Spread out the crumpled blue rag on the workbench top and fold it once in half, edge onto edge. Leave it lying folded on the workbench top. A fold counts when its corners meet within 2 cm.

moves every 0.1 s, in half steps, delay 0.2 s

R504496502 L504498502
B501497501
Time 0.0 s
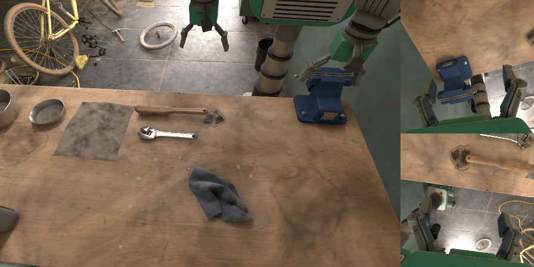C557 R499596391500600500401500514116e447529456 L583598355500600500401500514116e638505407

B503489503
R499498502 L499496502 B506477505
B509466508
B512456511
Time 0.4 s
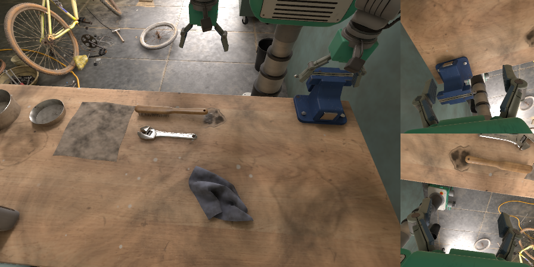C557 R498596390500600500401500513116e445529456 L582598354500600500401500514116e636505407

B514449513
B516443514
L497498503 B518440515
B518439515
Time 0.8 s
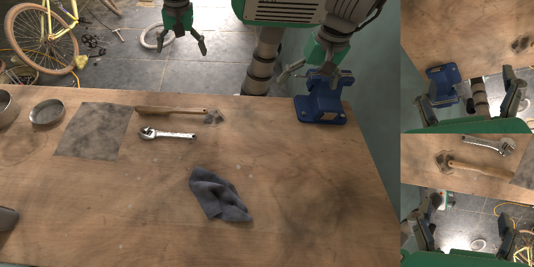C557 R479596384500600500401500510116e426530449 L564598351500600500401500510116e619506406

B517440515
B517442515
B516446514
B513453512
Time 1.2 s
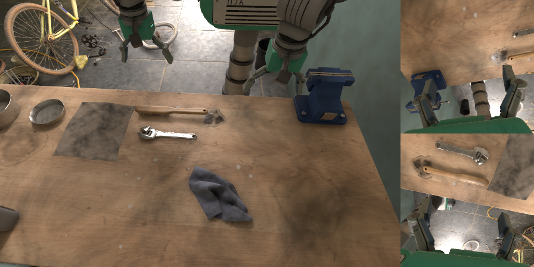C557 R454597374500600500400500505116e401530437 L541598346500600500400500506116e595505403

B511461509
B508471507
B505482505
B502493502
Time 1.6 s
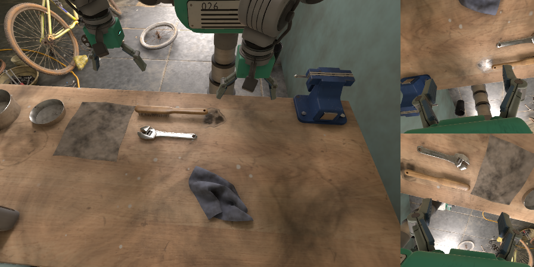C557 R437597367501600500400501502116e381529426 L525598341501600500400501502116e576505400

hold
hold
hold
hold
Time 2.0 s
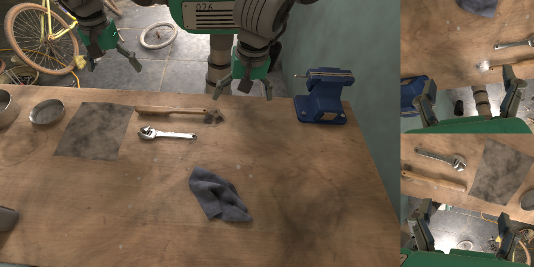C557 R436596365500600500400500501116e378528423 L524598340500600500400500502116e573505400

hold
hold
hold
hold
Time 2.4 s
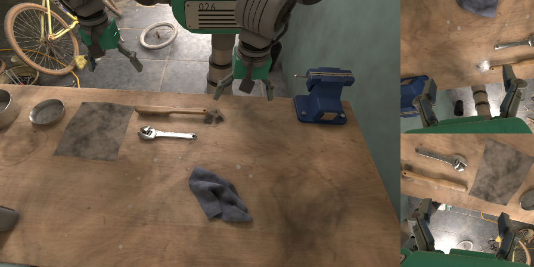C557 R436596365500600500400500501116e376529424 L523598340500600500400500502116e572505400

hold
R531510468493488497492 L506510476494512504492
R557522431488474493484 L506522450487526510484
R569528414487470490500 L509528437486530512500
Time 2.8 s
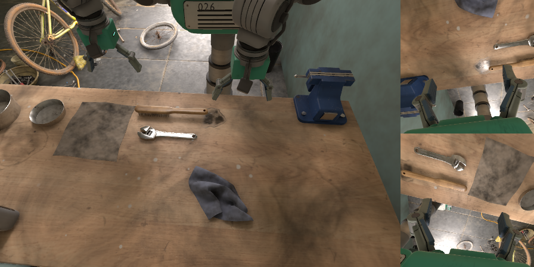C557 R436597365501600499400501500116e376529424 L523598340500600500400500503116e572505400

R569528414485470489475e536512430 L509526437485530511475
R566526419482468490500e533520432 L507524442485530511500
R565526423483468489486e536522435 L504522445485530511476
R566526421483470489500e538526436 L504524443485530511500
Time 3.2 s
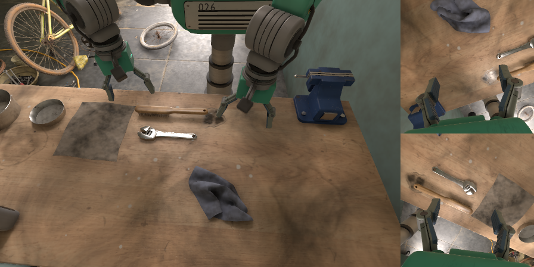C557 R451603346508599491403506478091e385528410 L524605326491599490404494526096e577511392

R567526418483470489493e540532436 L505524441485530511492
R567526418483470489500e542538435 L508524440485530511500
R566526419483470489492e542544437 L507524442485530511492
R566526419482470490500e543550438 L507524442485530511500
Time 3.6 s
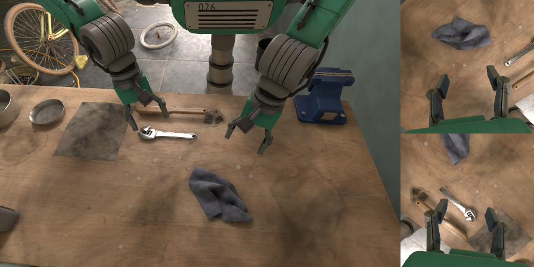C557 R464610328519597483411510455075e394533396 L525611313480597483413490548075e583519383

R566526419482470490491 L504524443485530511492
R568526420483468489500 L505524441485530511500
R568526420483468489492 L506524444485530511492
R566526419483470489500 L506524444485530511500
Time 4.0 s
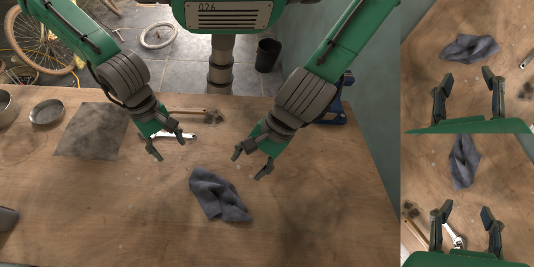C557 R479616310531593478425509435058e404542383 L526617299468592479427490568059e591531374

R566526419483470489493 L507524442485530511492
R568526420482470490500 L505524441485530511500
R566526421482470490491e585588458 L506524444485530511492
R561522428484474491500e593588465 L506522450485526511500
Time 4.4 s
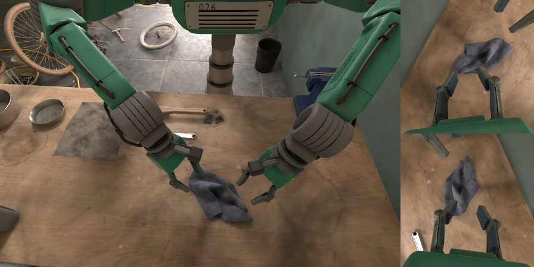C557 R493623292543587477443507418043e416556372 L527623286456587478446494584042e596547366

R555522436486476492500 L505518457487524510500
R544516453488482493500 L504512469491518507500
R521506481493492495500 L503506488494508504500
hold
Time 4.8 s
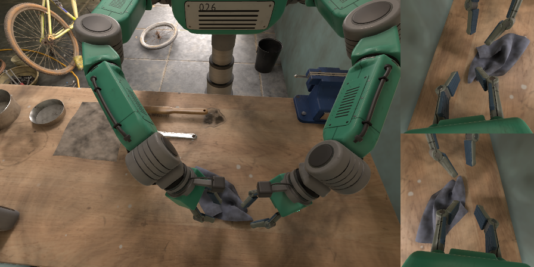C557 R505628276553582479461501408033e436573364 L528628274446582480464498593034e593565362

R498494506
hold
hold
R500498504
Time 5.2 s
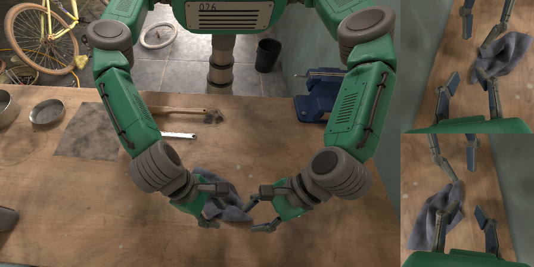C557 R507629274554581478462500407033e441576364 L528629273444581480466500594034e591569362

hold
L499494508
L500492511
hold
hold
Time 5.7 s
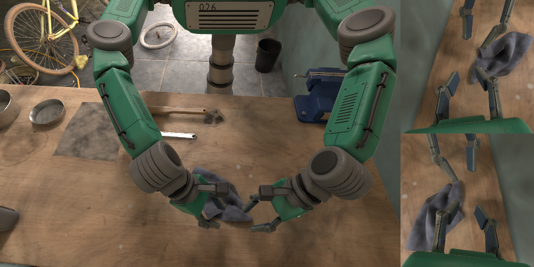C557 R507629274554581478462500407033e441576364 L528629273445581480466500594034e592569362

hold
hold
R490510504499498502500 L511510509493512497500
R479522504501496503500 L524526515485524494497
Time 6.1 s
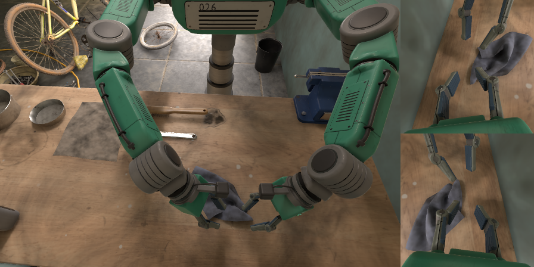C557 R507629274554581478462500407033e441576364 L528629274445581480466500594034e592568362

R474528504501496503500 L531534515484528491500
R477526503501494503500 L531532515486528492500
R481528505501494503500 L522530514486526492500
R489530506499496502500 L515528511485524494500
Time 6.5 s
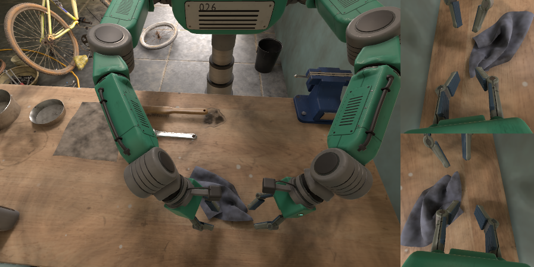C557 R503634274553582480465500406033e441578364 L533635275445582481482510598031e597570362

R493534506499498502500 L498530506491516496500
R498538506 L485530500
R500536506 L479524498
R498530506 L485518500
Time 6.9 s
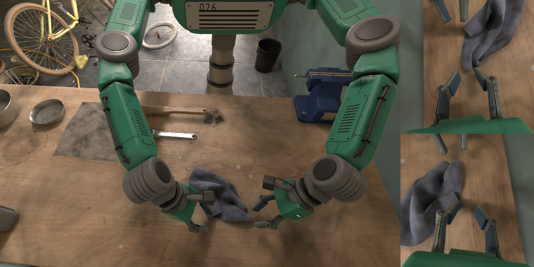C557 R500642274553583482467500405033e443583364 L534642276446582483497519598031e598574361

R500512506 L492508503498500499500
L498500504
hold
R498508506 L499498502500500500469
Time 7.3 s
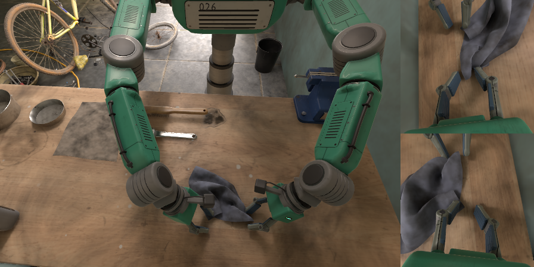C557 R500646274553583482467500405033e446586364 L532646276446582483497519598031e593579361

hold
hold
L500498504
hold
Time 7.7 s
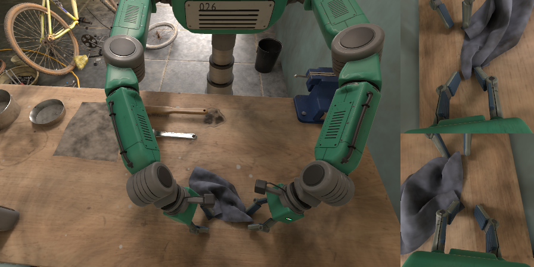C557 R501647274553583482467500405033e446587364 L532646275446582483497519598031e592579361

hold
hold
hold
hold
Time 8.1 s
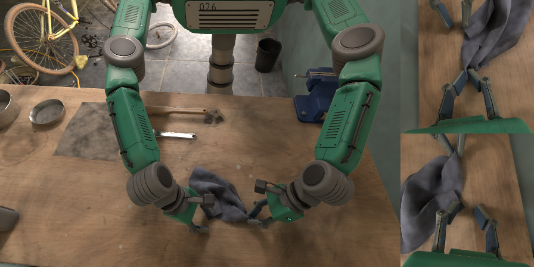C557 R501647274553583482467500405033e446587364 L532646276446582483497519598003e593579361

hold
L500498500
hold
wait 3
L498496504
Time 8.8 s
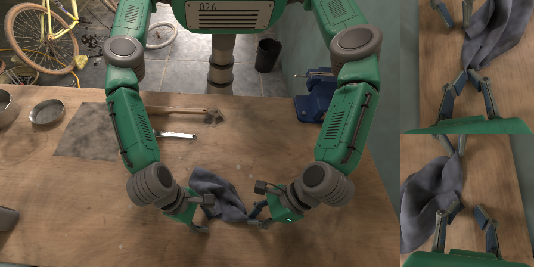C557 R501647274553583482467500405033e446587364 L532646275446582483498519598003e592580361

L513490501
L539480499500498500500
L557478498
L559482499
L555490499
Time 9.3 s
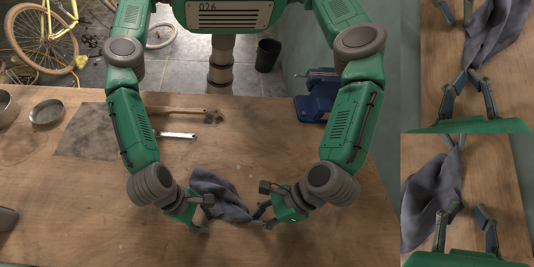C557 R501647274554582482467500405033e446587364 L535644275446582482497519598003e595578361

L553492498
L541496500
L519496501
hold
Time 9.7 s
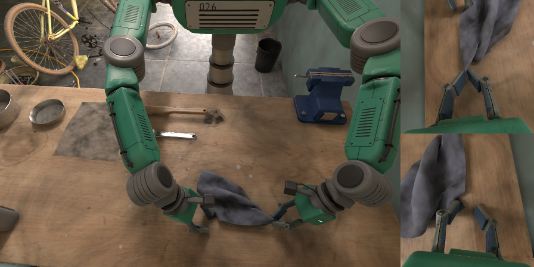C557 R501647274553583482467500406033e446587364 L548642274446582482496519598003e603576362

hold
hold
hold
hold
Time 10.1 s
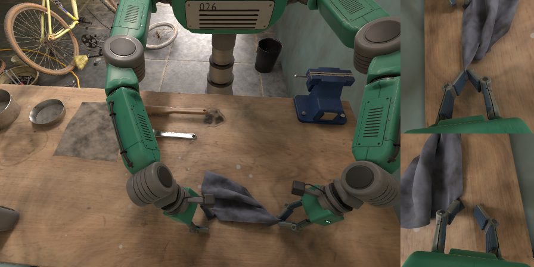C557 R501647274553583482467500406033e446587364 L550642273446582482497519598003e605576362

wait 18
R500498506500500504500
R503490508500500506500
R516488513
R523492516499500502500
R518506514
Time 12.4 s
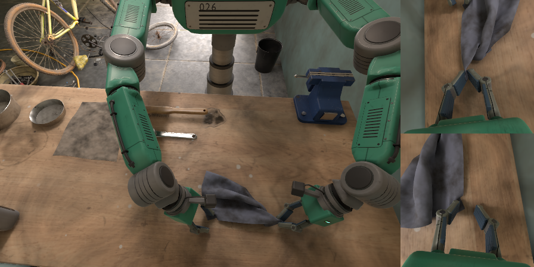C557 R501646274551584482467500405033e446585364 L550642273446582482497519598003e605576362

R507520509
R497516507 L500498504
hold
hold
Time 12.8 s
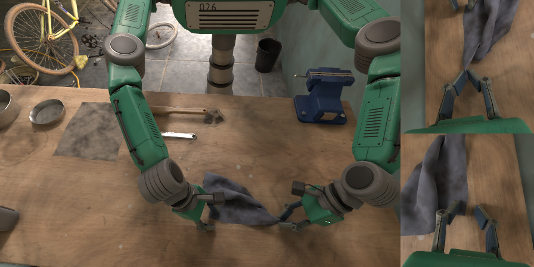C557 R505647275551584482467500406033e447585364 L550642273446582482497519598003e605575362

hold
hold
hold
R496514505499500502466
hold
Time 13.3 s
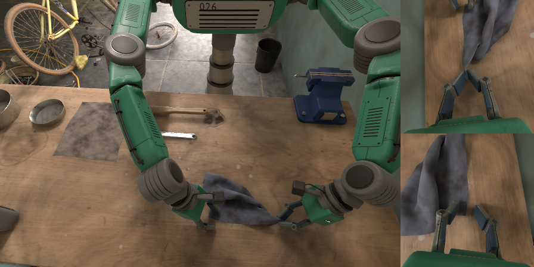C557 R505647276551584482467500406033e447585364 L551642274446582482497519598003e605576362

R495512507
hold
hold
hold
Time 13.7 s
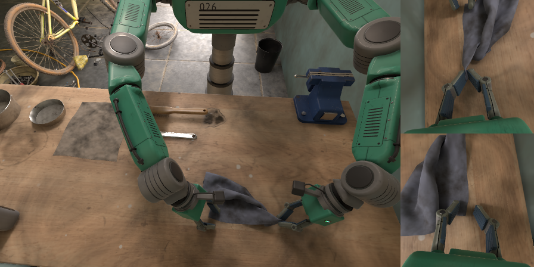C557 R505647276551584481467499406031e446585364 L551642273446582482497519598003e605576362

hold
R498510506
hold
hold
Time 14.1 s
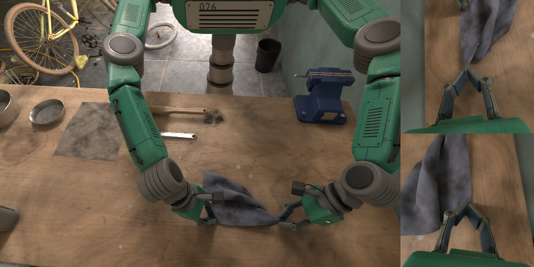C557 R504647276551584481467499406000e446585364 L550642273446582482497519598003e605576362

R500484506502500501500 L499480502
R501458507 L499462502
R502434505501500498500 L500454506e500488500
R501432509 L499458508
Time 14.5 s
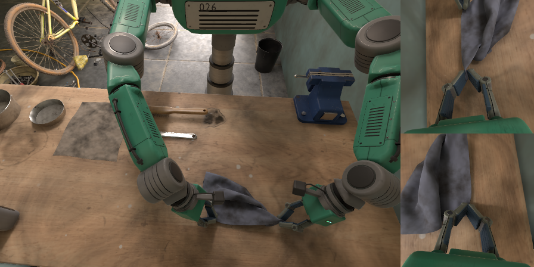C557 R505645276551584482467500406000e446584364 L550639273446582482496519598003e605575362

R499458508 L500472506
R498484506
hold
hold
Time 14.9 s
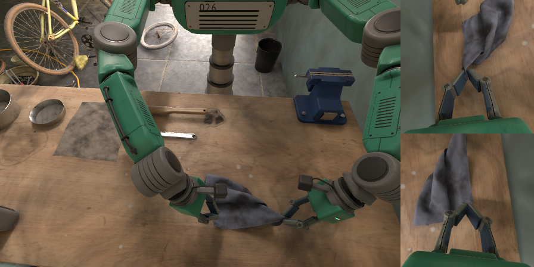C557 R505635276551584483467500406000e444577364 L550633273446582482497519598003e607571363

hold
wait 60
L498496506
L494496508 B501502500
L490496513 B503505500
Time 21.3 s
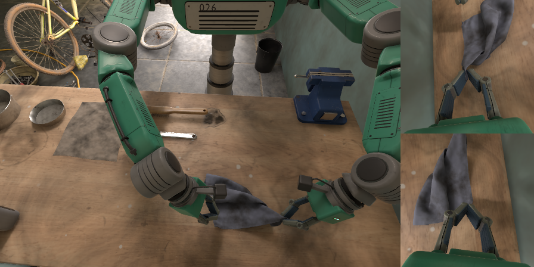C557 R505635276551584483467500406000e443577364 L550633273446582482497519598003e607571363

L487496514 B506507500
L487498516 B507509500
L483498519 B508510500
L483496521 B508511500
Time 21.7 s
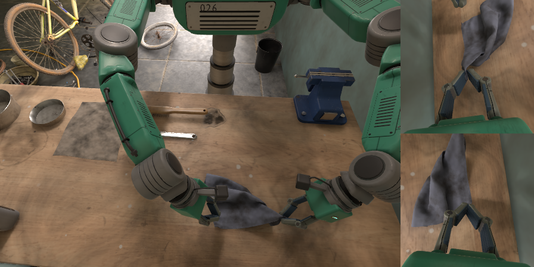C557 R506635275551584483467500406000e445577362 L550633274446582482497519598003e609569362

L483496521 B508511500
L481496518 B508510500
L484496517 B507508500
L486496513 B505507500
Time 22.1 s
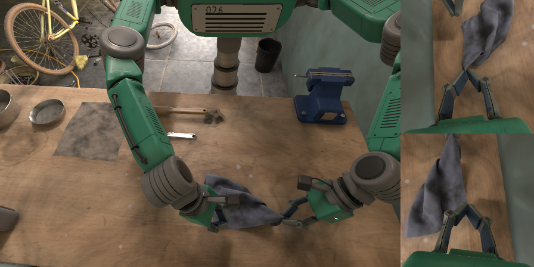C557 R511635271551584483467501406000e450577359 L550633273446582482497519598003e615567359

L489496511 B504505500
hold
hold
hold
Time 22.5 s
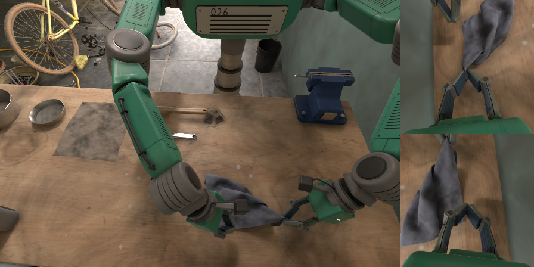C557 R515635268551584483467500406000e453577356 L551633273446582482497519598003e618565356

hold
L498496504
hold
hold
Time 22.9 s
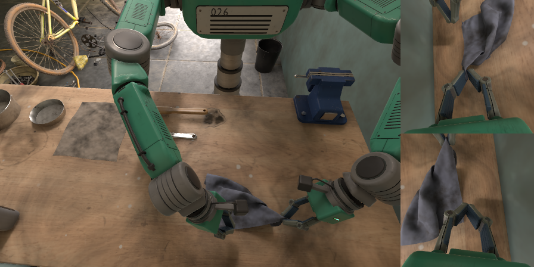C557 R514635268551584483467500406000e453577356 L550633273446582482497519598003e618565356

hold
hold
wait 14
R490506509503500512517
R481514509508502523535
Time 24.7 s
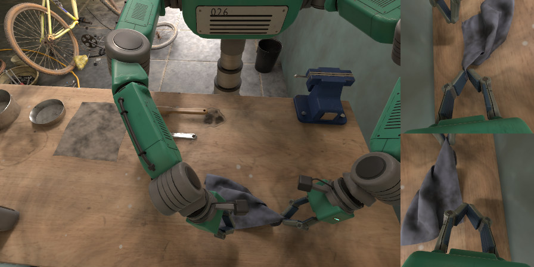C557 R514635268551584483467500406000e453577356 L550633273446582482497519598003e618565356

R483518510508504527500
R485520511508502527500
R492526510506500518500
R498532510
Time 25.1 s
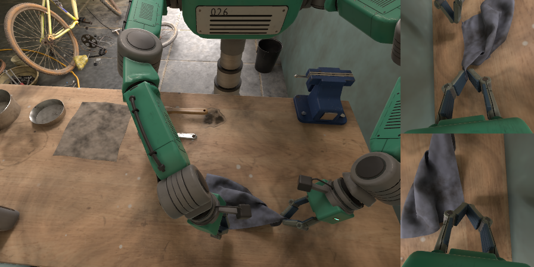C557 R511639269537592487466500406002e460577356 L550633273446582482497519598003e618565356

R498532510
R496524509
R497514512
hold
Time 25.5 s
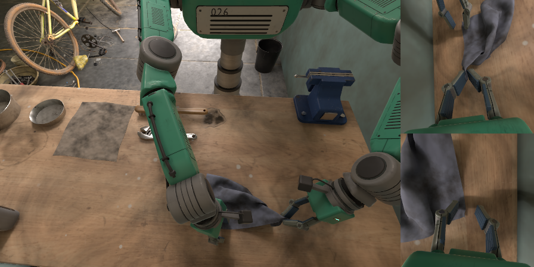C557 R511646269532594489466500406036e470583357 L550633273446582482497519598003e618565356

hold
hold
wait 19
R498502510
R498504510498500499464
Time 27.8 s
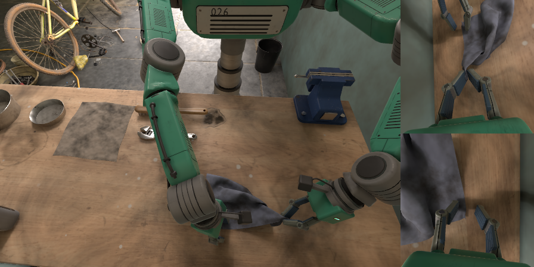C557 R511647269532594489466500406036e472585357 L550633273446582482497519598003e618565356

hold
hold
hold
hold
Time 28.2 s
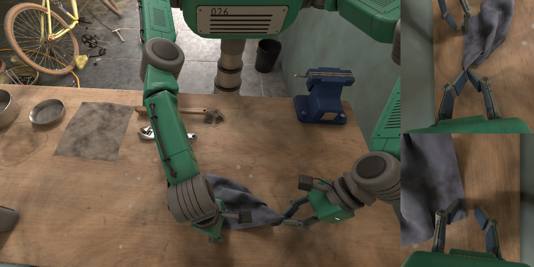C557 R511647269533594488466500406035e471584357 L550633273446582482497519598003e618565356

hold
hold
hold
hold
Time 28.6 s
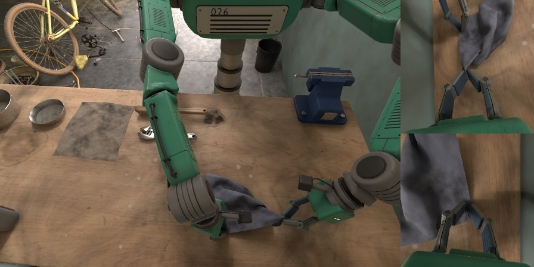C557 R511647269533594488466500406004e471585357 L550633273446582482497519598003e618565356

R498504510
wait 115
R495474511 L498492504
R495444511 L498488504
R493424512500502500500 L498484504
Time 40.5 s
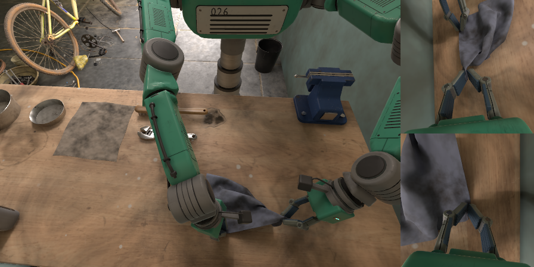C557 R511647269532594488466500406003e471585357 L550633273446582482497519598003e618565356

R496420514500500500500 L498478506
R496410514498496504500 L500458504500500494500
R499404517495492507500 L502436505498500488500
R499402519492490508500 L502410505497500486500
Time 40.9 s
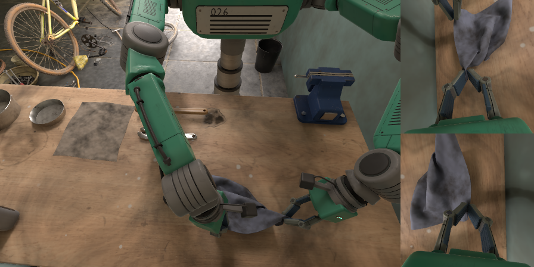C557 R511631270532594488466499406003e463573356 L550629273446583482497519598003e618563356

R498404521492490508500 L502398510498500484500
R500402520494490508500e509460510 L502392510497500481500
R500400520491488511500 L505394509496500479500
R501402524490486513500 L507398509497500477500
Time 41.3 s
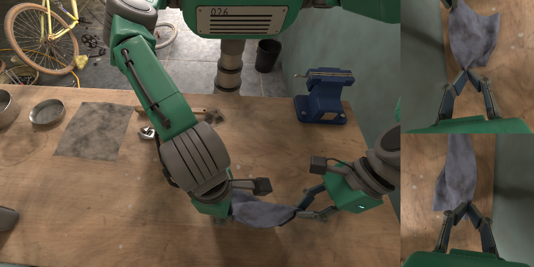C557 R511610273527595485473492404003e459559358 L551610274456588481499521598003e616550359

R503406529487484516500 L509406515496500474500
R505436535483482519500 L512436518494500469500
R504470536483480521500 L514470519494500467500
R503492525490488513500 L508492512496500479500
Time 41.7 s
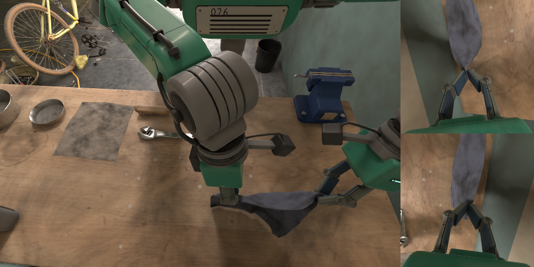C557 R512590277518596479485481403003e458545362 L553589276472593477503524597003e609536364

hold
L502498501
R501498503500498500500 L501498503500500500500
L500496504e498516490
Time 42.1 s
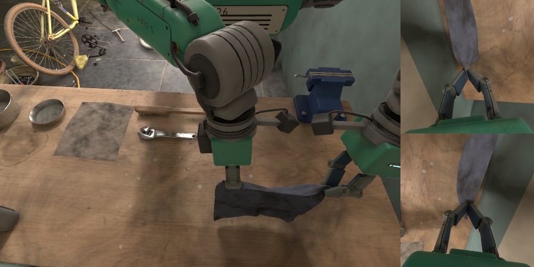C557 R512589281512596474494475404003e455538365 L555588278485596475506526596003e605531366

hold
hold
hold
hold
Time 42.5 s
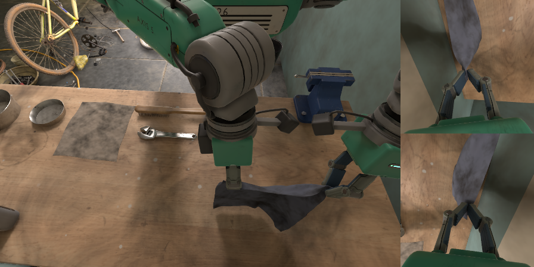C557 R512588281512596474494474403003e455538365 L555588278485596475506526596003e605532366

R500496506
R500494506 L500498504
hold
hold
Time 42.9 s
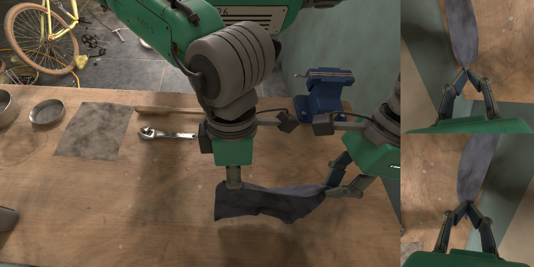C557 R512588281512596474494474403003e455538365 L555588278485596475506526596003e605532366

hold
hold
hold
hold
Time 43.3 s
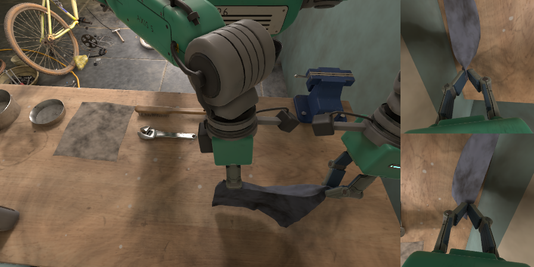C557 R512588281512596474494474403003e455538365 L555588278485596475506526596003e605532366

hold
hold
hold
hold
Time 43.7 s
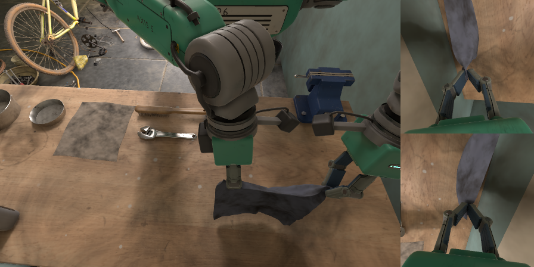C557 R512588281512596474494474403003e455538365 L555588278485596475506526596003e605532366

hold
hold
hold
hold
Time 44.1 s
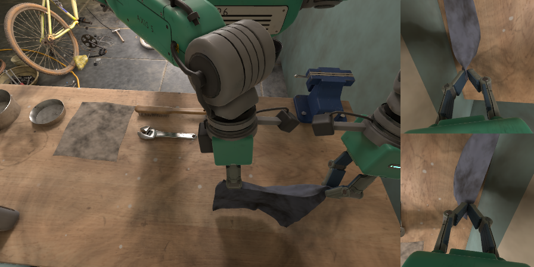C557 R512588281512596474494475403003e455538365 L555588278485596475506526596003e605532366

hold
hold
hold
hold
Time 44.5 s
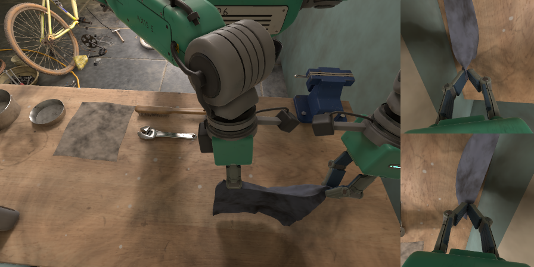C557 R512588281512596474494474403003e455538365 L555588278485596475506526596003e605532366

hold
hold
hold
hold
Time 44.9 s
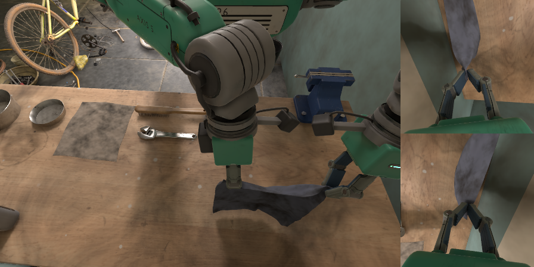C557 R512588281512596474494474403003e455538365 L555588278485596475506526596003e605532366

hold
hold
hold
hold
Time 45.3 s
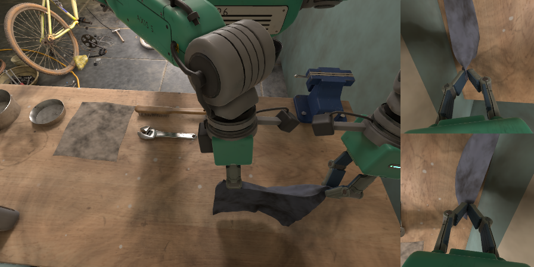C557 R512588281512596474494474403003e455538365 L555588278485596475506526596003e605532366

hold
hold
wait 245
Le503522488
Le508528486
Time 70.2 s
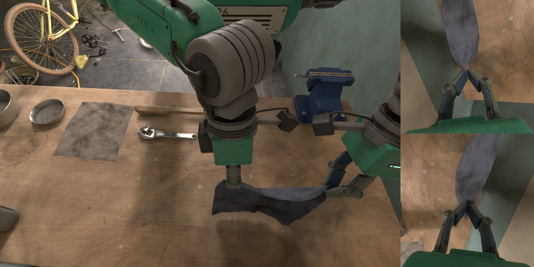C557 R512588281512596474494474403003e455538365 L555588278485596475506526596003e605532366

R501514518497500501500 L502516520
R502546546496500500500e458500502 L503546549496500498500
R502566568496500500500 L505566571494500500500
R502570572496500500500 L504572578
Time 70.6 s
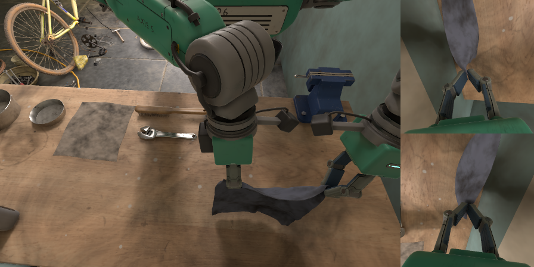C557 R513590283512596473494474404003e454538365 L555589279485596475506526596003e609533365

R505572571496500500500 L505574576497500501500
R505574571496500500500e477500503 L506574574496500500500
R504570569496500500500 L504570573496502500500
R503564566494500500500 L504562569494502500500
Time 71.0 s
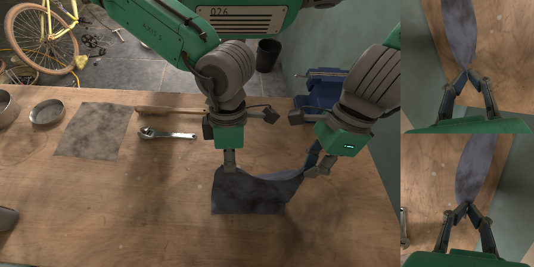C557 R514606297512594469494470405003e444535367 L556606294485595472505530595003e618527370

R502558562494500500500 L504558562493500501500e485486509
R502556562493500501500 L503558560491500501500e470484509
R502558562491500501500 L502558562492500499500
R502556562491500501500e519500495 L502554562492500499500e425472512
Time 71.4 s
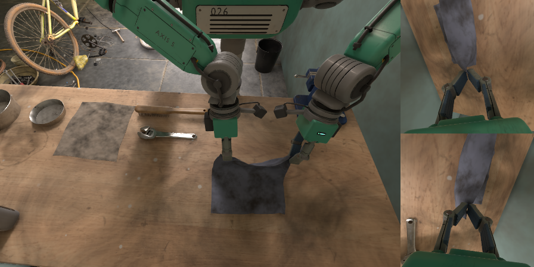C557 R515621311512593465494465406003e442533369 L557621309484593467506534594003e618521374

R501548559493500501500e518506493 L504548558491500501500e430482507
R501542555493500501500e518508493 L503544555494500500500e482508492
R502538551494500500500 L503538554496500500500e539536473
R507534551494500500500 L506536552493500501500e558548466
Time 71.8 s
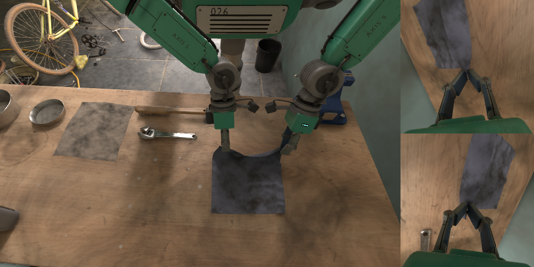C557 R515633324511591459494460409003e446532369 L558633322484591461506541591003e603515378

R506532552493500501500 L506534552491500501500
R505532556490500502500 L503530555490500502500
R503528555488500502510 L501526555488500502510
R501516539491500501500 L502514538491500501500
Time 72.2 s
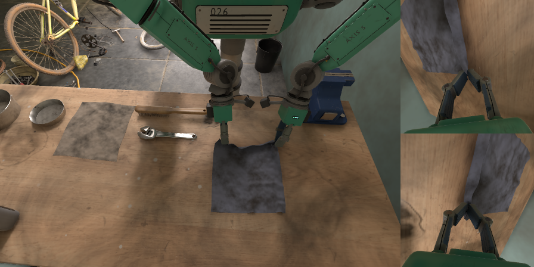C557 R516642335511588455494455411003e450534367 L559642333484589457506545589003e614524372

R499500517496500500520 L500500515496500500520
R498494506 L498492504
R498492504 L498492504
R499486513 L499486513
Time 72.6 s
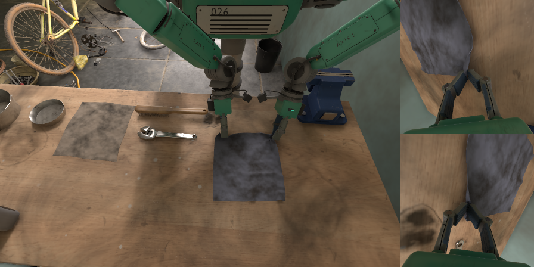C557 R517646343510585449495449414003e453537365 L559645341483586451505550586006e619531368

R501480522 L501480524
R500484520 L500484522
R498492510
hold
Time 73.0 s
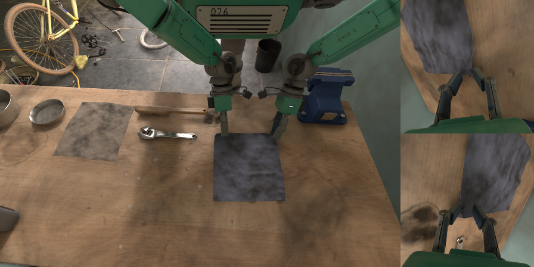C557 R517643346511585449495449414023e453535366 L559643343483586451505550586023e619529370

hold
R499498502
hold
R499484502506500500500 L499484502505500498500
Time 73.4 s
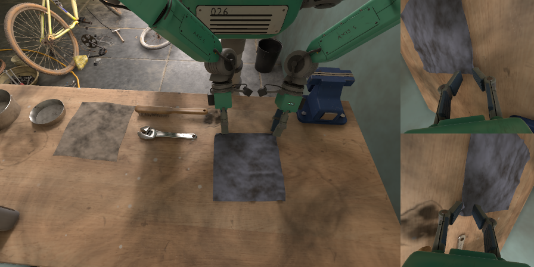C557 R517643346510586449495450414023e453535366 L559643344483586451505550586023e619528370

R497454501520500500500e468462524 L500454500519500497500e466424549
R496436498525500497503 L498438499527500498503e424390578
R497452492521500496500 L493452495522500500500e401410571
R495478485514500497500 L495474487513498499500e412450545
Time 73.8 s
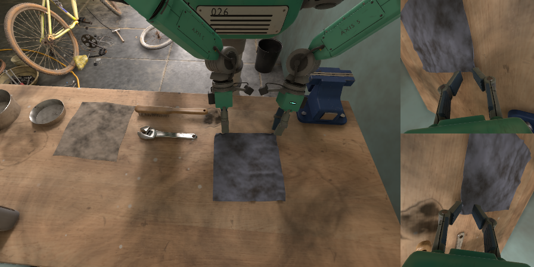C557 R517639346510589455495455411023e451531369 L560639344484589457506544589023e616521375

R497490481513498499500 L498488480512498498500e440480525
R499490482513500499500 L497488477511500500500e496502498
R499486482512500498500 L495488481511500500500e563528470
R498488458512500498500 L497490460513500499500
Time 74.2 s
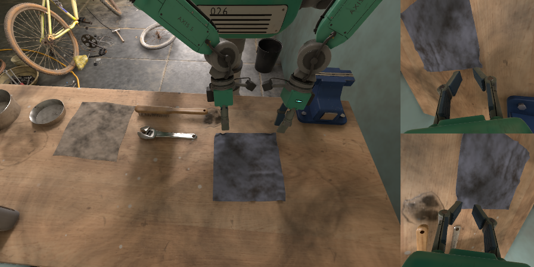C557 R516632343512594467495468406026e445527372 L559632341485594469505532594026e599507386

R495490424515500500503 L500492428516500498503
R492494406517500501500 L498494412518500499500
R489494402515500500500e489562469 L495496409515500500500
R489494407512500498500e500564470 L492494410513500501500
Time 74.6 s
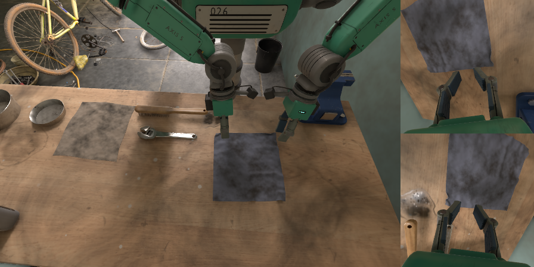C557 R515630333513596477494478403029e441532370 L558630331485596478506523597029e615518377

R487494408512500498503e512562472 L490492411511500500503
R489494408512498498500e527560472 L492494410512500498500
R489494407512500498500e539562473 L490494409512500498500
R490494409511500500500e554566475 L492494412511500500500
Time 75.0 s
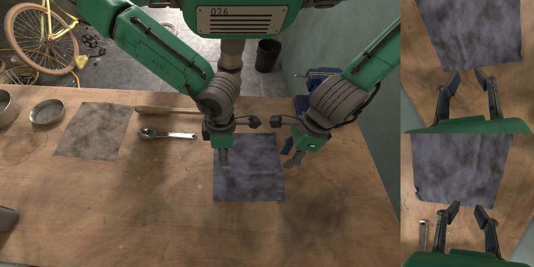C557 R513629311513598488494489401032e441545363 L556629310485598490505511599032e619534366

R491494414511500500500 L494494417511500500500
R493494439507500499500 L494494441507500499500
R497496475502500501503 L497494475503500499503
R498494499497500501500
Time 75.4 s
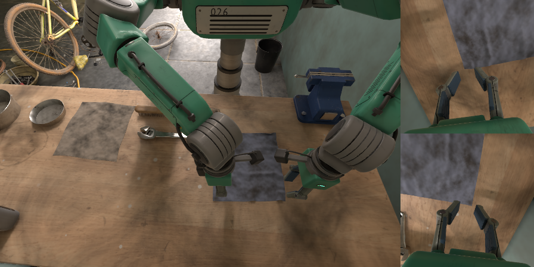C557 R511629291514599499494500400032e452558358 L555629290486599500506501600032e609550358

hold
hold
L499498502498500499503
hold
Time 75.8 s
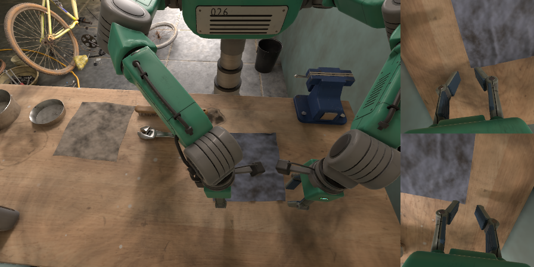C557 R510628287514599500495501400035e455560357 L555628287486599502506499600032e605553357

hold
hold
hold
R503540503500492500500 L492542508499490502500
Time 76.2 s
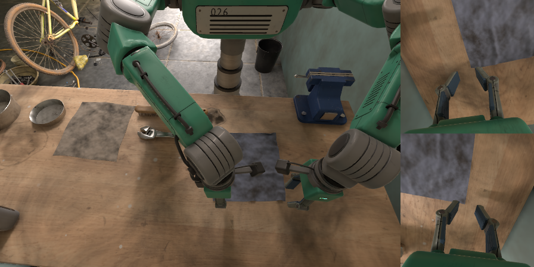C557 R510629287514599500494500400035e455560357 L554628287486599501506500600035e605552357

R504580506497486501500 L486582512499484502500
R503582503497490501500 L490584509500488500500
R499554502500496500500 L497554503
R500536506 L500534506
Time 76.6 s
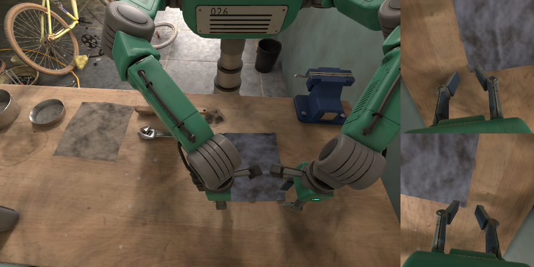C557 R511638288514599500500500400035e457565357 L553638288486599500500500600035e604556356

R500524506 L500524506
R500514504 L498514504
R499508502 L499508502
R499508502
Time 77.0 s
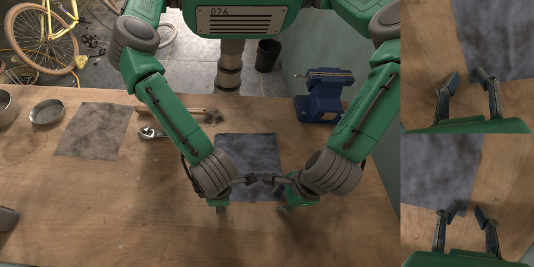C557 R511647287514599500501500400035e458570356 L553647288486599500498500600035e603561355

R499508502498500499464 L500508500500500500465
hold
hold
hold
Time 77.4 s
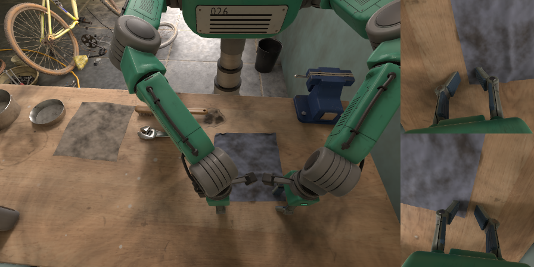C557 R511647288514599500502500400035e458571356 L553647288486599500498500600034e602562355

hold
hold
hold
hold
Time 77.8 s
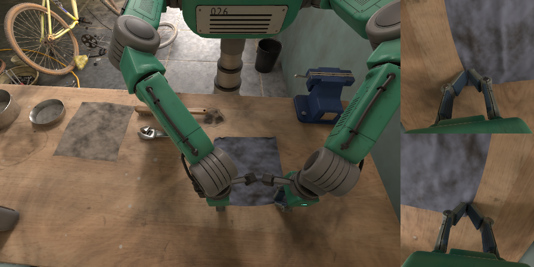C557 R511648287514599499502499400003e458571356 L552648288486599499498501600004e602562355

hold
hold
R500480511502500501500e496500500 L502478512e510494502
R500454520 L501452522500502500500e522474505
R500434530500502500500 L501434533e525452513
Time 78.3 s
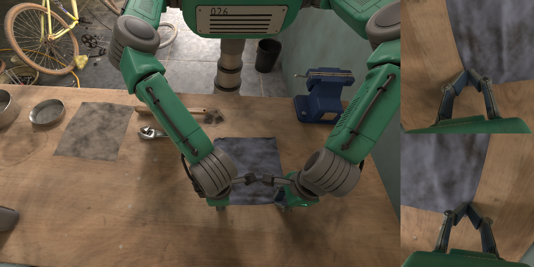C557 R511647288514599500502500400003e458571356 L553648288486599500498500600003e602562355

R502430546498502499500 L503430545497502501500
R504434558496502500500 L505434556496502500500
R503444566496502500500 L505444565496502500500
R504458573491502501500 L505460571492502499500
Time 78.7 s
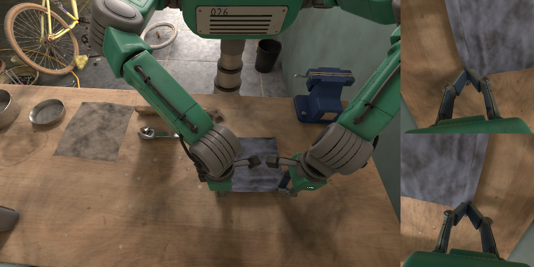C557 R512635295514599498501498400003e451561358 L553634295485599498499502600003e609550358

R504472578487502501500e462446523 L504472578486502498500
R504484582485502500500e468450524 L505484580483502499500e521438537
R505494580483502499500e481450525 L503494580482502501500e510444537
R504512573480500500500e495456522 L504512573480502500500e483446534
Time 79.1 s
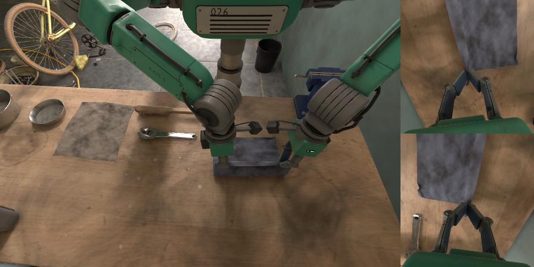C557 R513627311513599490499490401003e442546363 L554627311486598489500511599003e616533366

R503526566478500501500e510464517 L503526564478500500500e449444533
R502532557480500500500 L503532555480500500500e421448532
R503530549483500499500 L501528548481500499500e389452536
R501524539487500499500 L501524539486500498500e374464540
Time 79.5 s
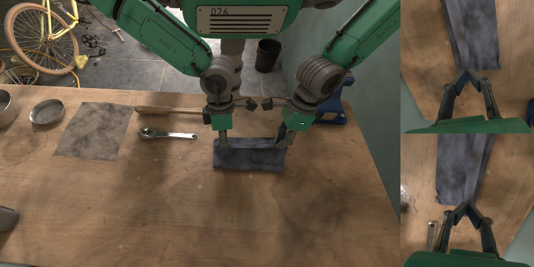C557 R514631326513596474499474403003e440535368 L555631326485595474501526596002e612519375

R501512524494500500500 L501512524e420484525
L500502511e481500503
Le508506492
hold
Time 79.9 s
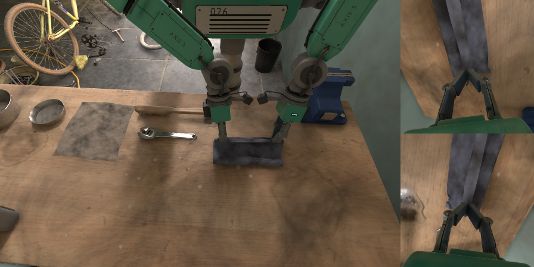C557 R514635333514593467499467406003e444531370 L555635333486593466502534594002e589511384

L501498503499500502500
hold
hold
hold
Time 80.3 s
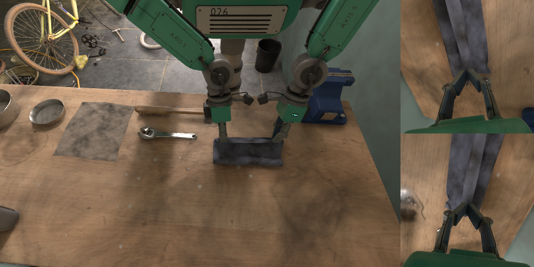C557 R514635333513593467499467406003e444531370 L555635333485593467501534594002e589511384

R500502506493500501500 L506506511497498497500e525512482
R501506513487500501500 L504510517490498498500e544518473
R502510516485500500500e520496500 L500510515484500502500e548526468
R500510515485500500500e516500498 L498510514484500502500e551532467
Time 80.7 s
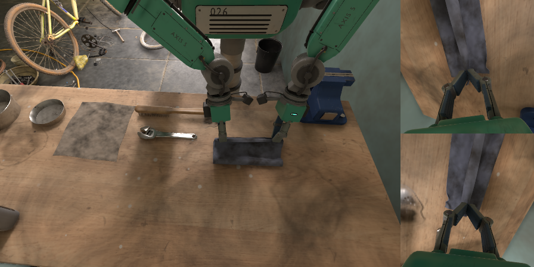C557 R514636333513592464499464407003e445531370 L556636334487593465501535594002e591511383

R499514517482498501500e511510494 L497514516482498501500e558544459
R498522521478498501500e513526484 L500522520477498499500e558562451
R500528522474498500500 L500526520472498499500
R500532515474500500500 L498530514473500502500
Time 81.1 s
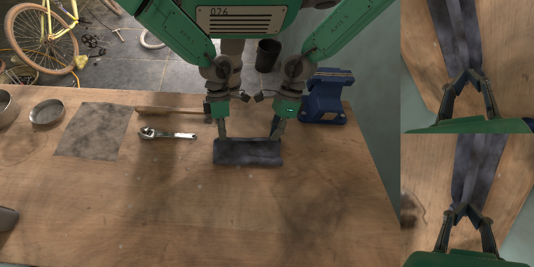C557 R514640337513587452500452412003e448531369 L555640337487587453500547588002e603518376

R501528509478500500500 L499528508480500502500
L498514504489500500500
R498500504
hold
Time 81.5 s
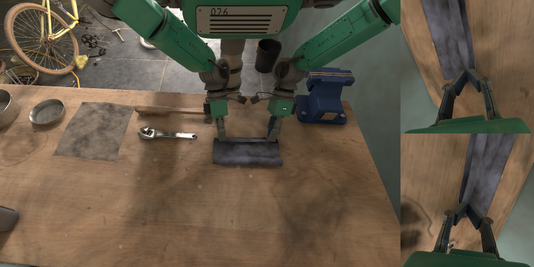C557 R514646339514578439500438421003e451540364 L555646339486578439499561579002e608532366

hold
hold
hold
R499498502
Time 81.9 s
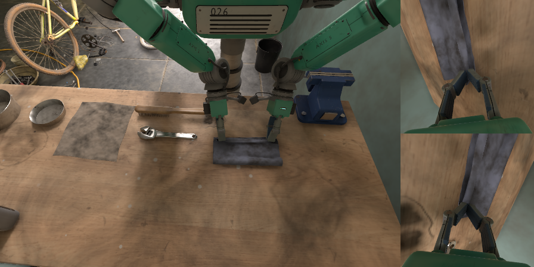C557 R514646339514578439500438421003e452540364 L555646339487578439500562579002e607532366

L500496500
hold
R500498500
hold
R499498502
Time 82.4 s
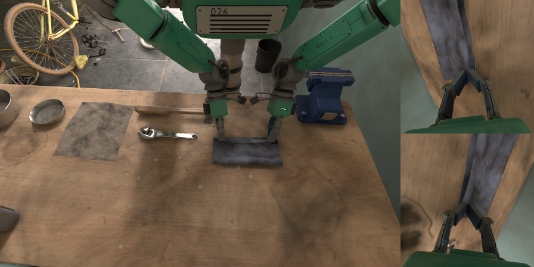C557 R514646339514578439500438421003e452540364 L555646339487578439500561579002e607532366

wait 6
R498496504500500500510 L500496504500500500510
R498494504500500500512 L500494504499500502514
R498492504 L498492504
R500488504501500498500 L498490506
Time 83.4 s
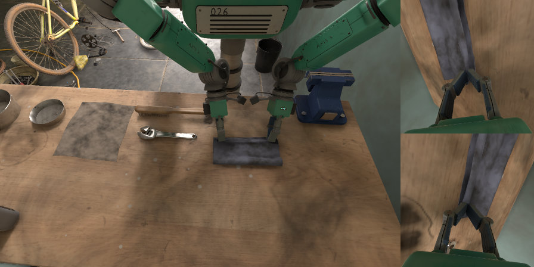C557 R514646339514578439501438421003e452540364 L555646339487578439499561579002e607532366

R500478511505500498500 L499476513504502500500
R500460515511500500500 L499458517512502498500
R497440516521500502500 L503440514522500499500
R499432513530500502515 L502434512530500500515
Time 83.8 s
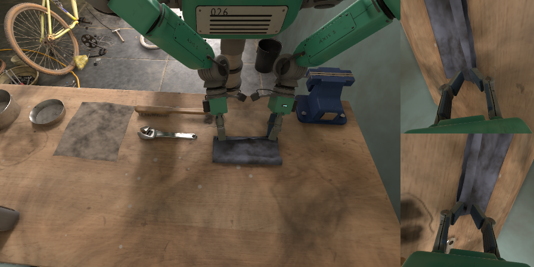C557 R514643340514580441500440420017e450538365 L555643341486580441500559580017e608530367

R500440504529500499500 L500442506528500501500
R500456500522500499500 L497456501524500499500e430428573
R499464497520500500500 L496460494517498501500e447450554
R498460495520500500533 L496456490515498500520e542494509
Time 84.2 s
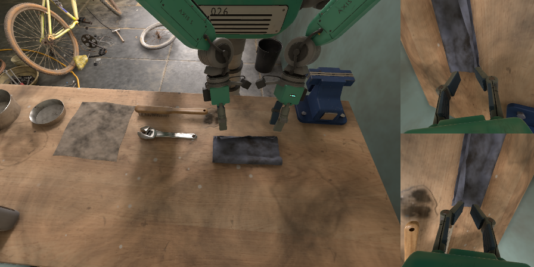C557 R514630342514589457500457410017e447523375 L556630343486590458500543590032e606512381

R500452489524500499500 L502454490524500499500e614532472
R504446484528500501500 L505452489530500500500e619550465
R505460489522500500500 L505464493523502501500e574538475
L502484501e529520488
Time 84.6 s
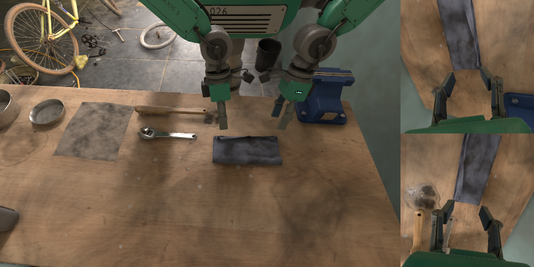C557 R513621340514595473500472404053e442520378 L555621340486595472499528596052e612508386

hold
R498498506
hold
hold
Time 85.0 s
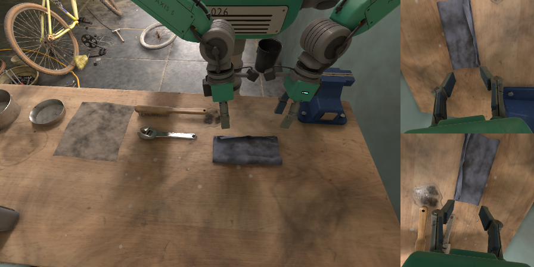C557 R514618339514597479500479402053e438522377 L555618339486597479500521598052e621513384

R493530491511500509472
R486560481525500517460
R486574477529502519460
R489572480523502516460
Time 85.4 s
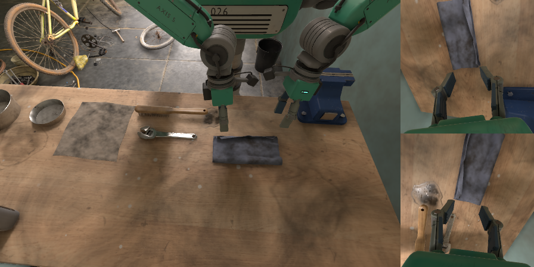C557 R513622338510598485501485401053e439524375 L555617340486597479500521598052e621513384

R494568489513500510460e526560463 L500496504
R498560495503500503470
R498550506500500500500
R499538517
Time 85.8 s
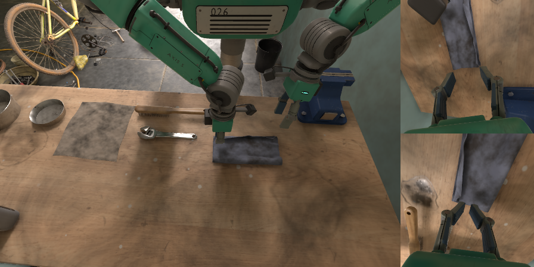C557 R511638333500600500501500400012e446537366 L555618339486597479500521598052e621512384

R501520529
R499504534
R498498536
R500498537e499496502
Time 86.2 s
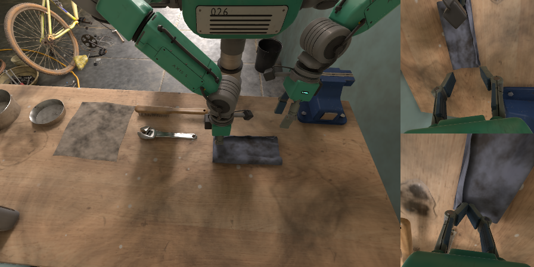C557 R511646337500600500501500400000e448541364 L555618339486597479500521598052e621512384

R499498534e499496502
R499498532e501496503
R500504526
R499510517
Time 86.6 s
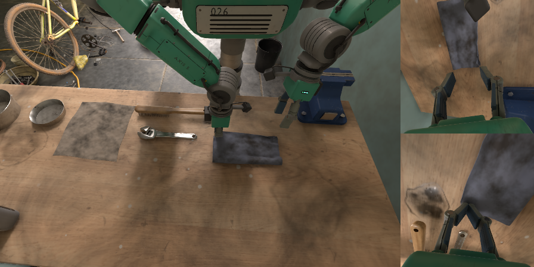C557 R511646345500600500501500400000e448538365 L555618339486597479500521598052e621512384

R498510504
R498508499
R497506497
R498506495
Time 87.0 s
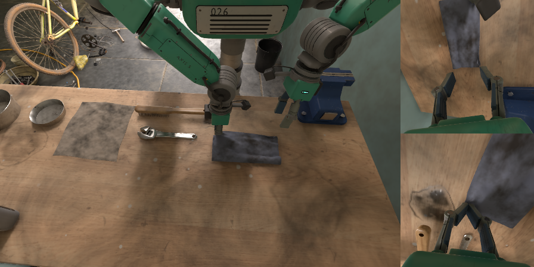C557 R511648347500600500501500400000e449538365 L555617339486597479500521598052e621512384

hold
hold
hold
R497468497499502502510
R497430492499502502530e480470517
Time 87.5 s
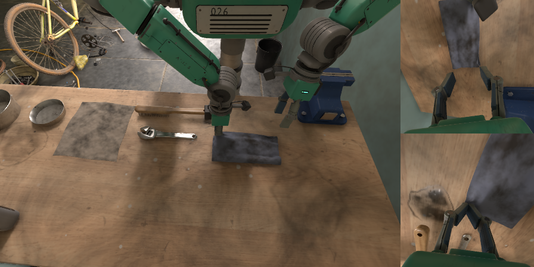C557 R511648346500600500501500400000e449538365 L555617340486597479500521598052e621513384

R499408491e472464521
R498406488500500500540e474468521
R500408485500500500539e478470521
R500416485e484476517
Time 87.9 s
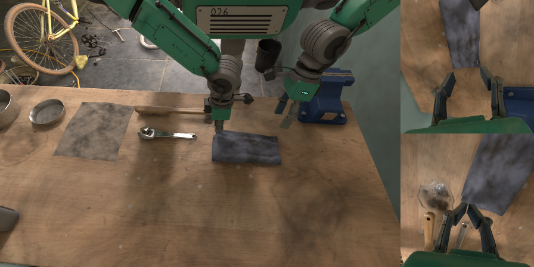C557 R511636345500600500500500400014e446532368 L555618339486597479500521598052e621512384

R499446491e492488510
hold
R499498502
hold
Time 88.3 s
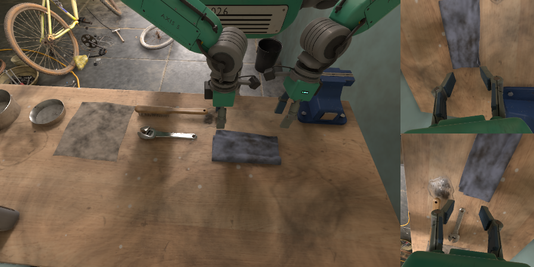C557 R511619341500600500500500400052e442526373 L555618339486597479500521598052e621512384

R500504504499500497489
R506536522499500493500
R510574539499500487477
R511592541501500483500e491544475
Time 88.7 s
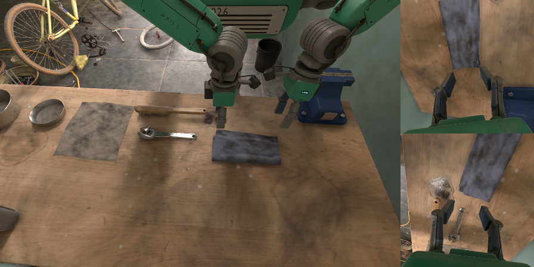C557 R511620342500600500500500400052e442527373 L555618339486597479500521598052e621512384

R508590534501500481500
R502574520499500487500
R501554509
R500536504
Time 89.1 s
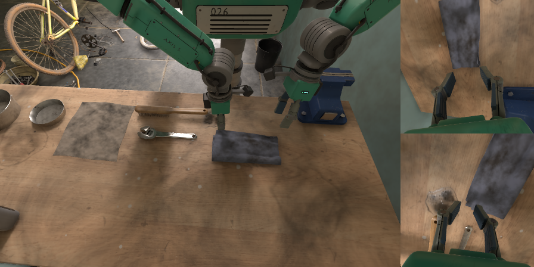C557 R513638349512599500500500400029e441534368 L555618339486597479500521598052e621512384

R499524502
R500512500500500500500
R498508504502500501470
R498508504
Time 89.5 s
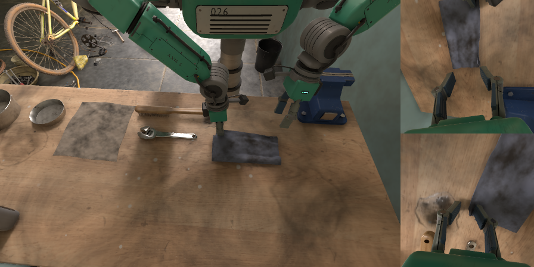C557 R513647350514599499500499400029e444538366 L555617339486597479500521598052e621512384

hold
hold
hold
hold
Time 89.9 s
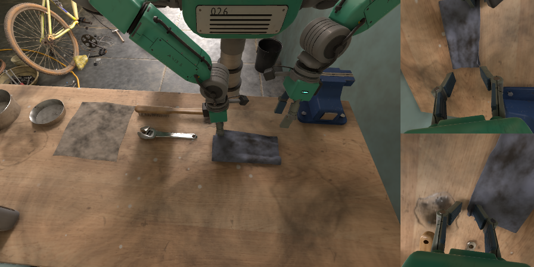C557 R513647350514599500500500400026e444538366 L555618339486597479500521598052e621512384

hold
hold
R495494491485500500500
R492484484468500499500e527450522
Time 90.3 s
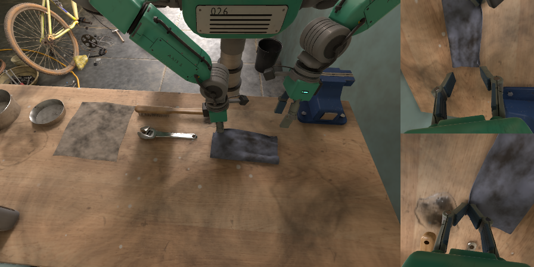C557 R513648350514599500500500400004e444538366 L555617340486597479500521598052e621513384

R491486481461498499500e542448524
R491494481461498501500e543464516
R491504481462500502500e524496499
R493508482466500499500
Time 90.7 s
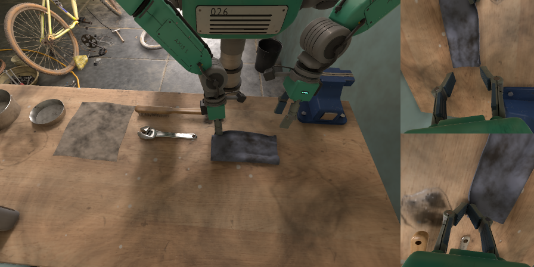C557 R512646346514596478501477403003e450530370 L555617339486597479500521598052e621513384

R496506490477500497500
R496502494
hold
hold
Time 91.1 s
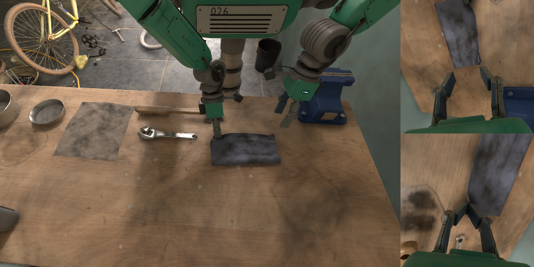C557 R511647343515590459501458409003e451531369 L555617340486597479500521598052e621512383

hold
hold
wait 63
L466506477507498505485
L434516451514496508470
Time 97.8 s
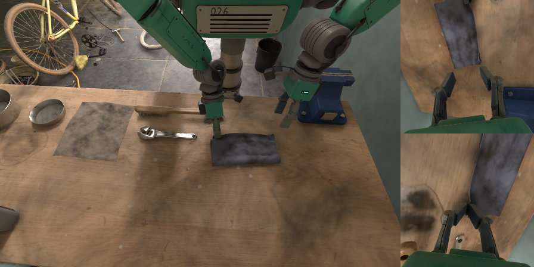C557 R511647343515590459501458409003e451531369 L555617339486597479500521598052e621512383

L423522440518496510500
L423520441515496511460
L423520446514496513460
L423522446514496513463e460584446
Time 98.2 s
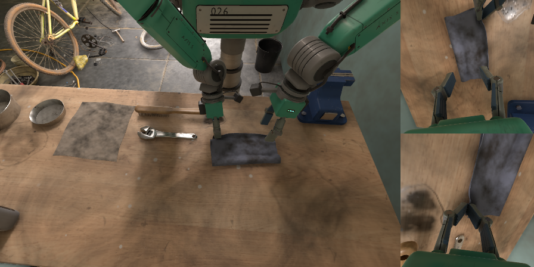C557 R511647343515590459501458409003e451531369 L542621329480597489496511599046e616522374

L429526448511496509500e452580454
L434532455508498508500
L438536461501500507500
L443540465
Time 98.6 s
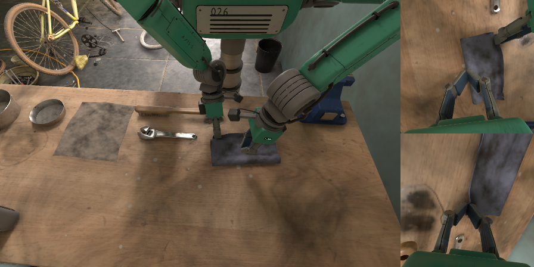C557 R511647343515590459501458409003e451531369 L526627317474596498493500600000e607538363

L451548471498498504500
L460556477498498506500
L479556489
L495550502
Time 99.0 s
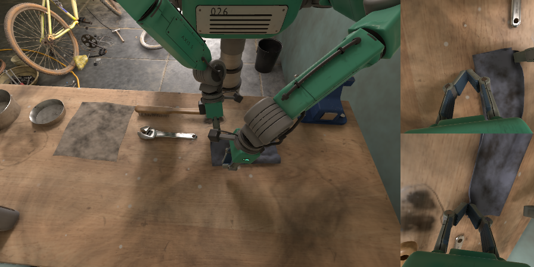C557 R511647343515590459501458409003e451531369 L515637310470595499493499600000e595551358

L501532509
L500514511
R496492494512500498500
R492484488526500496500
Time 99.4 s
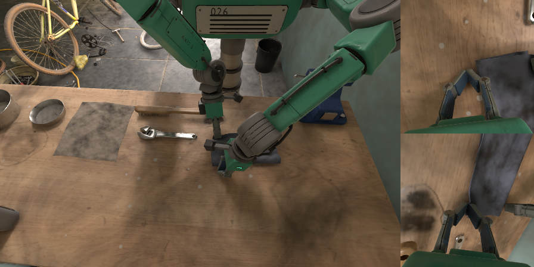C557 R511647343515590459501458409003e451531369 L513647310469595498493499600000e591558356

R494484482531498494500
R498490480531498494500
R500494478531500494500
R496500483532500492500
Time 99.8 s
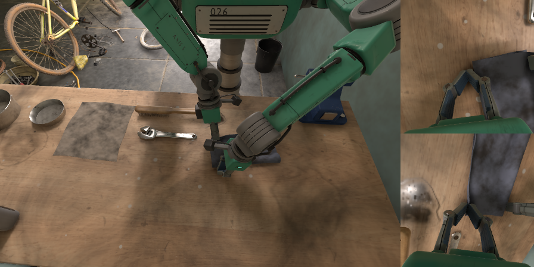C557 R509645340518595476500475403003e452525372 L513647310469595498493500600000e591558356

R494510493527498492500
R496514500520498493500
R501508503510500498500 L502496505
R503502503504500500500
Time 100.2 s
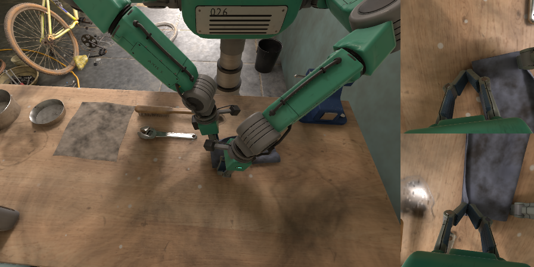C557 R508646336523597496500496400003e439537367 L512647310469595498493500600000e591558356

hold
hold
hold
hold
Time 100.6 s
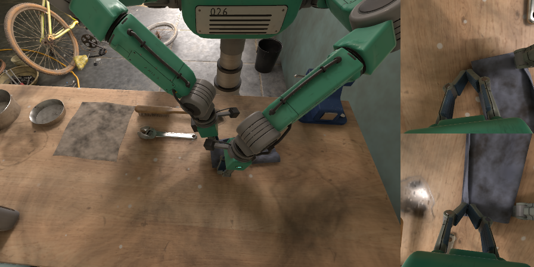C557 R508647336524597500500500400003e436541366 L513647310469595498493500600000e591557356

hold
L503496503
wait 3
R503498503498500504510
R503494503498500506512
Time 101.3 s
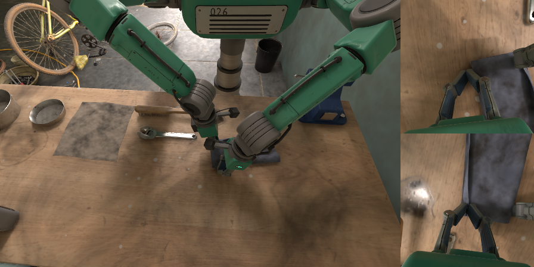C557 R508647336524597500500500400003e436541366 L513647311469595498493500600000e592557356

R503494503500498506500
R503492503500498506500
R501494509500500506500
R500496515499500508500
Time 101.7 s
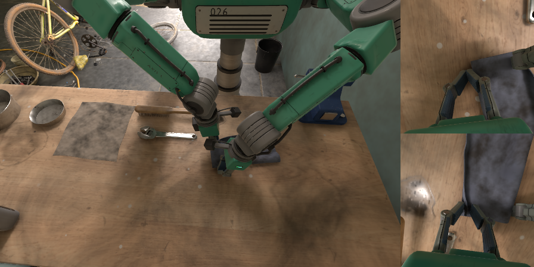C557 R509646336521598500501500400015e438540366 L513647311469595498493500600000e592557356

R499498517501500509500
R500498515501500509500
R500502511500500506500
R500506506
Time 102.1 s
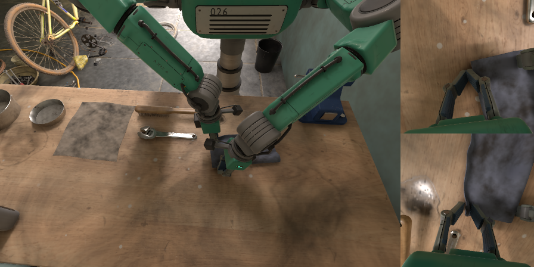C557 R508646339515599500500500400015e441537367 L513647311469595498493500600000e592557356

R501506503
hold
hold
R501460503500500500503 L505454498501502498510e508492501
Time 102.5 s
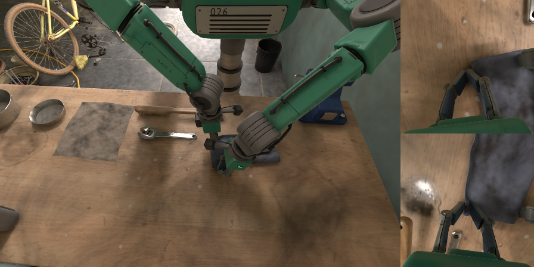C557 R508647340513599499500499400015e444536367 L513647311469595498493500600000e592557356

R500420504498500499514 L512412497500502496520
R501412507494500498500e473462528 L535402510499500493500
R503428508492500499515e481468525 L557418530499500491529
R504442506491500501500e491470522 L571432538501500492500
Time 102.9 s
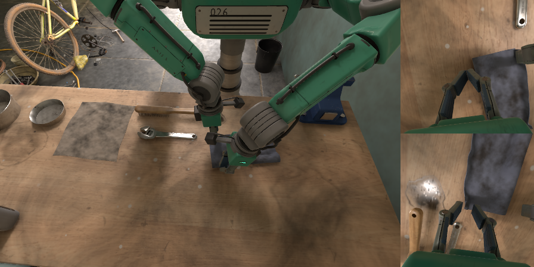C557 R508636340514599498500498400029e441532370 L515635310471596498493500600011e593553357

R504448506493500501509 L580442542501500492512
R504456506493500501500 L584450548501500492500
R502462505491500501506 L583458555502500490509
R502470505491500501500 L582472563502500490500
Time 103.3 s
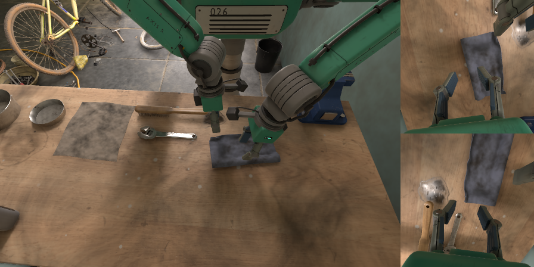C557 R508624341514599492500492400046e438523376 L530621318477597497493501600043e605537363

R500476504494500500500 L582486569504500491500e562468533
R501484503 L577498576504500491500e560474534
R502490501 L566506575501500492500e547476533
R499494502 L538504549
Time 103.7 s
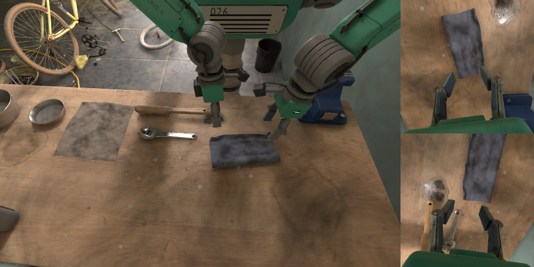C557 R508619342514598486500486401052e438518380 L547616332483599498493500600052e620525372

L512500518
hold
hold
R499498502
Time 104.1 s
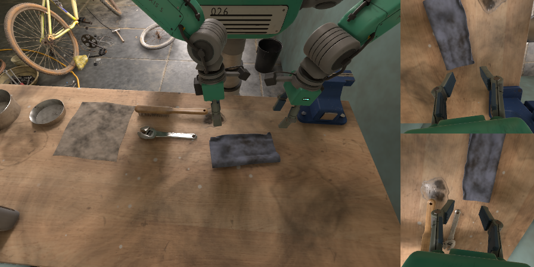C557 R508618342514598487500486401052e437518381 L554617340486599498493501600052e627521377

hold
L498498504
hold
R500496504
R500496504
hold
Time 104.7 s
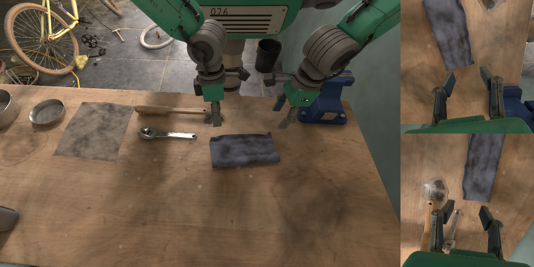C557 R508618341514598487500486401052e437518381 L554618340486599499493500600052e626521377

hold
hold
hold
hold
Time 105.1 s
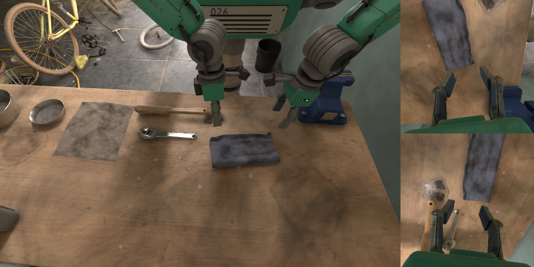C557 R508618342514598487500486401052e438518381 L554618340486599499493500600052e626521377

hold
hold
hold
hold
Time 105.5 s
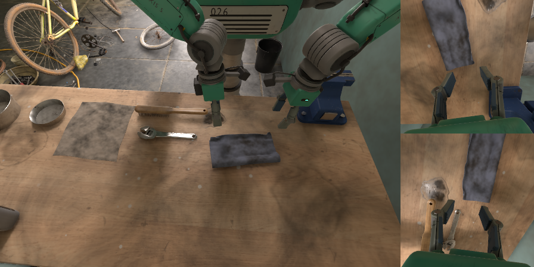C557 R508618342514598487500486401052e438518381 L554618340486599499493500600052e626521377

done
